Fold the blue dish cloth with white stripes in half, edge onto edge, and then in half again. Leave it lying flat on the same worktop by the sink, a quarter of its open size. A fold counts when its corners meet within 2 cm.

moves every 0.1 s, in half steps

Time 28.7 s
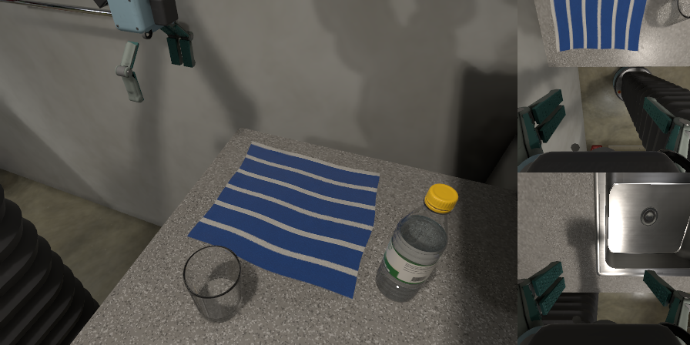C544 R455569216500600500460500408120e403531238 L457565377500600500460500408120e421479415

hold
L501500502500502500500
L508498505501506497500
L520492512500514494500
L531488518500526489500
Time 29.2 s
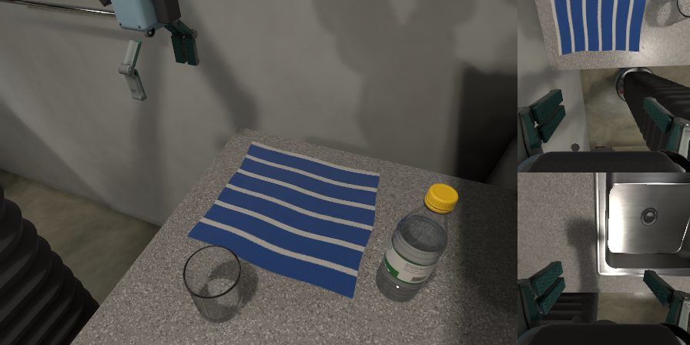C544 R455569216500600500460500408120e403531238 L459564378502600500455501411120e420480417

L541486527502536484500
L551484538505544481500
L559482548508550477500
L564480555512556476500
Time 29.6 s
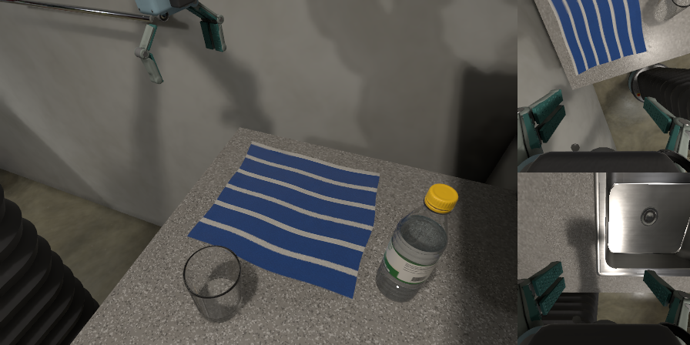C544 R455569216500600500460500408120e403530238 L470561385515599499430510429120e417489423

L565482563517562476500
L562486566524562478500
L559492569530564482500
L553500570531566486500e504578505
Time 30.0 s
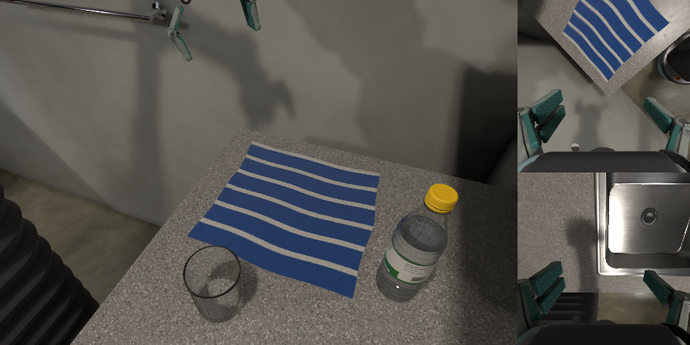C544 R455569216500600500460500408120e403531238 L483557399529596502409528471120e414503428

L543510563533564491500e506602500
L537522552533564498500
L531530542533566502500
L524538523529564508500
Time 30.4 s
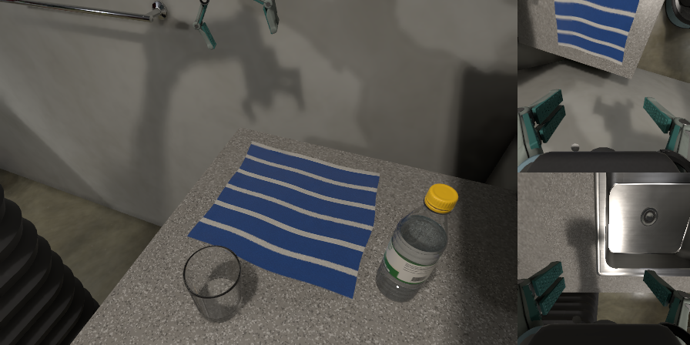C544 R455569216500600500460500408120e403531238 L491561410533594505408531524120e418523426

L518538508528564513500
L515540494525566516500
L512540480520562518500
L508534471515558516500
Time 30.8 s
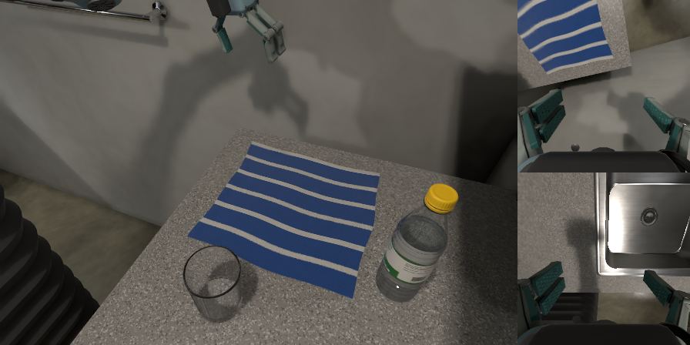C544 R455569216500600500460500408120e403531238 L495570410525597506428514568120e426537415

L506528466510554515500
L504522466508548514500
L503516469507540512500
L501510474504530509500
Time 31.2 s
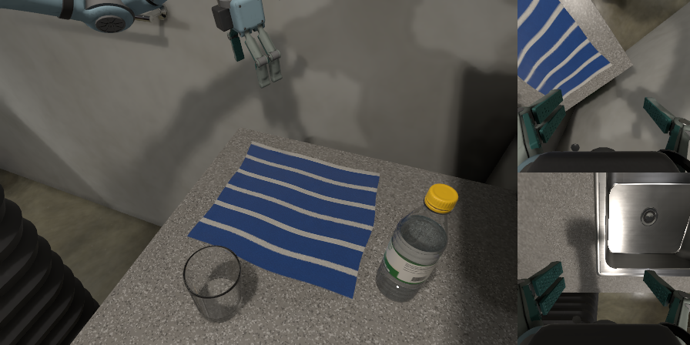C544 R455569216500600500460500408120e403531238 L496575403516599504456503590120e432542406

L499506481502520506500
L498502490501510504500
hold
L500500500
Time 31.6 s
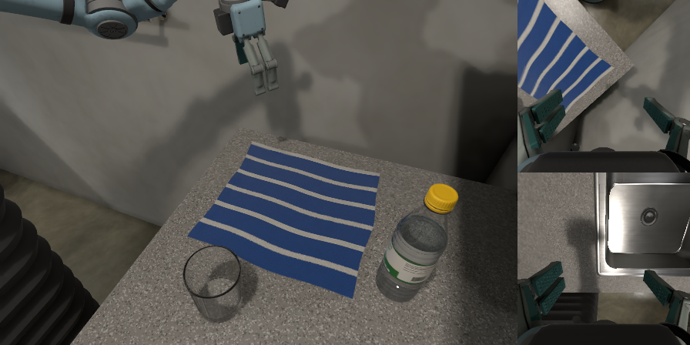C544 R455569216500600500460500408120e403531238 L496576401513599504465500594120e433543403

hold
hold
R499502498 L500502500
R499512498e500514500 L500512500e499514503
R498528501e500530500 L500528500e499530503
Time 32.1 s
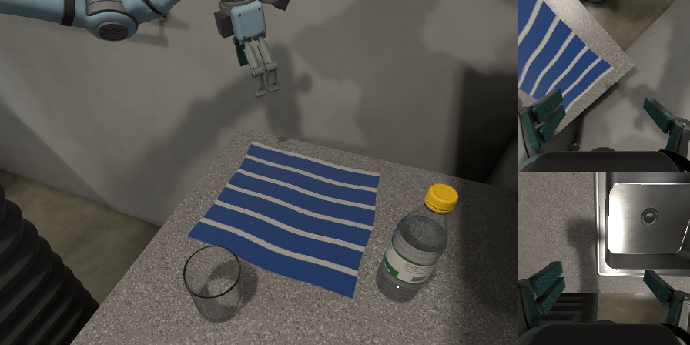C544 R455571216500600500460500408120e403531238 L496578401513599504465501594120e433544403

R498544501e500546500 L500544500e499544503
R500552500e498548501 L500552500e496548501
R500548500e500544500 L500548500e496544501
R500540500e500540500 L500540500e499540503
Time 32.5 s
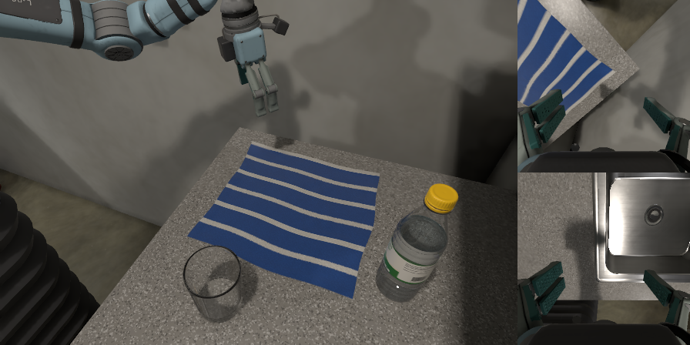C544 R455582216500600500460500408120e402541238 L496588401513599504465501594120e433553403

R500538500e500540500 L500536500e499540503
R500540500e500542500 L497538499e499542503
R500540500e500542500 L497540499e499544503
R500540500e500542500 L500540500e500542500
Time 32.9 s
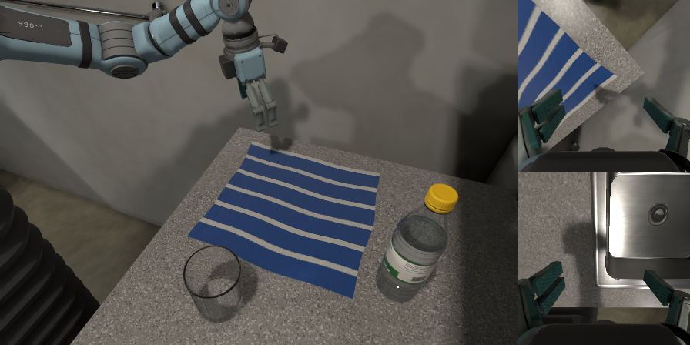C544 R455591216500600500460500408120e402550238 L496597401513599504465501594120e433562403

R500534500e500540500 L500534500e502538499
R500520500e502526499 L500520500e503528501
hold
hold
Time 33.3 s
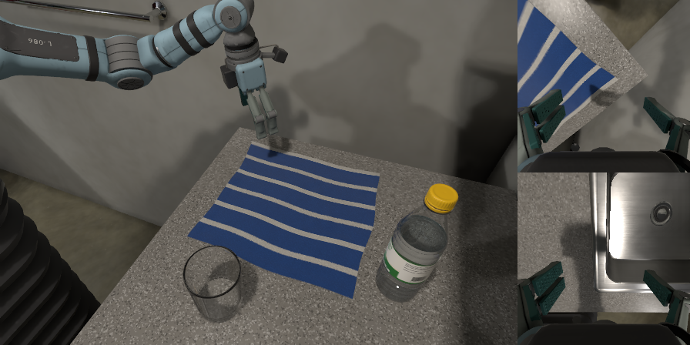C544 R455594216500600500460500408120e403556238 L496601401513599504465501594120e433568403

hold
hold
hold
L500514500498500505460
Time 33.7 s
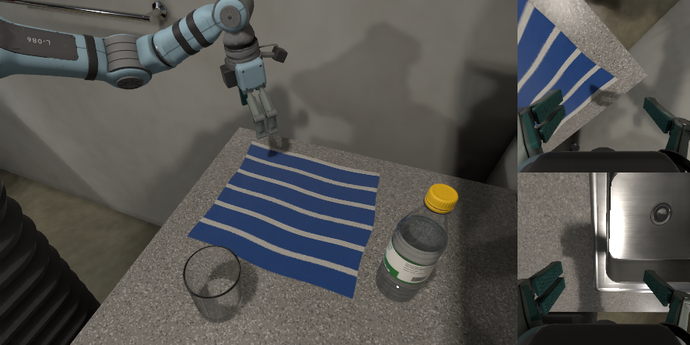C544 R455594216500600500460500408120e403556238 L496601401513599504465501594120e433568403

L499528503496500512460
L499538503495500515460
L498542501496500512460
L498542501498498507460
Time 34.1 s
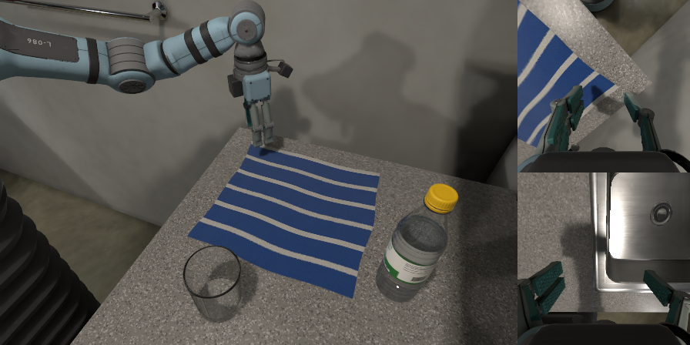C544 R455594216500600500460500408120e403556238 L495609401503600500464501593062e436568399

L498542501500498504470
L501536502499500503500
L500532500
L500526500
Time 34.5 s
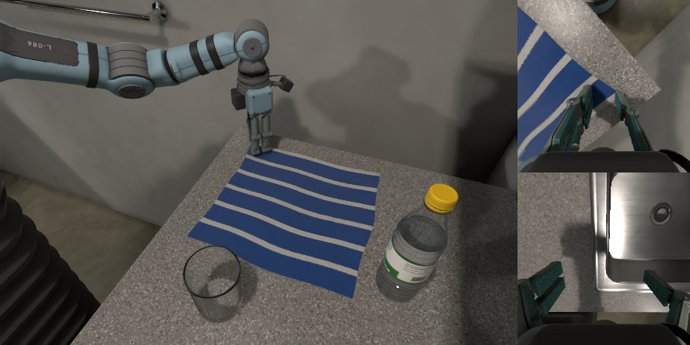C544 R455594216500600500460500408120e403556238 L495617401500600499464501593038e436570397

L500522500502500499500
L500512500
hold
L500508500
hold
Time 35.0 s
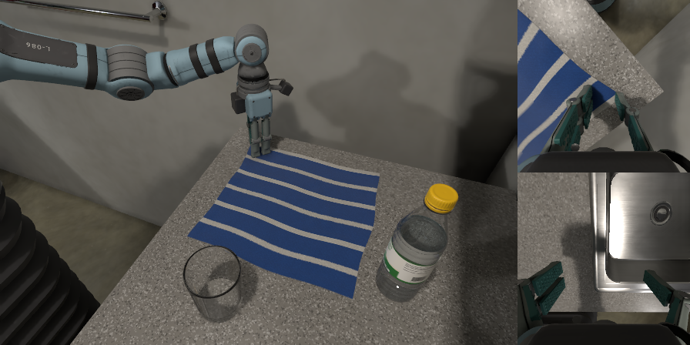C544 R455594216500600500460500408120e403556238 L495618401501600500464500593038e436571396

L500508500500500500490
L502508499500500500490
L501508497500500500490
L503508497500500500490
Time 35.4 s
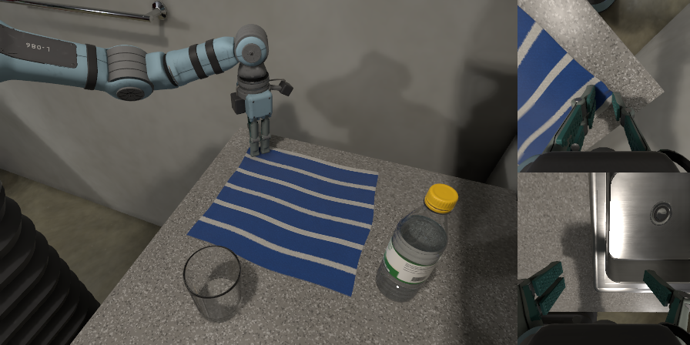C544 R455594216500600500460500408120e403556238 L495618401501600500464500593024e436571396

L503508497498500501490
L503506497500500500490
L501506497500500500491
L501506497500500500495
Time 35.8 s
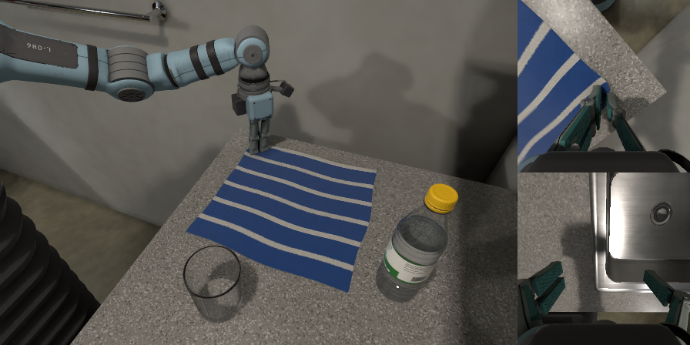C544 R455594216500600500460500408120e403556238 L496619400501600500464500593005e436571396

L500500496500498500500
L494480490501490497500
L488462481500480496500
L490458469500474494500
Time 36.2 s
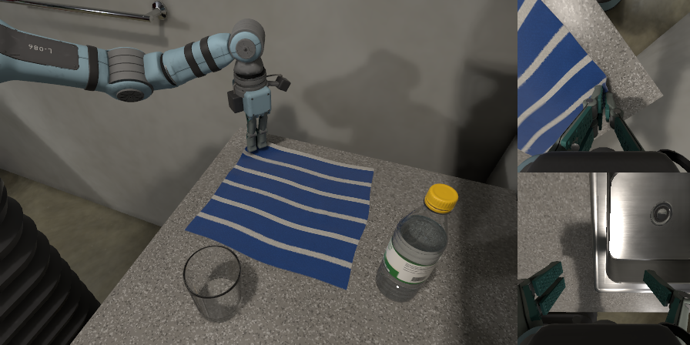C544 R455595216500600500460500408120e403556238 L495614397504600501455501589002e435572398

L495462459499470492500
L500472451498466490500
L509480445498464490500
L520490441496462491500
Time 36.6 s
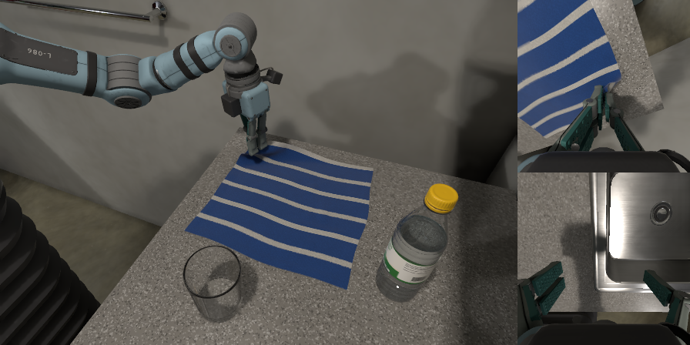C544 R455594216500600500460500408120e403556238 L495608387511599503435505575002e434574395

R500500500 L531496441494460490500
L542506441491458488500
L550512442491456488500
L559516447491456487500
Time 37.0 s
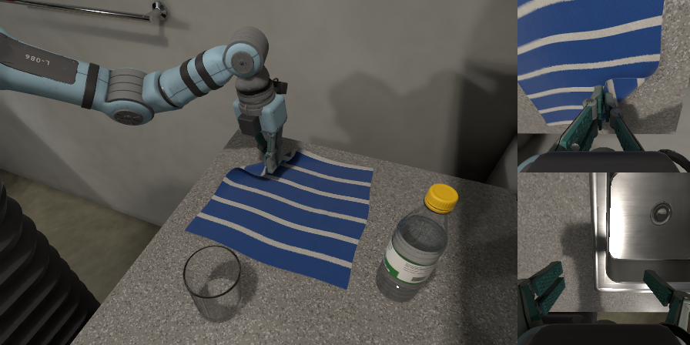C544 R455594216500600500460500408120e403556238 L505610374518598501415514551002e439576383

L567516453489456483500
L575514460489456478500
L578510470488456475500
L577504483485458473500
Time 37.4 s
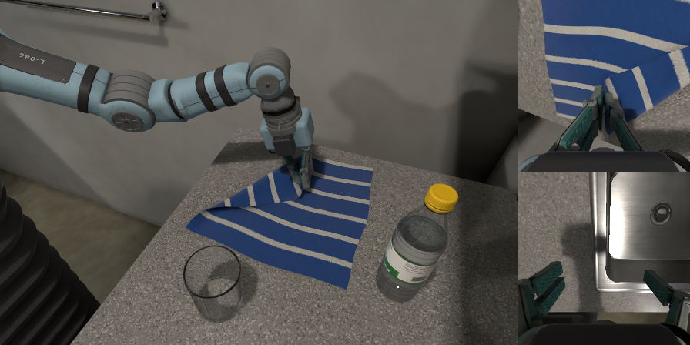C544 R455594216500600500460500408120e403556238 L520613367530595500406529520002e444571372

L574500493485458472500
L572500504485460472500
L566500511485462472500
L557498519485464472500
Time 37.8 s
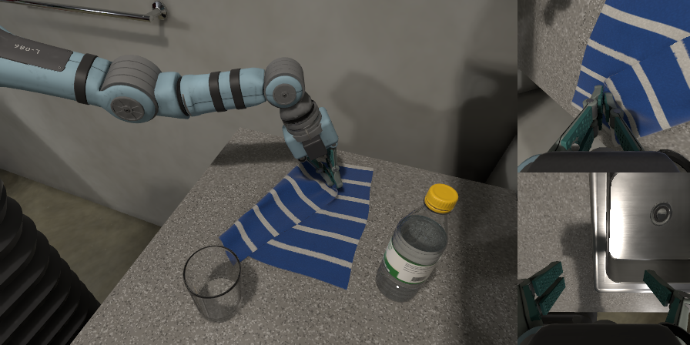C544 R455594216500600500460500408120e403556238 L534614367546589500412545489002e448564368

L550498524487466471500
L531498518493480481500
hold
hold
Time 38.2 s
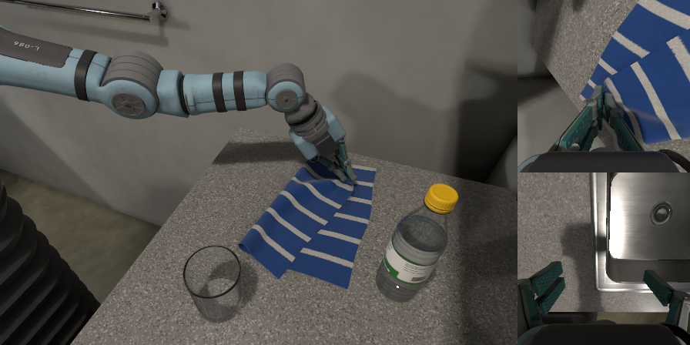C544 R455594216500600500460500408120e403556238 L540613370554584502419553476002e448562368

hold
L501500502499500498500
L505498507498496494500
L514496520493486488500
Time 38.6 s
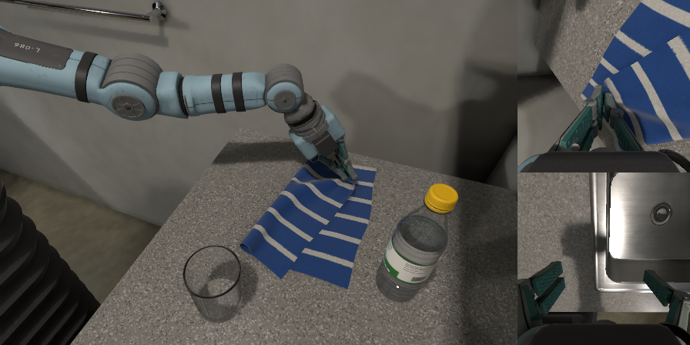C544 R455594216500600500460500408120e403556238 L541613371557582502421555473002e448563369

L521496533492480479500
L520502535496488478500
L515506528502496482500
L508504516
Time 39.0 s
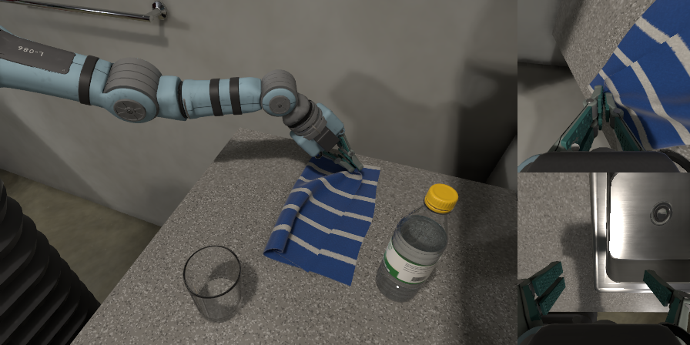C544 R455594216500600500460500408120e403556238 L544614377566575505431564466002e446567372

hold
hold
L500500500499500498526
hold
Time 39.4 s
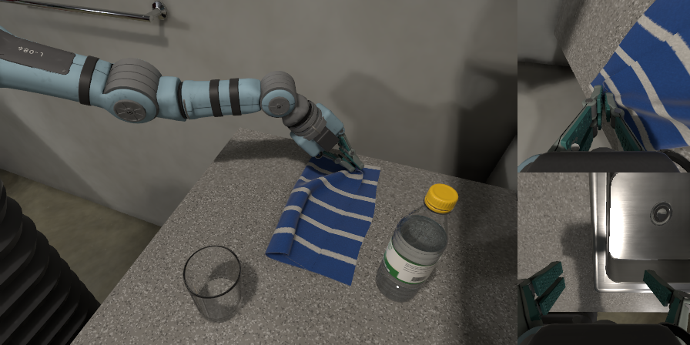C544 R455594216500600500460500408120e403556238 L545614377567574505432565466009e446567373

hold
hold
hold
L500488500
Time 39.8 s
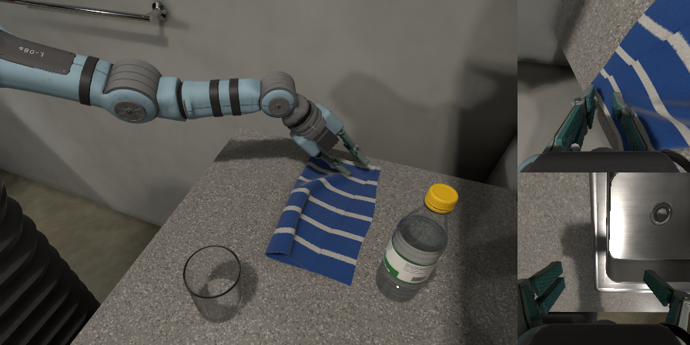C544 R455594216500600500460500408120e403556238 L545614378567574505432565466028e446567373

L503470501
L499454498500500506500
L490448495498500518500
L479458480492492523500
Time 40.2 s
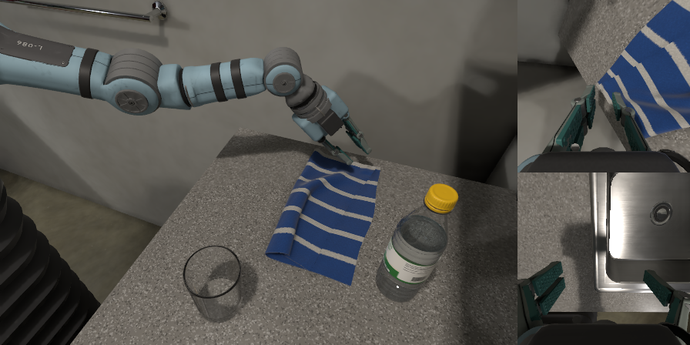C544 R455594216500600500460500408120e403556238 L544604377561579505427559465028e448563373

L473476459483482522500
L466490440474474523500
L458500430470468522500
L457518427471464520500
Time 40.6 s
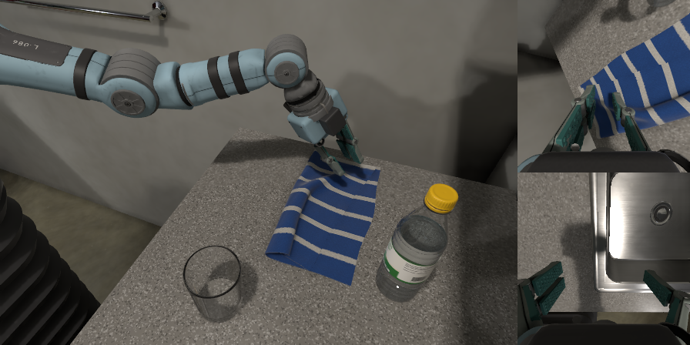C544 R455595216500600500460500408120e403556238 L536603365549587501429540441028e449561368

L458538430473462519500
L469552448477464518500
L482560470482468515500
L491552488489480511500
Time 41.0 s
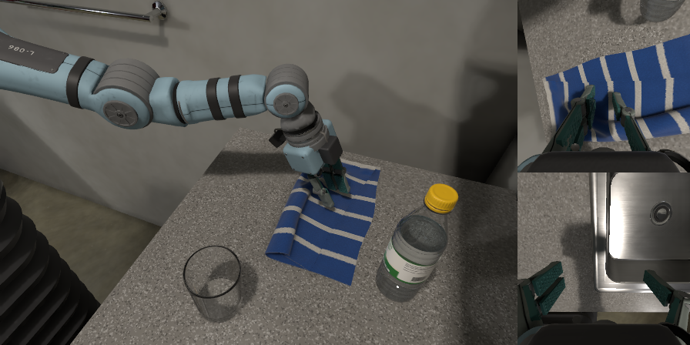C544 R455594216500600500460500408120e403556238 L531614355539592499443522421028e448562362

L495534498495492504500
L481518505499498509500
L457508517502500521500
L436508529502500533500
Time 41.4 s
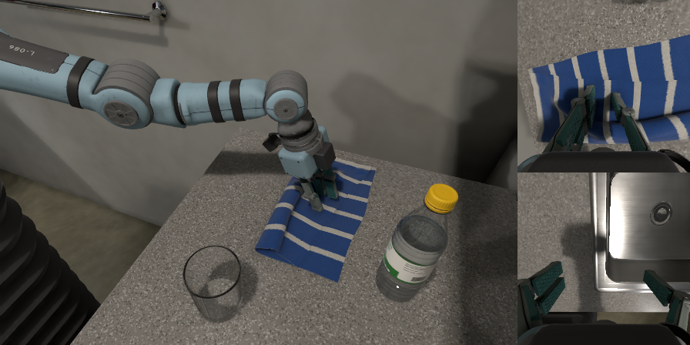C544 R455594216500600500460500408120e403556238 L525617358529596499443517420028e448563363

L424508536501500542500
L414508538501500542500
L410508539502500538500
L408508540501500525500
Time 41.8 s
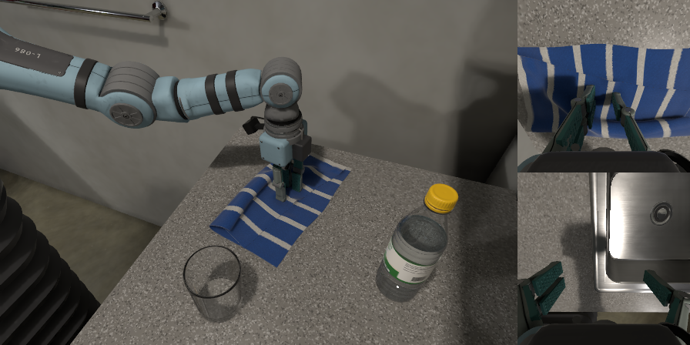C544 R455595216500600500460500408120e403556238 L508618365504600500441502419028e447566368

L406506540
L410504539501500497500
L421502535501500487500
L446484521501502480500
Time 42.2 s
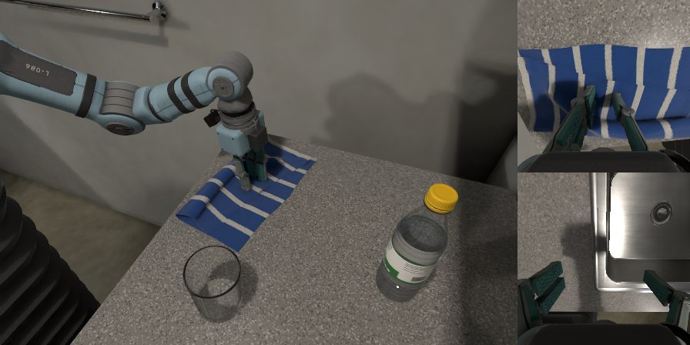C544 R455594216500600500460500408120e403555238 L491617373512599502441509419028e433583385

L471458507501502480500
L489458500501502487500
hold
hold
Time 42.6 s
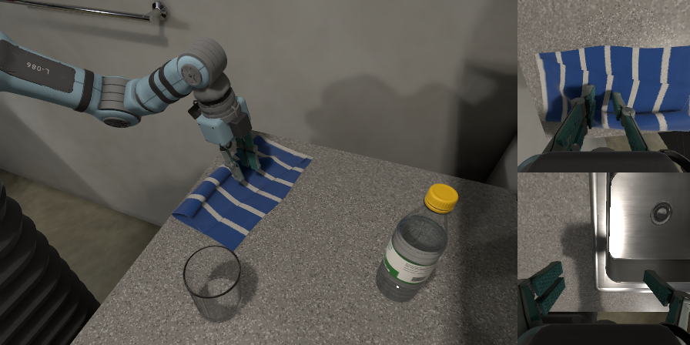C544 R455594216500600500460500408120e403556238 L489611373521598502442515420028e428584393

L500500500498500501500
hold
hold
hold
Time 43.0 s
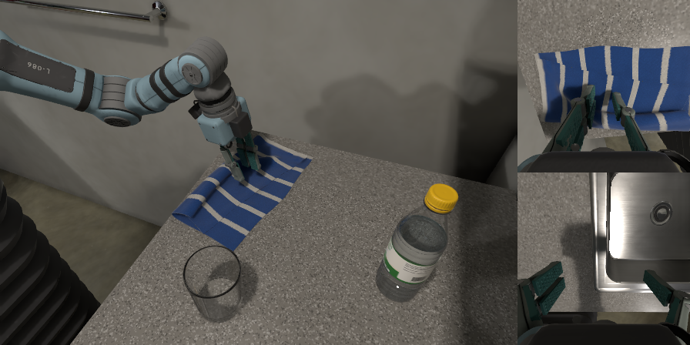C544 R455594216500600500460500408120e403556238 L489611373522598501442514420028e428584393

R499494498 L500494500
R499482498e500482500 L500482500e501482497
R500466500e500466500 L500466500e501464497
R500450500e500452500 L500450500e501452497
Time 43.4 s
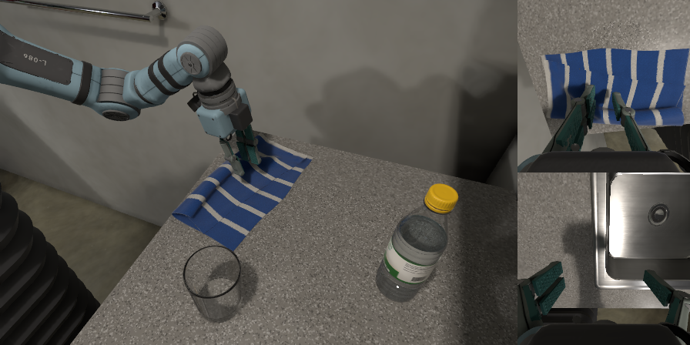C544 R455589216500600500460500408120e403552238 L489606373521598502442514420028e428580393

R498446501e502450499 L497446499e504452499
R498452501e500456500 L498452501e502456499
R498462501e500460500 L500460500e499460498
R500462500e500460500 L500460500e499458498
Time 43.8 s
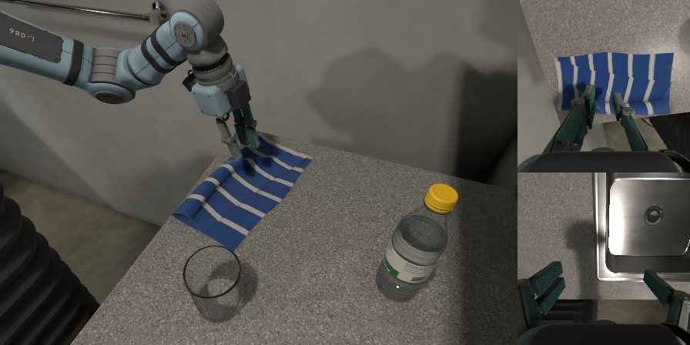C544 R455579216500600500460500408120e403542238 L489595373521598502442514420028e429570393

R500458500e500458500 L500458500e499458498
R500460500e500458500 L498460501e499460498
R500462500e500460500 L498462501e499460498
R498472501e498466501 L500472500e496464500
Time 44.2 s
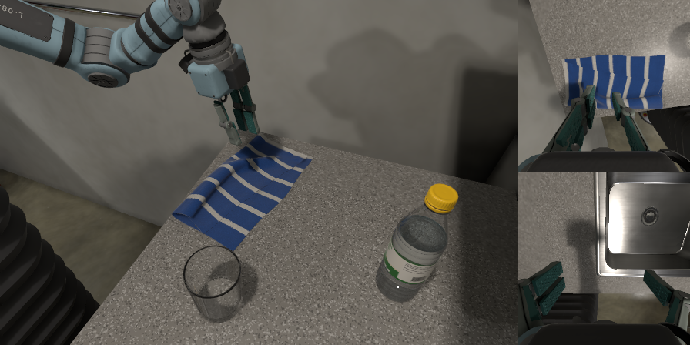C544 R455570216500600500460500408120e403533238 L489587373521598502442514420028e429561393

R500484500e498480501 L500486500e495476498
hold
R500502500
hold
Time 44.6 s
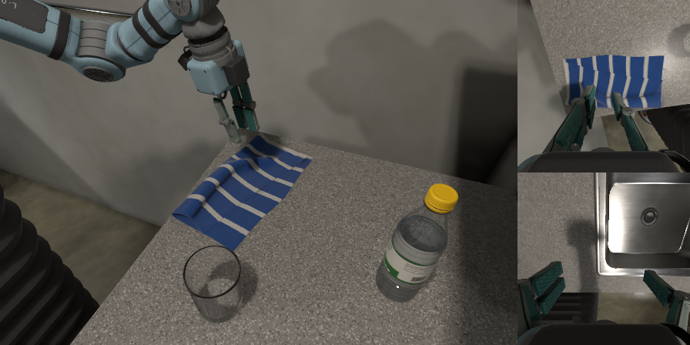C544 R455570216500600500460500408120e403531238 L489586373521598502442514420028e428559393

hold
L494500483494480496505
L487504466489458494500
L484518459485442495500
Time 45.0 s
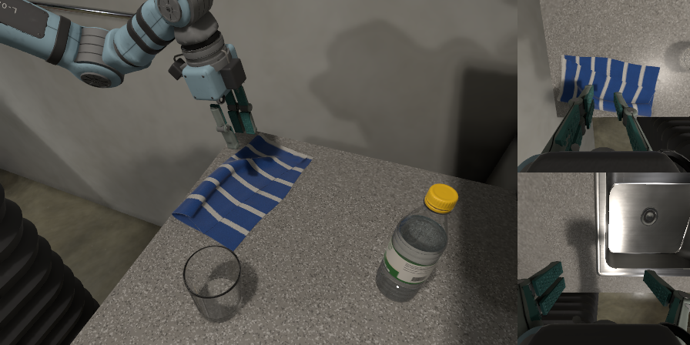C544 R455569216500600500460500408120e403531238 L487587369524597501459511409033e427561392

L486534458482434498500
L490546463481430507500
L493554471483430517500
L497558480486430520500
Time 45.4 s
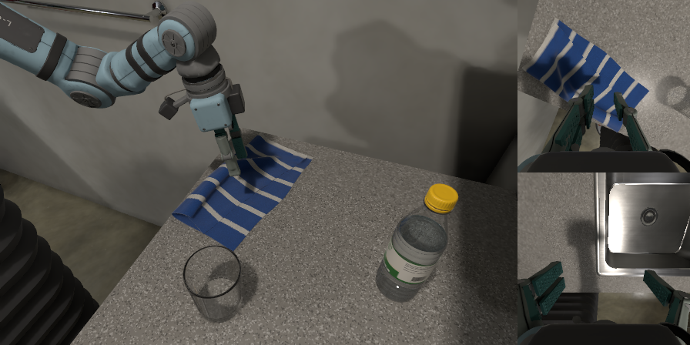C544 R455569216500600500460500408120e403531238 L485598362516599500509499400033e425566383

L499560485488428520500
L498562490491428516500
L497560493495430515500
L499552496497438510500
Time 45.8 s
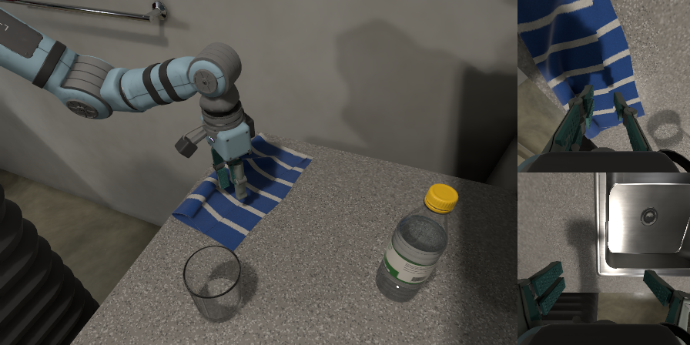C544 R455569216500600500460500408120e403531238 L485611359503600500558498419033e427567376

L501546497498448505500
L500536500498470501500
L501526502497490499500
L501514502
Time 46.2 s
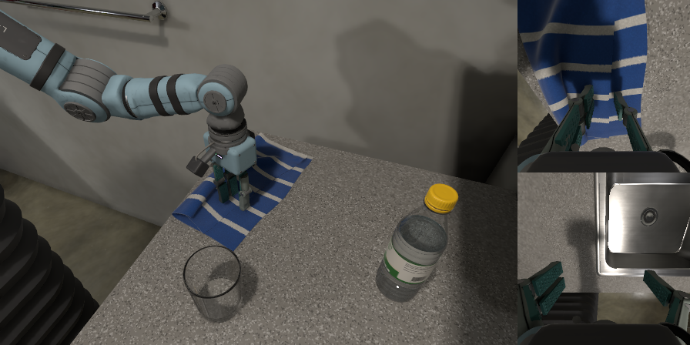C544 R455569216500600500460500408120e403531238 L485618359501600499572498431033e427567374

hold
L501506502499500498500
L501506502
hold
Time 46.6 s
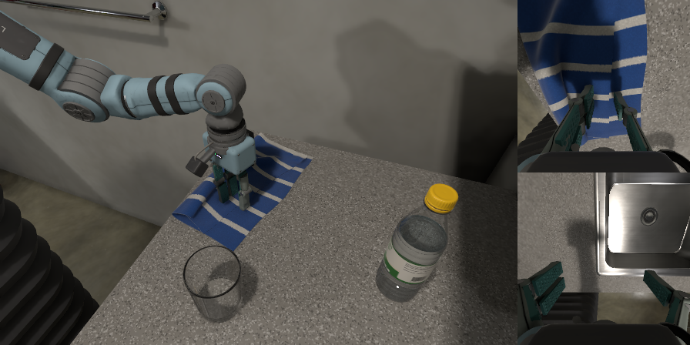C544 R455569216500600500460500408120e403531238 L485618359502600499573498431033e426567375

L501506502500502500482
hold
hold
hold
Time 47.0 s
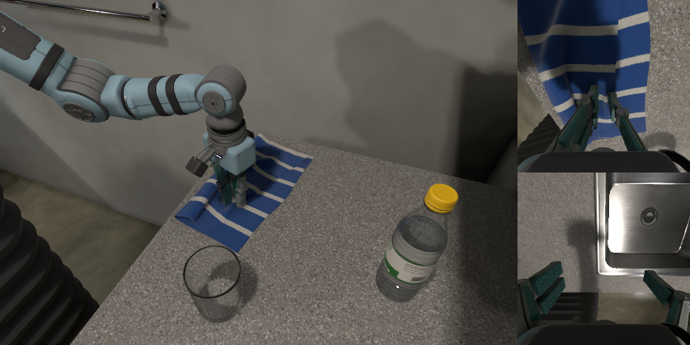C544 R455569216500600500460500408120e403531238 L485618359502600499572498431015e426567375

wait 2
L502502499500500500492
L504502499500500500492
L504502499499500498494
L504500499
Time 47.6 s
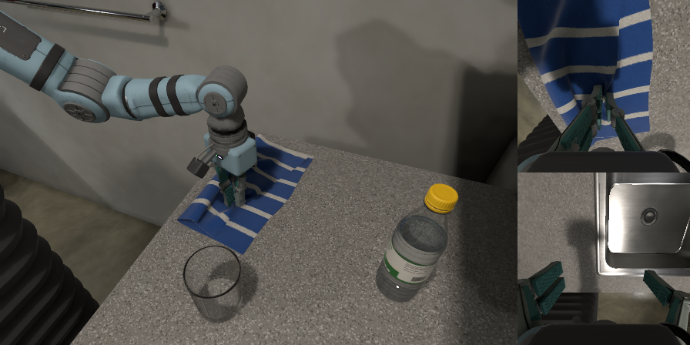C544 R455569216500600500460500408120e403531238 L486618359502600499573498431005e426567374

L501500497
L501496497500500500495
L502482499501498502500
L506466498503494501500
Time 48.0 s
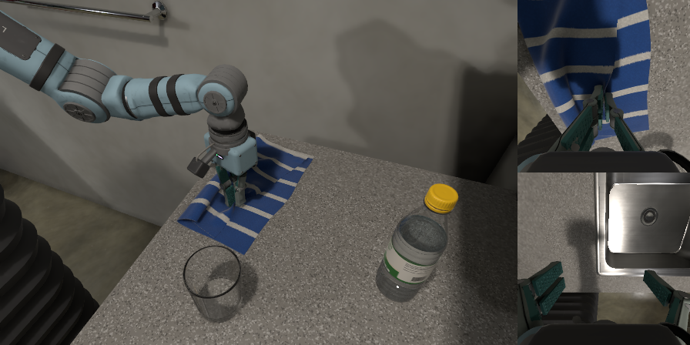C544 R455569216500600500460500408120e403531238 L486617359502600499573498432002e427567374

L522460485503492501500
L539468472501488502500
L549490466501488502500
L549512466500488500500
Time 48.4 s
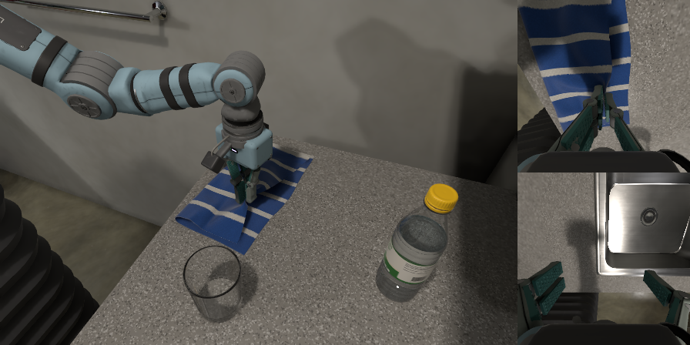C544 R455569216500600500460500408120e403531238 L493612354499600500578501438002e435560367

L534526476501490497500
L517526489500492496500
L505516496
L500504500
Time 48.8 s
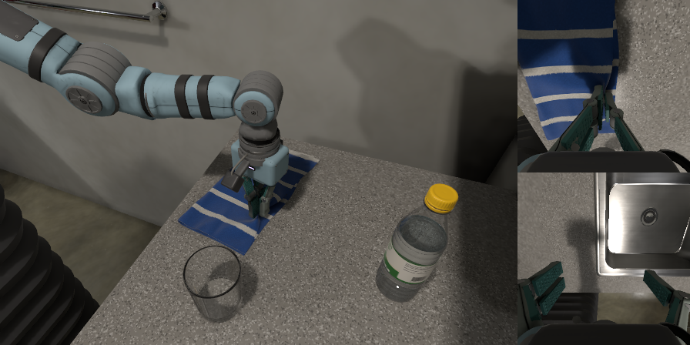C544 R455569216500600500460500408120e403531238 L497616351499600500581500442002e438556362

hold
hold
hold
hold
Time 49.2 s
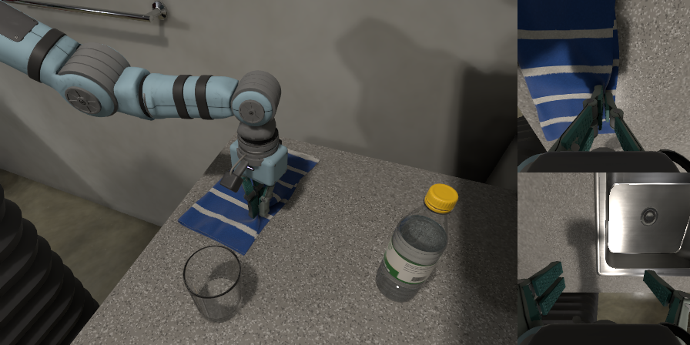C544 R455569216500600500460500408120e403531238 L497616351500600500581500442002e438556362

L500500500500500500532
hold
hold
hold
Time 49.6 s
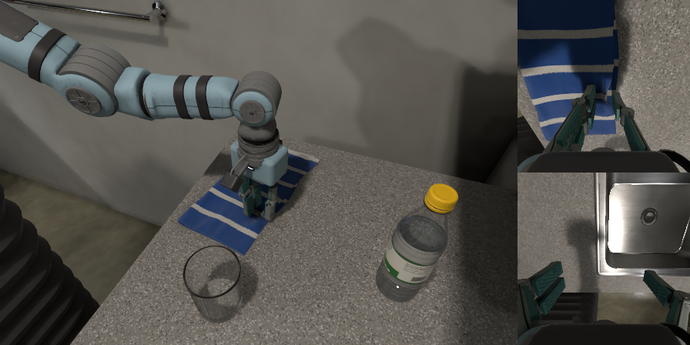C544 R455569216500600500460500408120e403531238 L497617351500600500581500442034e438556362

L500500500
L509498495499500498500
L520494486500500496500
L530494478500500496500
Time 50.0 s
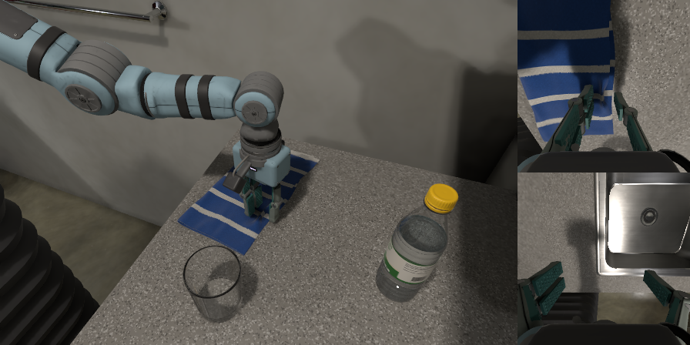C544 R455569216500600500460500408120e403531238 L499616349501600500581499442034e440554360

L535494474498502494500
L520476479499518498500
L499454485503542501500
L466448485503562501500
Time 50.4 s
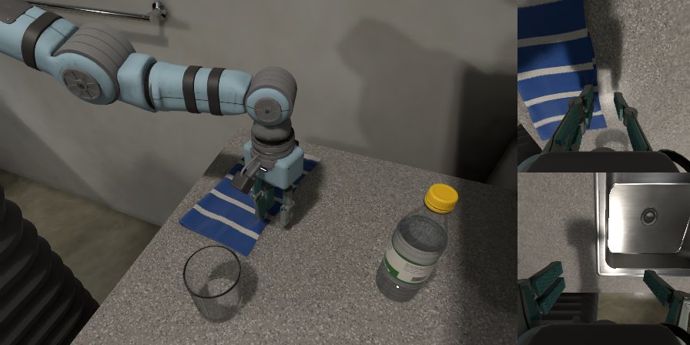C544 R455569216500600500460500408120e403531238 L503611345502600500572498431034e443548356

L436458480501576502500
L427478477501572504500
L430492475502564506500
L455500483500542506500
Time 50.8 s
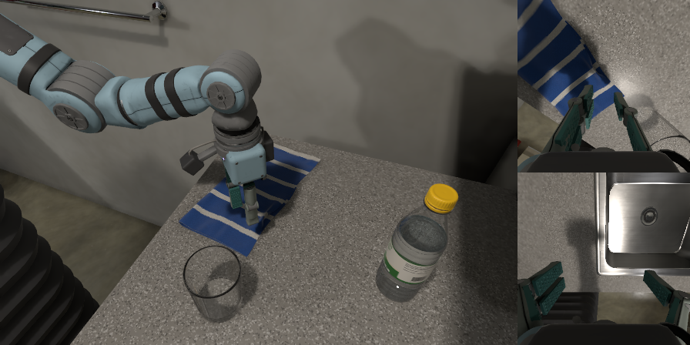C544 R455569216500600500460500408120e403530238 L490605341503600500530499405034e433562358

hold
L496502500
hold
hold
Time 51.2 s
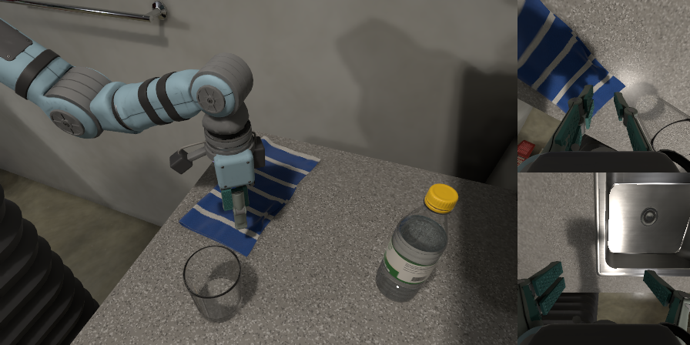C544 R455569216500600500460500408120e403531238 L488605340501600500523500403034e432563358

hold
hold
hold
hold
hold
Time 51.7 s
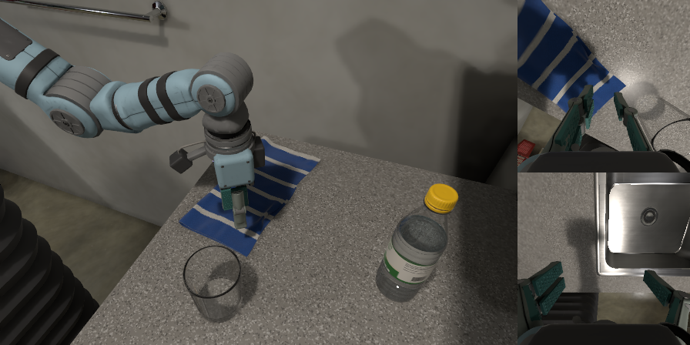C544 R455569216500600500460500408120e403531238 L488605340500600500523500403034e432563358

L501500530500486500482
L503502563500470500500
L503504587500460500500
L502506600500454500500
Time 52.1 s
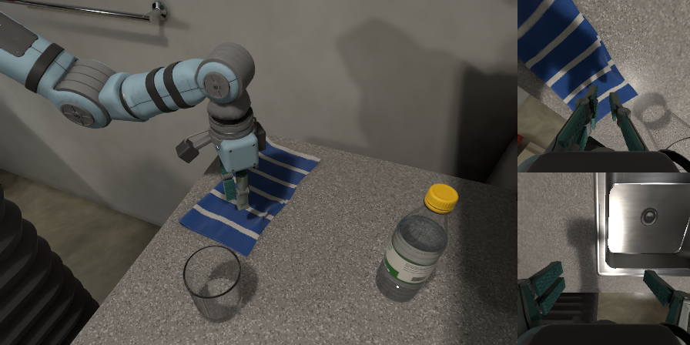C544 R455569216500600500460500408120e403531238 L488606351501600500540500408016e432563367

L504506606500450500500
L506504605500452500500
L504504604500452500500
L505504603500452500500
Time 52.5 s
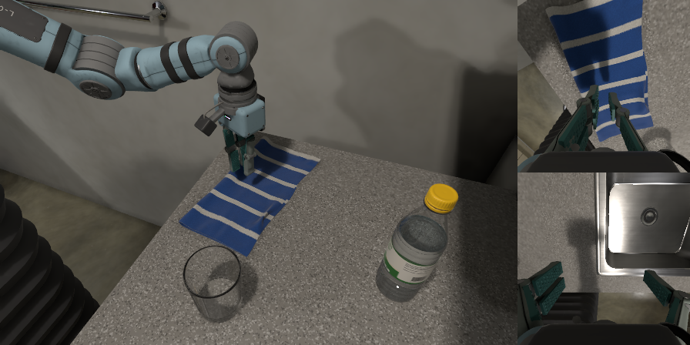C544 R455569216500600500460500408120e403531238 L490607373501600499570499429016e431560384

L504504588502458499500
L503502574502464499500
L501500542502480499500
L499500515
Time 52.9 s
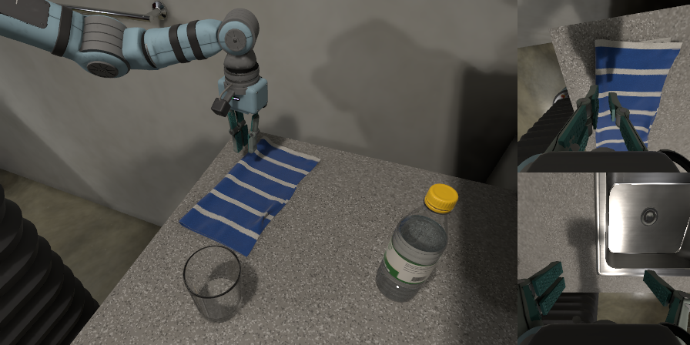C544 R455569216500600500460500408120e403531238 L490607389500600499586499449016e431556393

L500500500502500499500
hold
L499502498500500500484
L496514500500506500500
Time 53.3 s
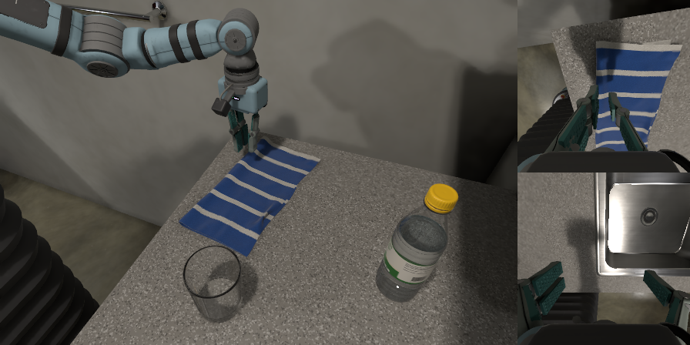C544 R455569216500600500460500408120e403531238 L490608389500600500586499449015e430556393

L491528499500510500500
L494534500500508500500
L498530501
L500524500
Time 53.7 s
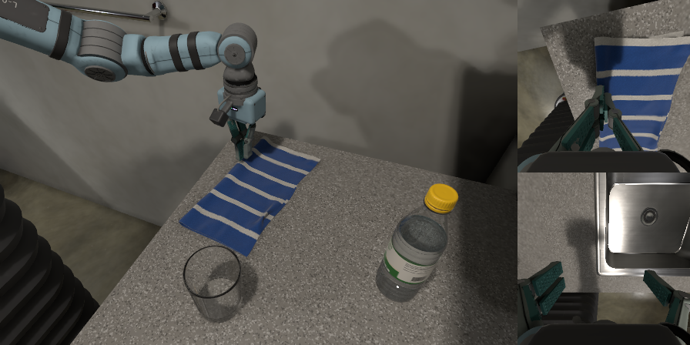C544 R455569216500600500460500408120e403531238 L489614389500600500583500444000e429558392

L497518499
L494510502
L490502506
L487500509
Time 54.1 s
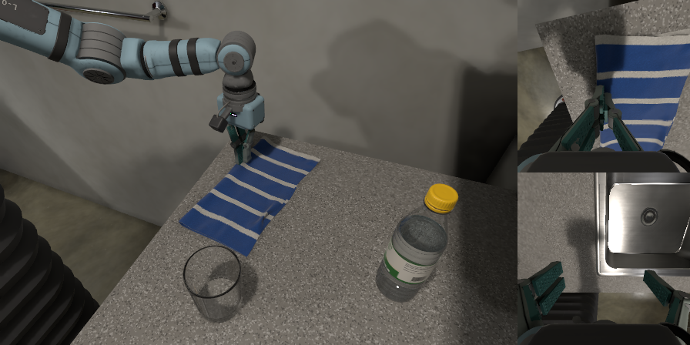C544 R455569216500600500460500408120e403531238 L488617389500600500583500445000e428559392

L487500509
L491500505
hold
hold
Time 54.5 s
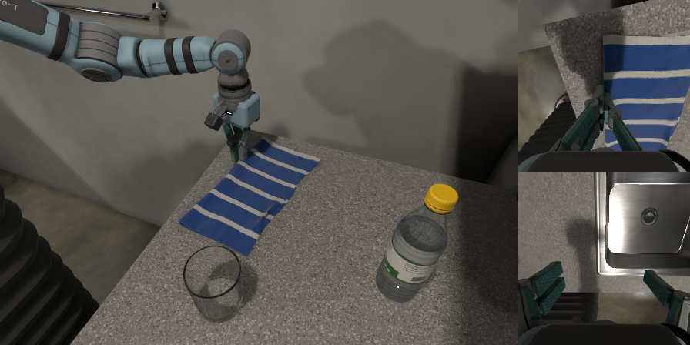C544 R455569216500600500460500408120e403531238 L487617391501600500583499445000e426560395

hold
hold
L503486501500498500500
L512474508
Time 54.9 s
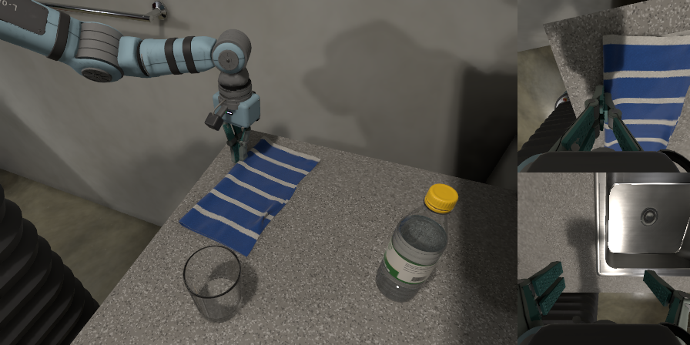C544 R455569216500600500460500408120e403531238 L487616390500600500583499445000e427559395

L539476528500498500500
L558490544
L540508532
L518518512
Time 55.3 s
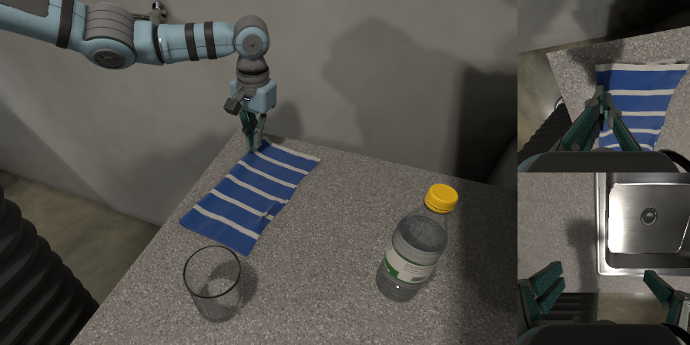C544 R455569216500600500460500408120e403531238 L495614397499600498584500446000e436551390

L503520503
L498516501
L494510502
L493504505
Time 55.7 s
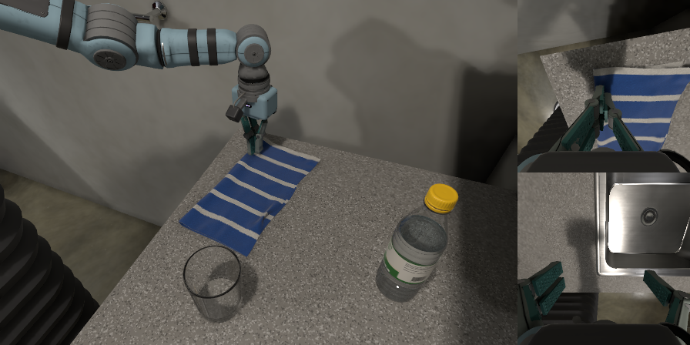C544 R455569216500600500460500408120e403531238 L495617397500600499584500446000e436551389

L490500508
L490500506
L493500505
L496500501
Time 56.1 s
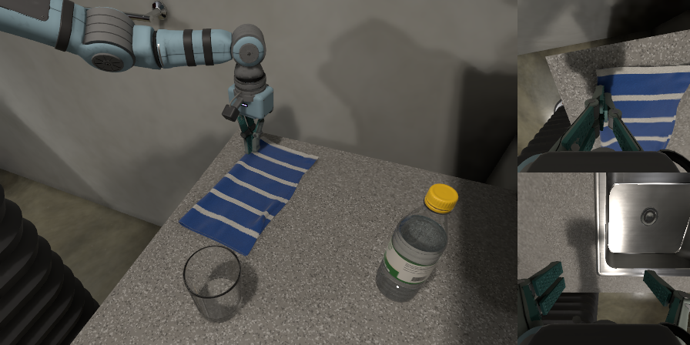C544 R455569216500600500460500408120e403531238 L494617399501600500584499446000e434553391

hold
hold
L496500501
L493496505
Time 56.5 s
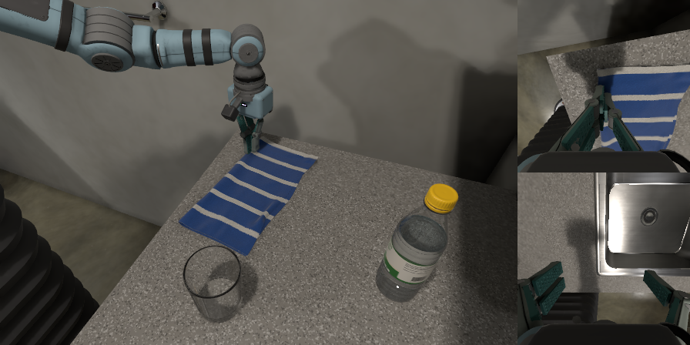C544 R455569216500600500460500408120e403531238 L493617399500600500584499446000e434553392

L495480504
L496466501
L498474501
hold
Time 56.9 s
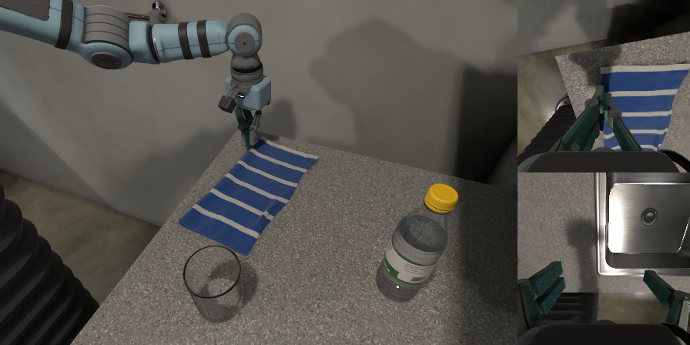C544 R455569216500600500460500408120e403531238 L493612399501600500584499446000e432553395

hold
hold
hold
hold
L500500500
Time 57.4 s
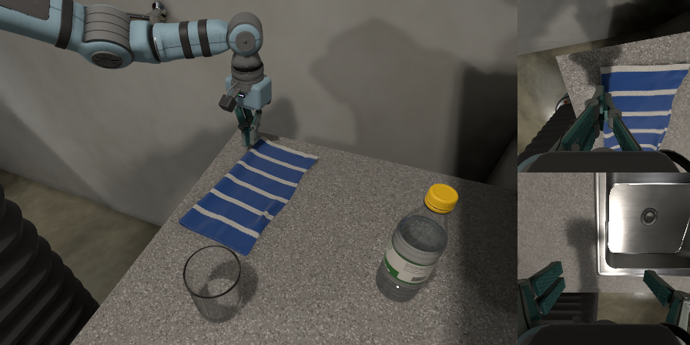C544 R455569216500600500460500408120e403531238 L493612399500600500584499446000e432553394

hold
hold
L499482475500510500540
L497468448500522500500
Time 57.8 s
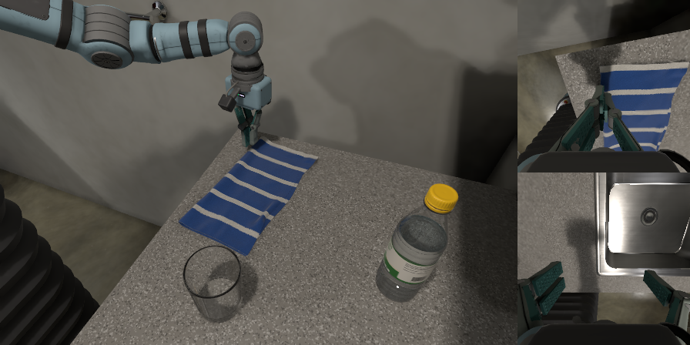C544 R455569216500600500460500408120e403531238 L493611397501600500582499443000e432553394

L494470419500530500500
L495478397500534500500
L494486389501536502500
L492490385499538503500
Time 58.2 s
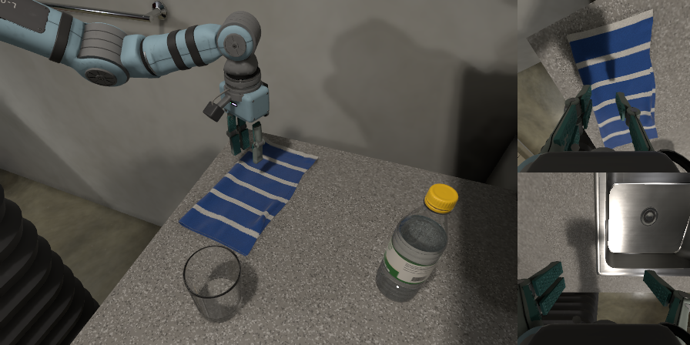C544 R455569216500600500460500408120e403531238 L491606378501600501567500426040e432558386

L495494386498538501500
L495496386498538501500
L493498387498536501500
L492498390498536501500
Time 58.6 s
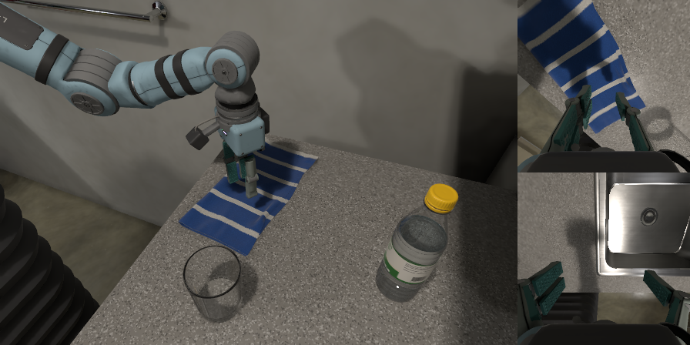C544 R455569216500600500460500408120e403531238 L490605354501600500544500410040e433562369

L495498403498532501500
L495500420498526501500
L497500454500514500500
L498500484
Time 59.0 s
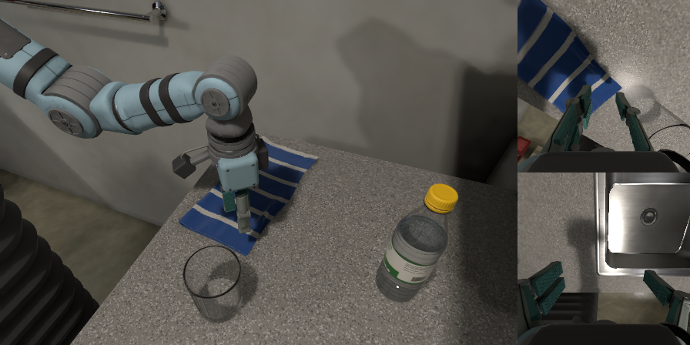C544 R455569215500600500460500408120e403531238 L489605338500600501527501404040e433562356

hold
hold
hold
hold
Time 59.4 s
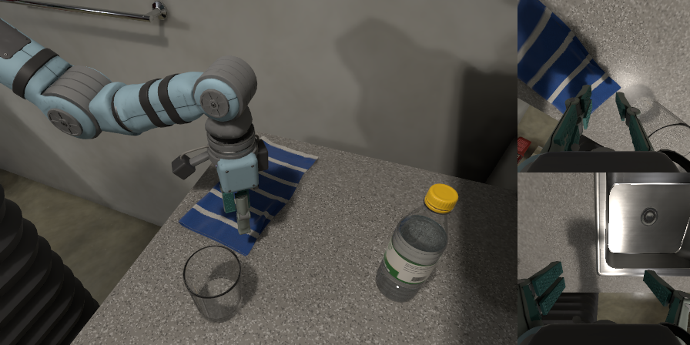C544 R455569216500600500460500408120e403531238 L489605338500600500527500404040e433562356

L500522496500502500500
L502546495500504500500
L500554496500504500500
L499548498499504498500
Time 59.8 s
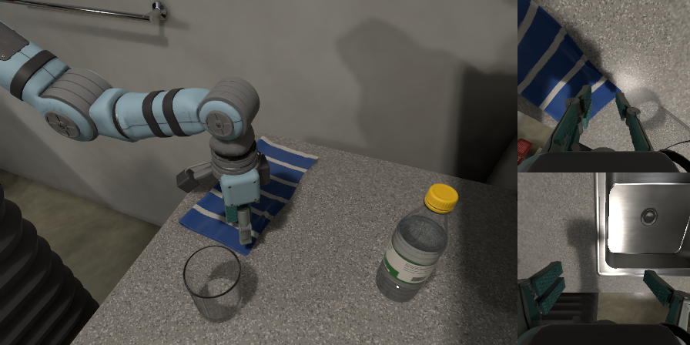C544 R455569216500600500460500408120e403531238 L489613337500600500525500403040e432562355

L500538500
L498526501
L498514501
hold
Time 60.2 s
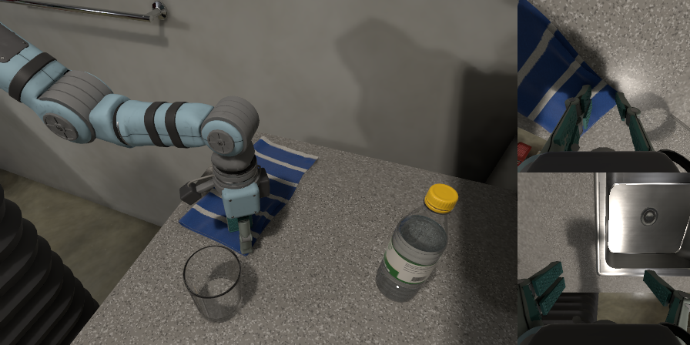C544 R455569216500600500460500408120e403531238 L489618337501600500524500403040e431563355

hold
hold
L499506503501500502490
L499506503501500502490
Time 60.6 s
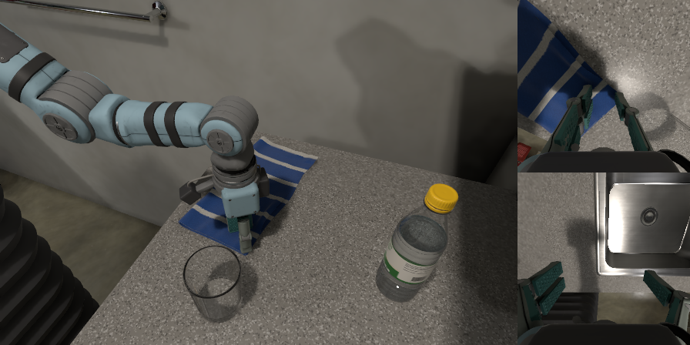C544 R455569216500600500460500408120e403531238 L489618337501600500523500403032e431563355

L500506504500500500490
L498506505500500500490
L498506507501500502490
L498506507501500502490
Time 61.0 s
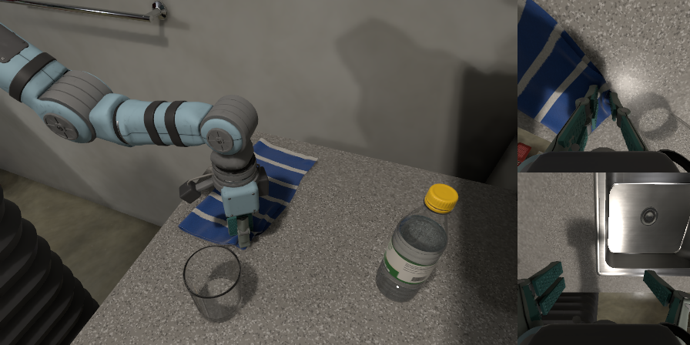C544 R455569216500600500460500408120e403531238 L489618337501600499523499403016e431563356

L500506504500500500491
L500500504502500499494
L497478503503510501495
R500500500 L494458500500518500500
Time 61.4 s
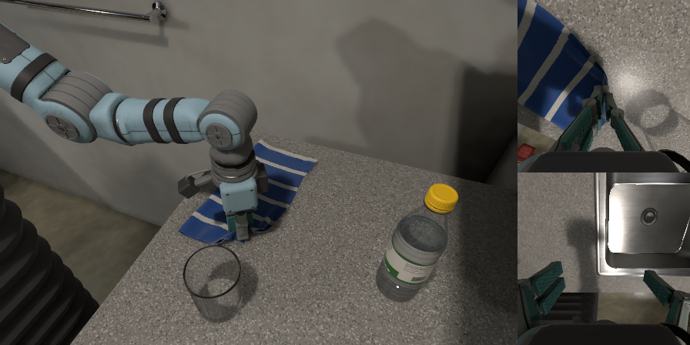C544 R455569216500600500460500408120e403531238 L489615338501600500519500402003e431564356

L496466500500514500500
hold
L500498500501502502490
hold
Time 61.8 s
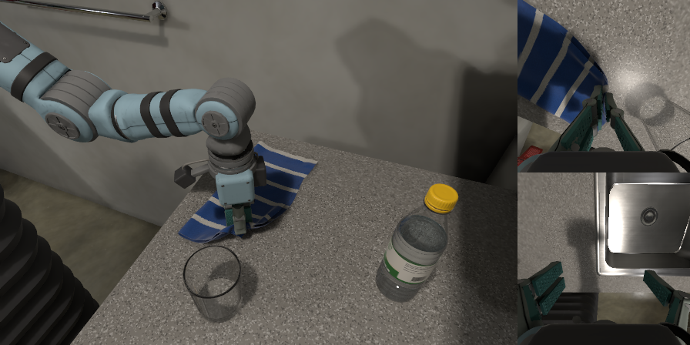C544 R455569216500600500460500408120e403531238 L488612338500600500514500401003e431564356

L501496502500502500500
L497478510499514496500
L493460522499528492500
L493452533501538491500
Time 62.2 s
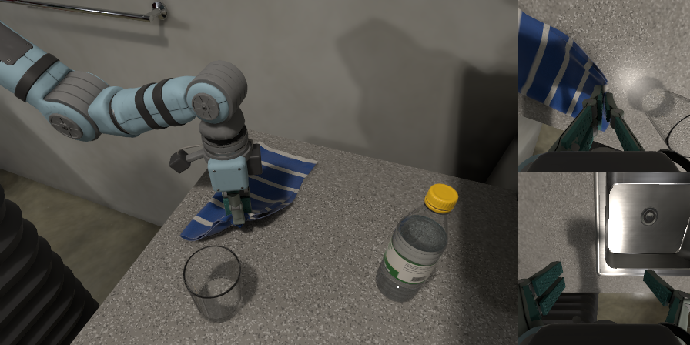C544 R455569216500600500460500408120e403531238 L488606341505600499500499400003e430565359

L498452544501542491500
L506458554502544489500
L513462561504546488500
L522470569507546497500
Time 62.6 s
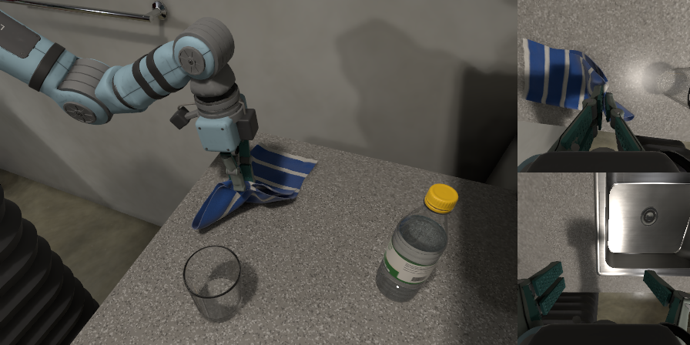C544 R455569216500600500460500408120e403531238 L489598352513599498468502405003e429565370

L529480575508548510500
L537488578508548514500
L542496576506548510500
L544504575505548507500
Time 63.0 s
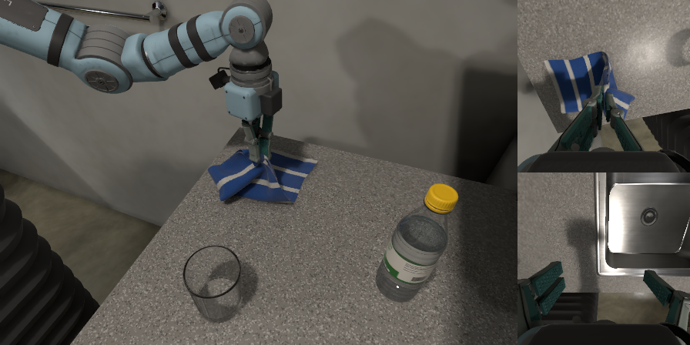C544 R455569216500600500460500408120e403531238 L498596369502600499437500422003e438555377

L544512569504548500500
L543520561505548496500
L541526551505546492500
L539532541506544487500
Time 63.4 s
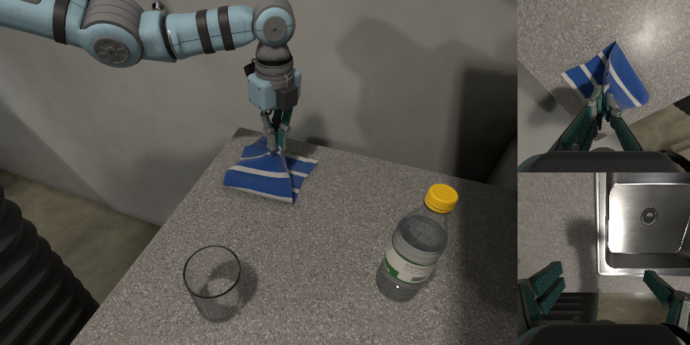C544 R455569216500600500460500408120e403531238 L506601381502600499414502448003e444544378

L535532529508538486500
L522522517506524489500
hold
L503502501501502497500
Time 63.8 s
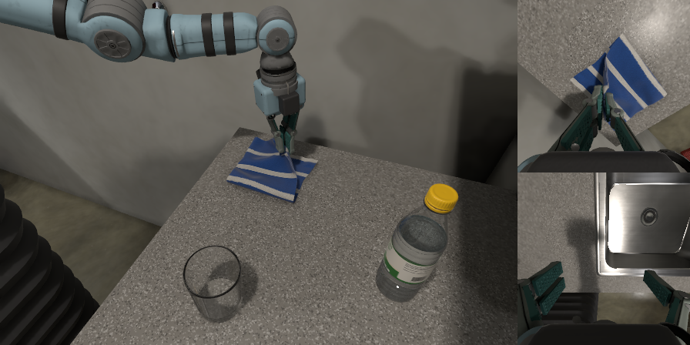C544 R455569216500600500460500408120e403531238 L510605384508600501408508461003e445542377

L500500500
hold
L502502499501502497500
L509516501503514492500
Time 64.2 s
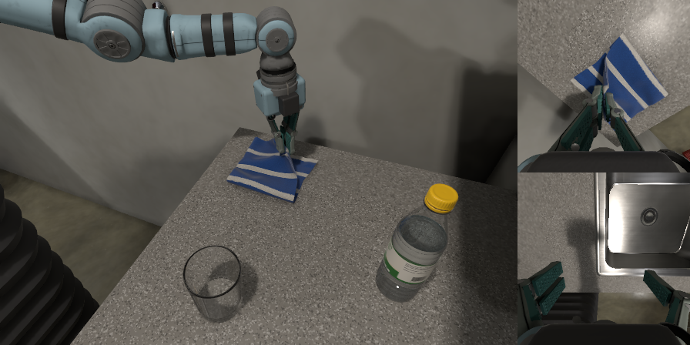C544 R455569216500600500460500408120e403531238 L510606384509600502408509463003e445542377

L516532502504526488500
L516544502504520483500
L515544499504508481500
L510528498
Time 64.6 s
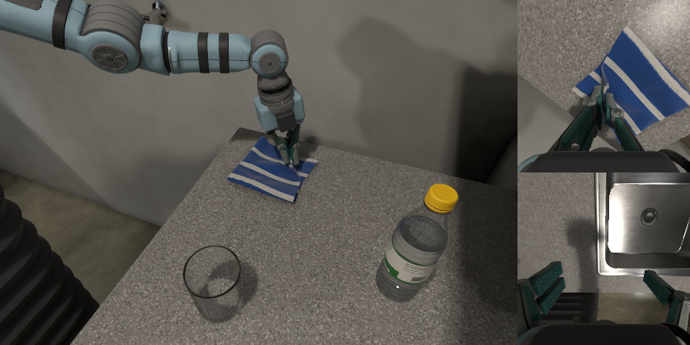C544 R455569216500600500460500408120e403531238 L513614384520598503405520474003e443546377

L504510499
L499500498501500497500
hold
hold
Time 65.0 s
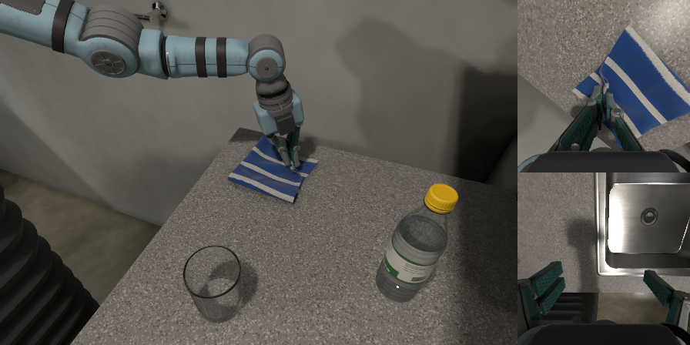C544 R455569216500600500460500408120e403531238 L513615384521598503406521474003e442548377

L494484500498498505500
L489470500497496508500
L487468499498496507500
L489478498498496505500
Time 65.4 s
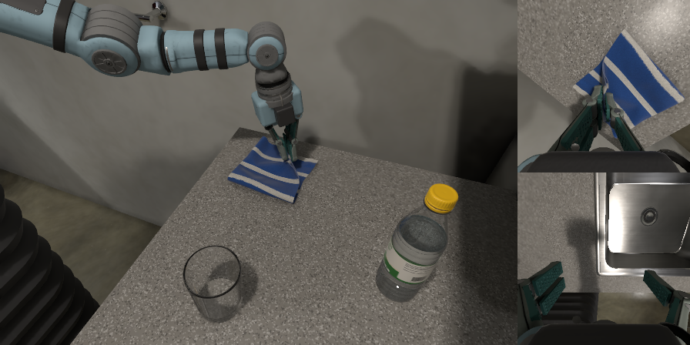C544 R455569216500600500460500408120e403531238 L511609383518598503406518472003e441548379

L496500500499498503500
L503522501500500500500
L509530501501500497500
L509526501
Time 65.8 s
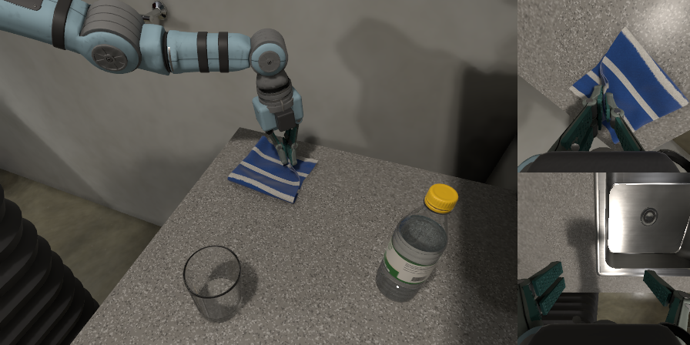C544 R455569216500600500460500408120e403531238 L512614383517599502406517471003e443546377

L506514500
hold
hold
hold
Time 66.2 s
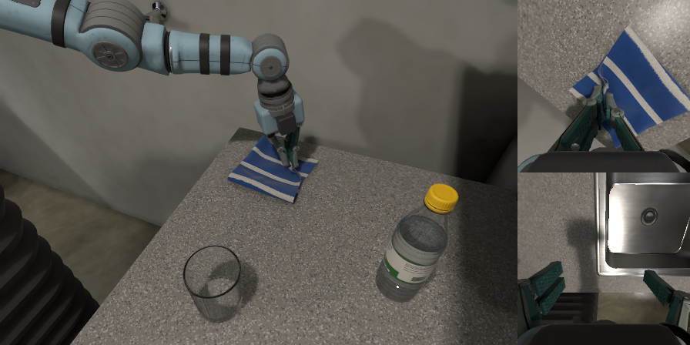C544 R455569216500600500460500408120e403531238 L512615383518598502406517471003e444545376

L500500500500500500525
hold
hold
hold
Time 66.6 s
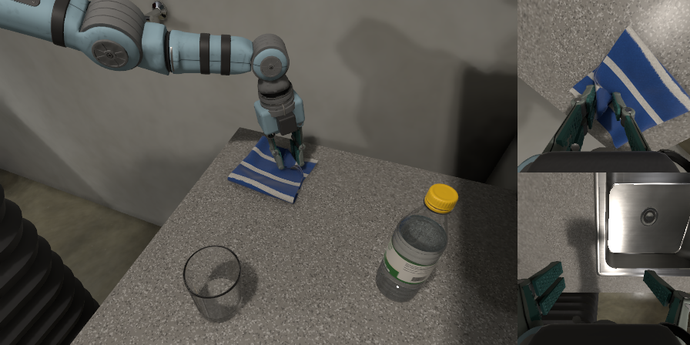C544 R455569216500600500460500408120e403531238 L513615383517598502406517471028e444545376

L501498502501500497500
L510494505502500484500
L522490507504500473500
L536492510505500468500
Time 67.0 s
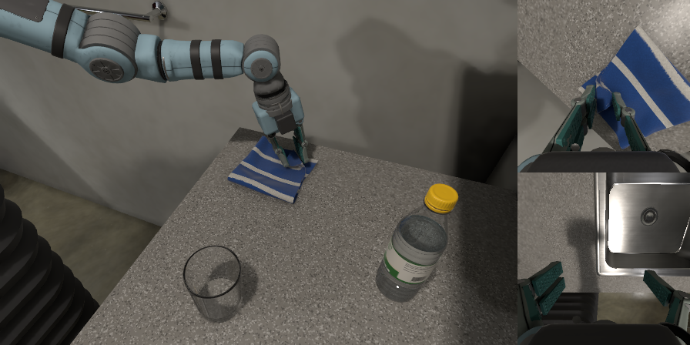C544 R455569216500600500460500408120e403531238 L516613384530595505409530471028e439551379

L551496515504500466500
L556496517505500468500
L553498514504500473500
L528510506504500481500
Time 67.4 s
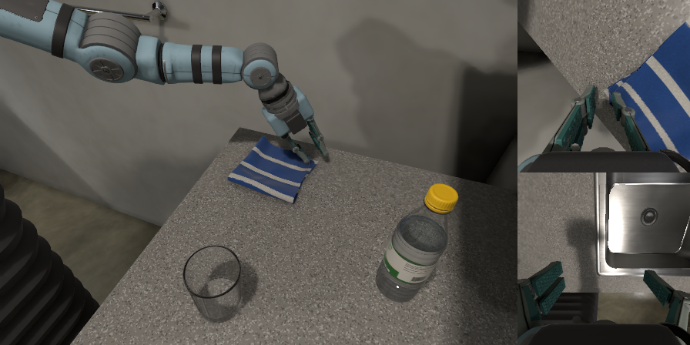C544 R455569216500600500460500408120e403531238 L526613387548587507417548472028e440551379

L504516499
L495504498500500500500
L496482500498500507500
L489462498498500516500
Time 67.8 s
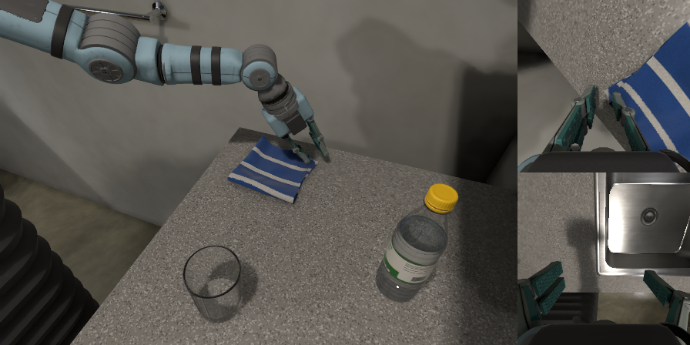C544 R455569216500600500460500408120e403531238 L525612387546588507416546472028e439552379

L481450495497500520500
L466448490496500523500
L457456489496500523500
L469474493496500517500
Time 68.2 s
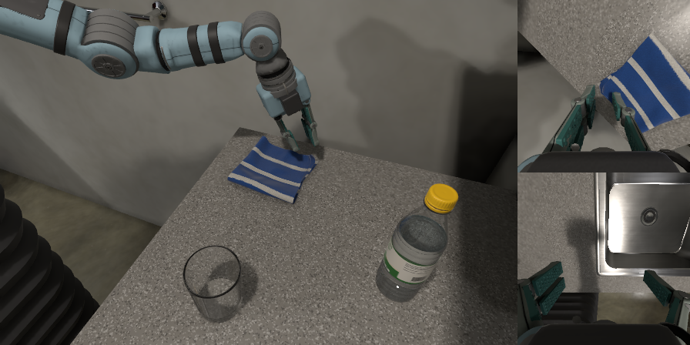C544 R455569216500600500460500408120e403531238 L518603385533594505410533472028e439551382

hold
L497498499
hold
hold
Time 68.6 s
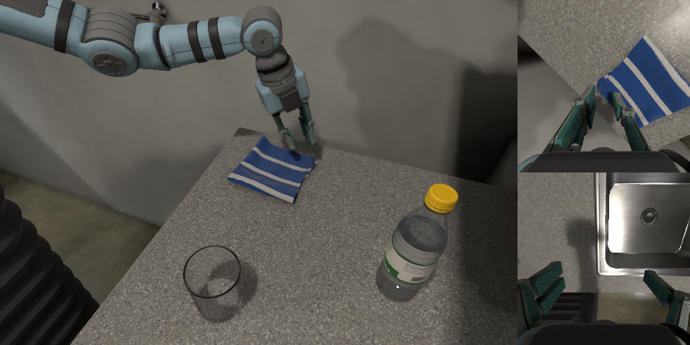C544 R455569216500600500460500408120e403531238 L518602385531595504409531471028e440550382

L503530503502500499472
L507556506501500497500
L506560504502500493500
L508550503503500490500
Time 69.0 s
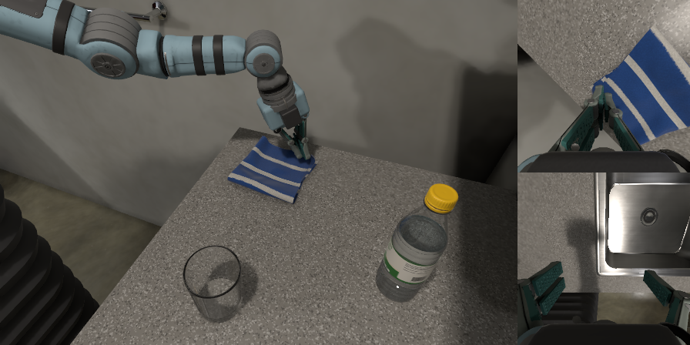C544 R455569216500600500460500408120e403531238 L519613386533594505410533471000e440550379

L515532505503500486500
L524516506502500484500
L526506505504500481500
L522504507504500481500
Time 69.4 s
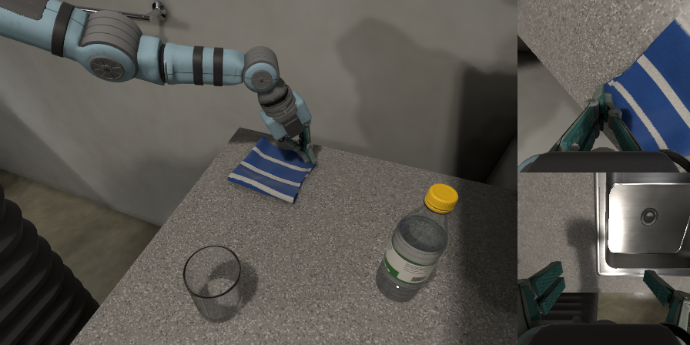C544 R455569216500600500460500408120e403531238 L524616387543590507414543472000e440550378

L514508503
L505510502502500493500
L503502501
L505490502500500496500
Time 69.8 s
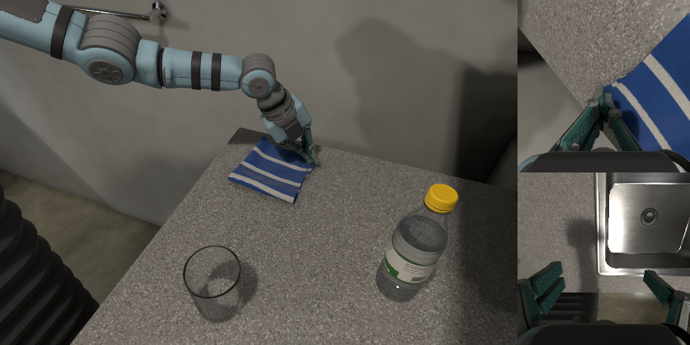C544 R455569216500600500460500408120e403531238 L525617387548588508417548472000e439552378

L510492503500500496500
L510498503502500495500
L507506502502500493500
L502510499502500493500
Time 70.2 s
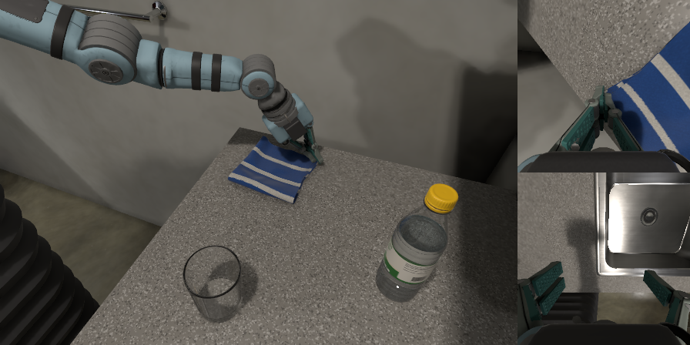C544 R455569216500600500460500408120e403531238 L527617388551586508419551473000e440552378

L500498500499500498500
L500480500498500505500
L495460498497500514500
L485446495497500520500
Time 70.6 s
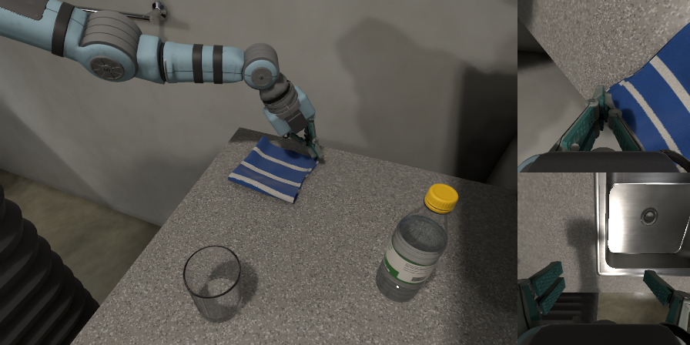C544 R455569216500600500460500408120e403531238 L526612387546588507416546472000e440551379

L469444493496500523500
L460448490496500523500
L469470493498500516500
L486490497
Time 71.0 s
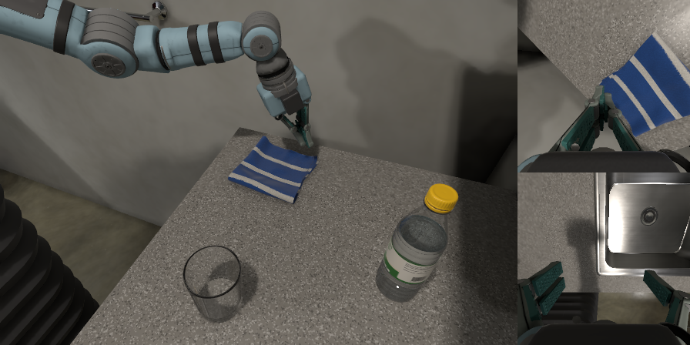C544 R455569216500600500460500408120e403531238 L520603386535593506411535472000e439551382

hold
hold
L512524504500500496500
L522546507501500491500
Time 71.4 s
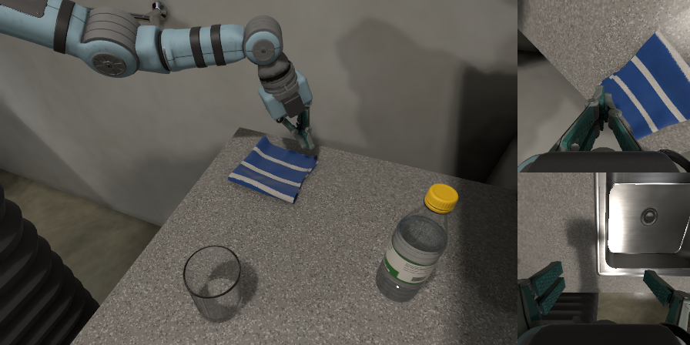C544 R455569216500600500460500408120e403531238 L521607386536593506411536472000e440550381

L522554507501500487500
L519548505502500484500
L515536505503500486500
L512524504504500488500
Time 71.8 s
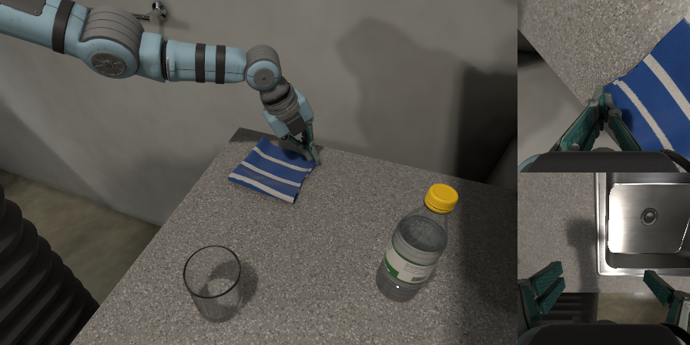C544 R455569216500600500460500408120e403531238 L525616388544589507415544472000e441549378

L507518502504500488500
L502514499502500489500
hold
hold
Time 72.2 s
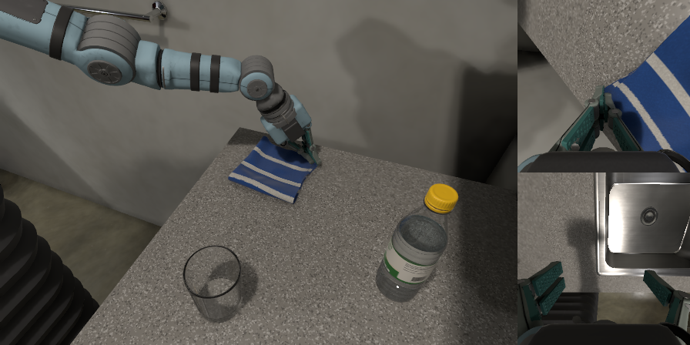C544 R455569216500600500460500408120e403531238 L526618388550586508418550472000e439552378

hold
hold
L500490500500500504500
L496476501501502508500
L482462509506516517500
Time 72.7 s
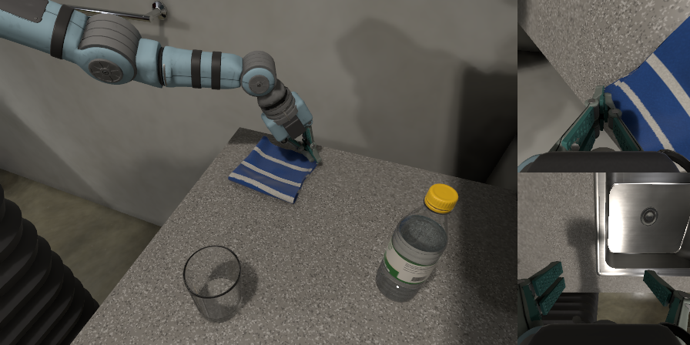C544 R455569216500600500460500408120e403531238 L525615388547588508416548473000e439552379

L462456519514534525500
L435462532519548527500
L412476538520556529500
L403492542519560531500
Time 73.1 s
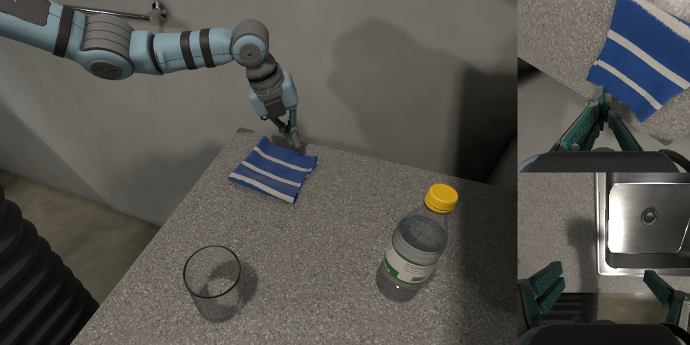C544 R455569216500600500460500408120e403530238 L513607393534594507406533507000e433555389

L405504543514560531500
L420520537508556531500
L439532530503548529500
L469538519497528527500
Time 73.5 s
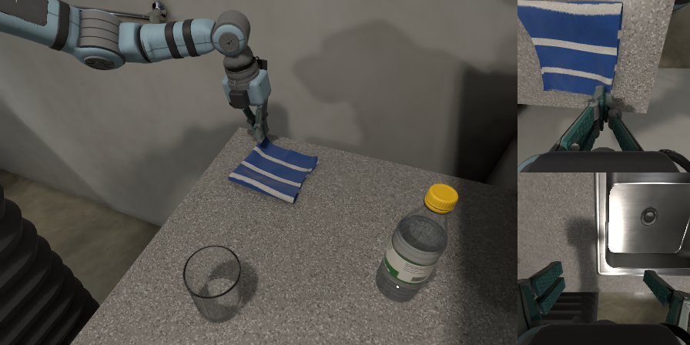C544 R455569216500600500460500408120e403531238 L496611401517598505412513546000e426556400

L490536508496510523500
L503532501495502521500
L501524497496500517500
L498512494497500510500
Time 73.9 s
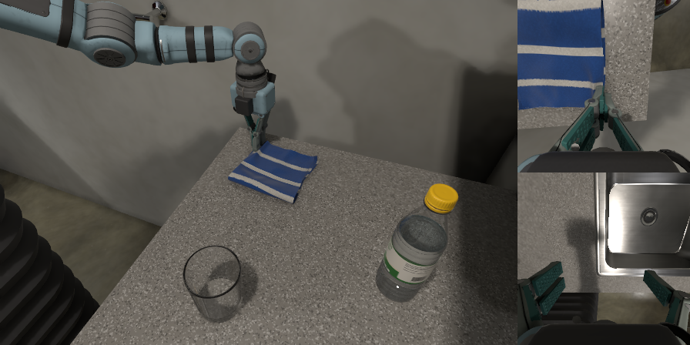C544 R455569216500600500460500408120e403531238 L495618402502600500413502550000e436550391

hold
hold
hold
L500484500
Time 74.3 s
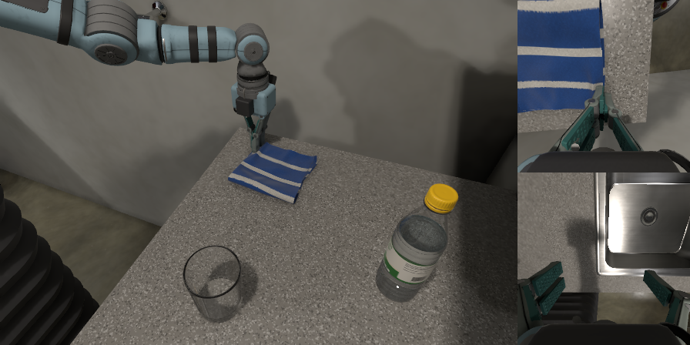C544 R455569216500600500460500408120e403531238 L495618402501600500413501550000e437549390

L502462499
L502436495
L500426489
L498448490
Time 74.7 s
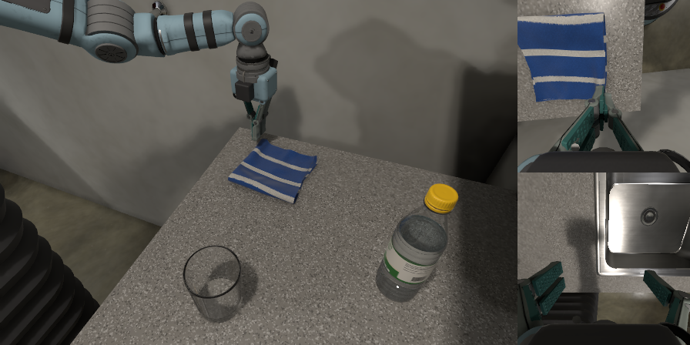C544 R455569216500600500460500408120e403531238 L496607401502600500413501550000e435550394

L499480496499500503500
hold
hold
L500472500500500500540
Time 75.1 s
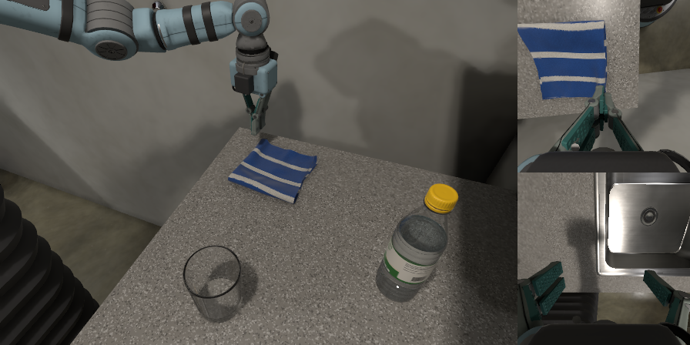C544 R455569216500600500460500408120e403531238 L496604400501600500413501550000e435549394

L496440501500500500540
L490420506499500498540
L483412511501500497540
L475420514501500497540
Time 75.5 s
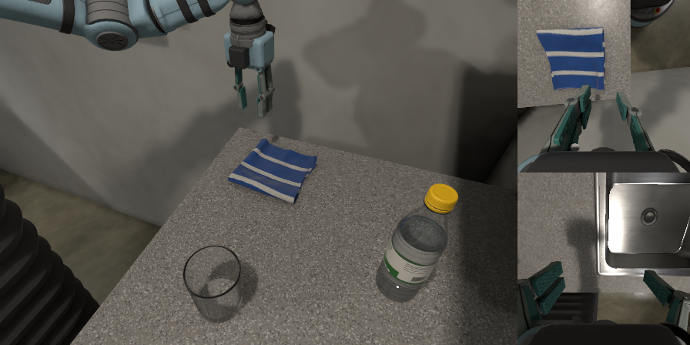C544 R455569216500600500460500408120e403531238 L494589401503600501413502550052e434546400

L474438516499500498540
L483464511500500500540
L491488505499500503526
hold
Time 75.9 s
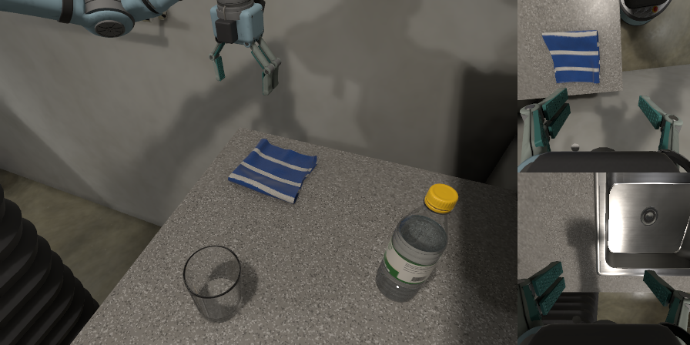C544 R455569216500600500460500408120e403531238 L490580404504600501413503550110e431543406

hold
L499498498
hold
hold
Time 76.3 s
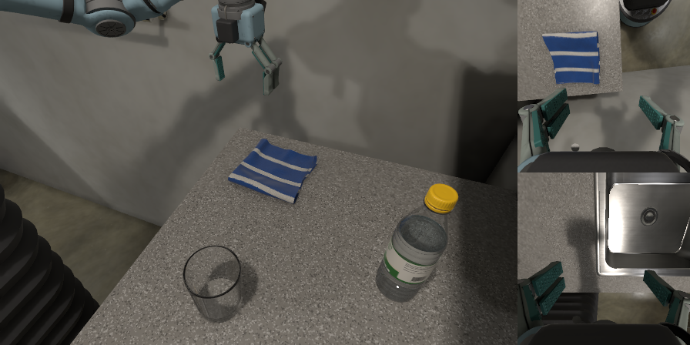C544 R455569216500600500460500408120e403531238 L491580403504600501413503550110e432543405

hold
hold
hold
L500500500
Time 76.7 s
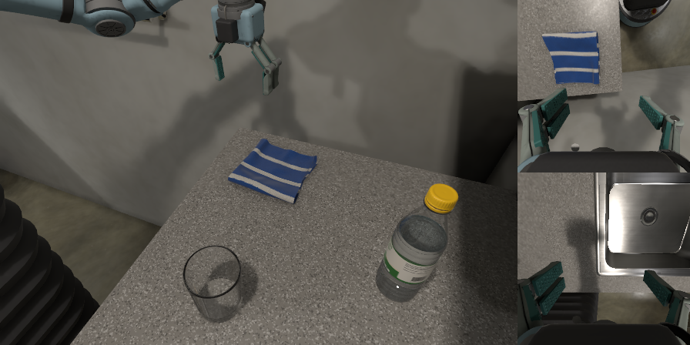C544 R455569216500600500460500408120e403531238 L490580404504600501413503550110e432543405

hold
hold
hold
hold
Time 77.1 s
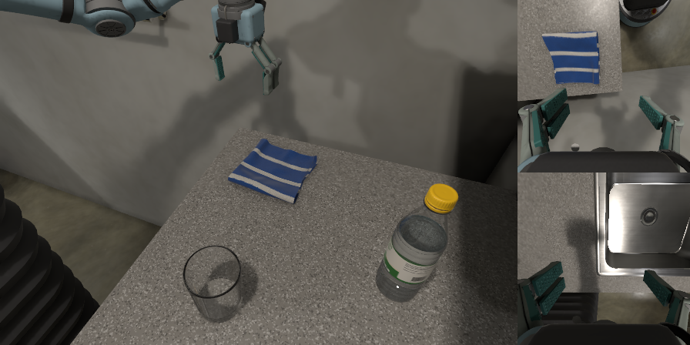C544 R455569216500600500460500408120e403531238 L490580404504600501413503550110e432543405

done
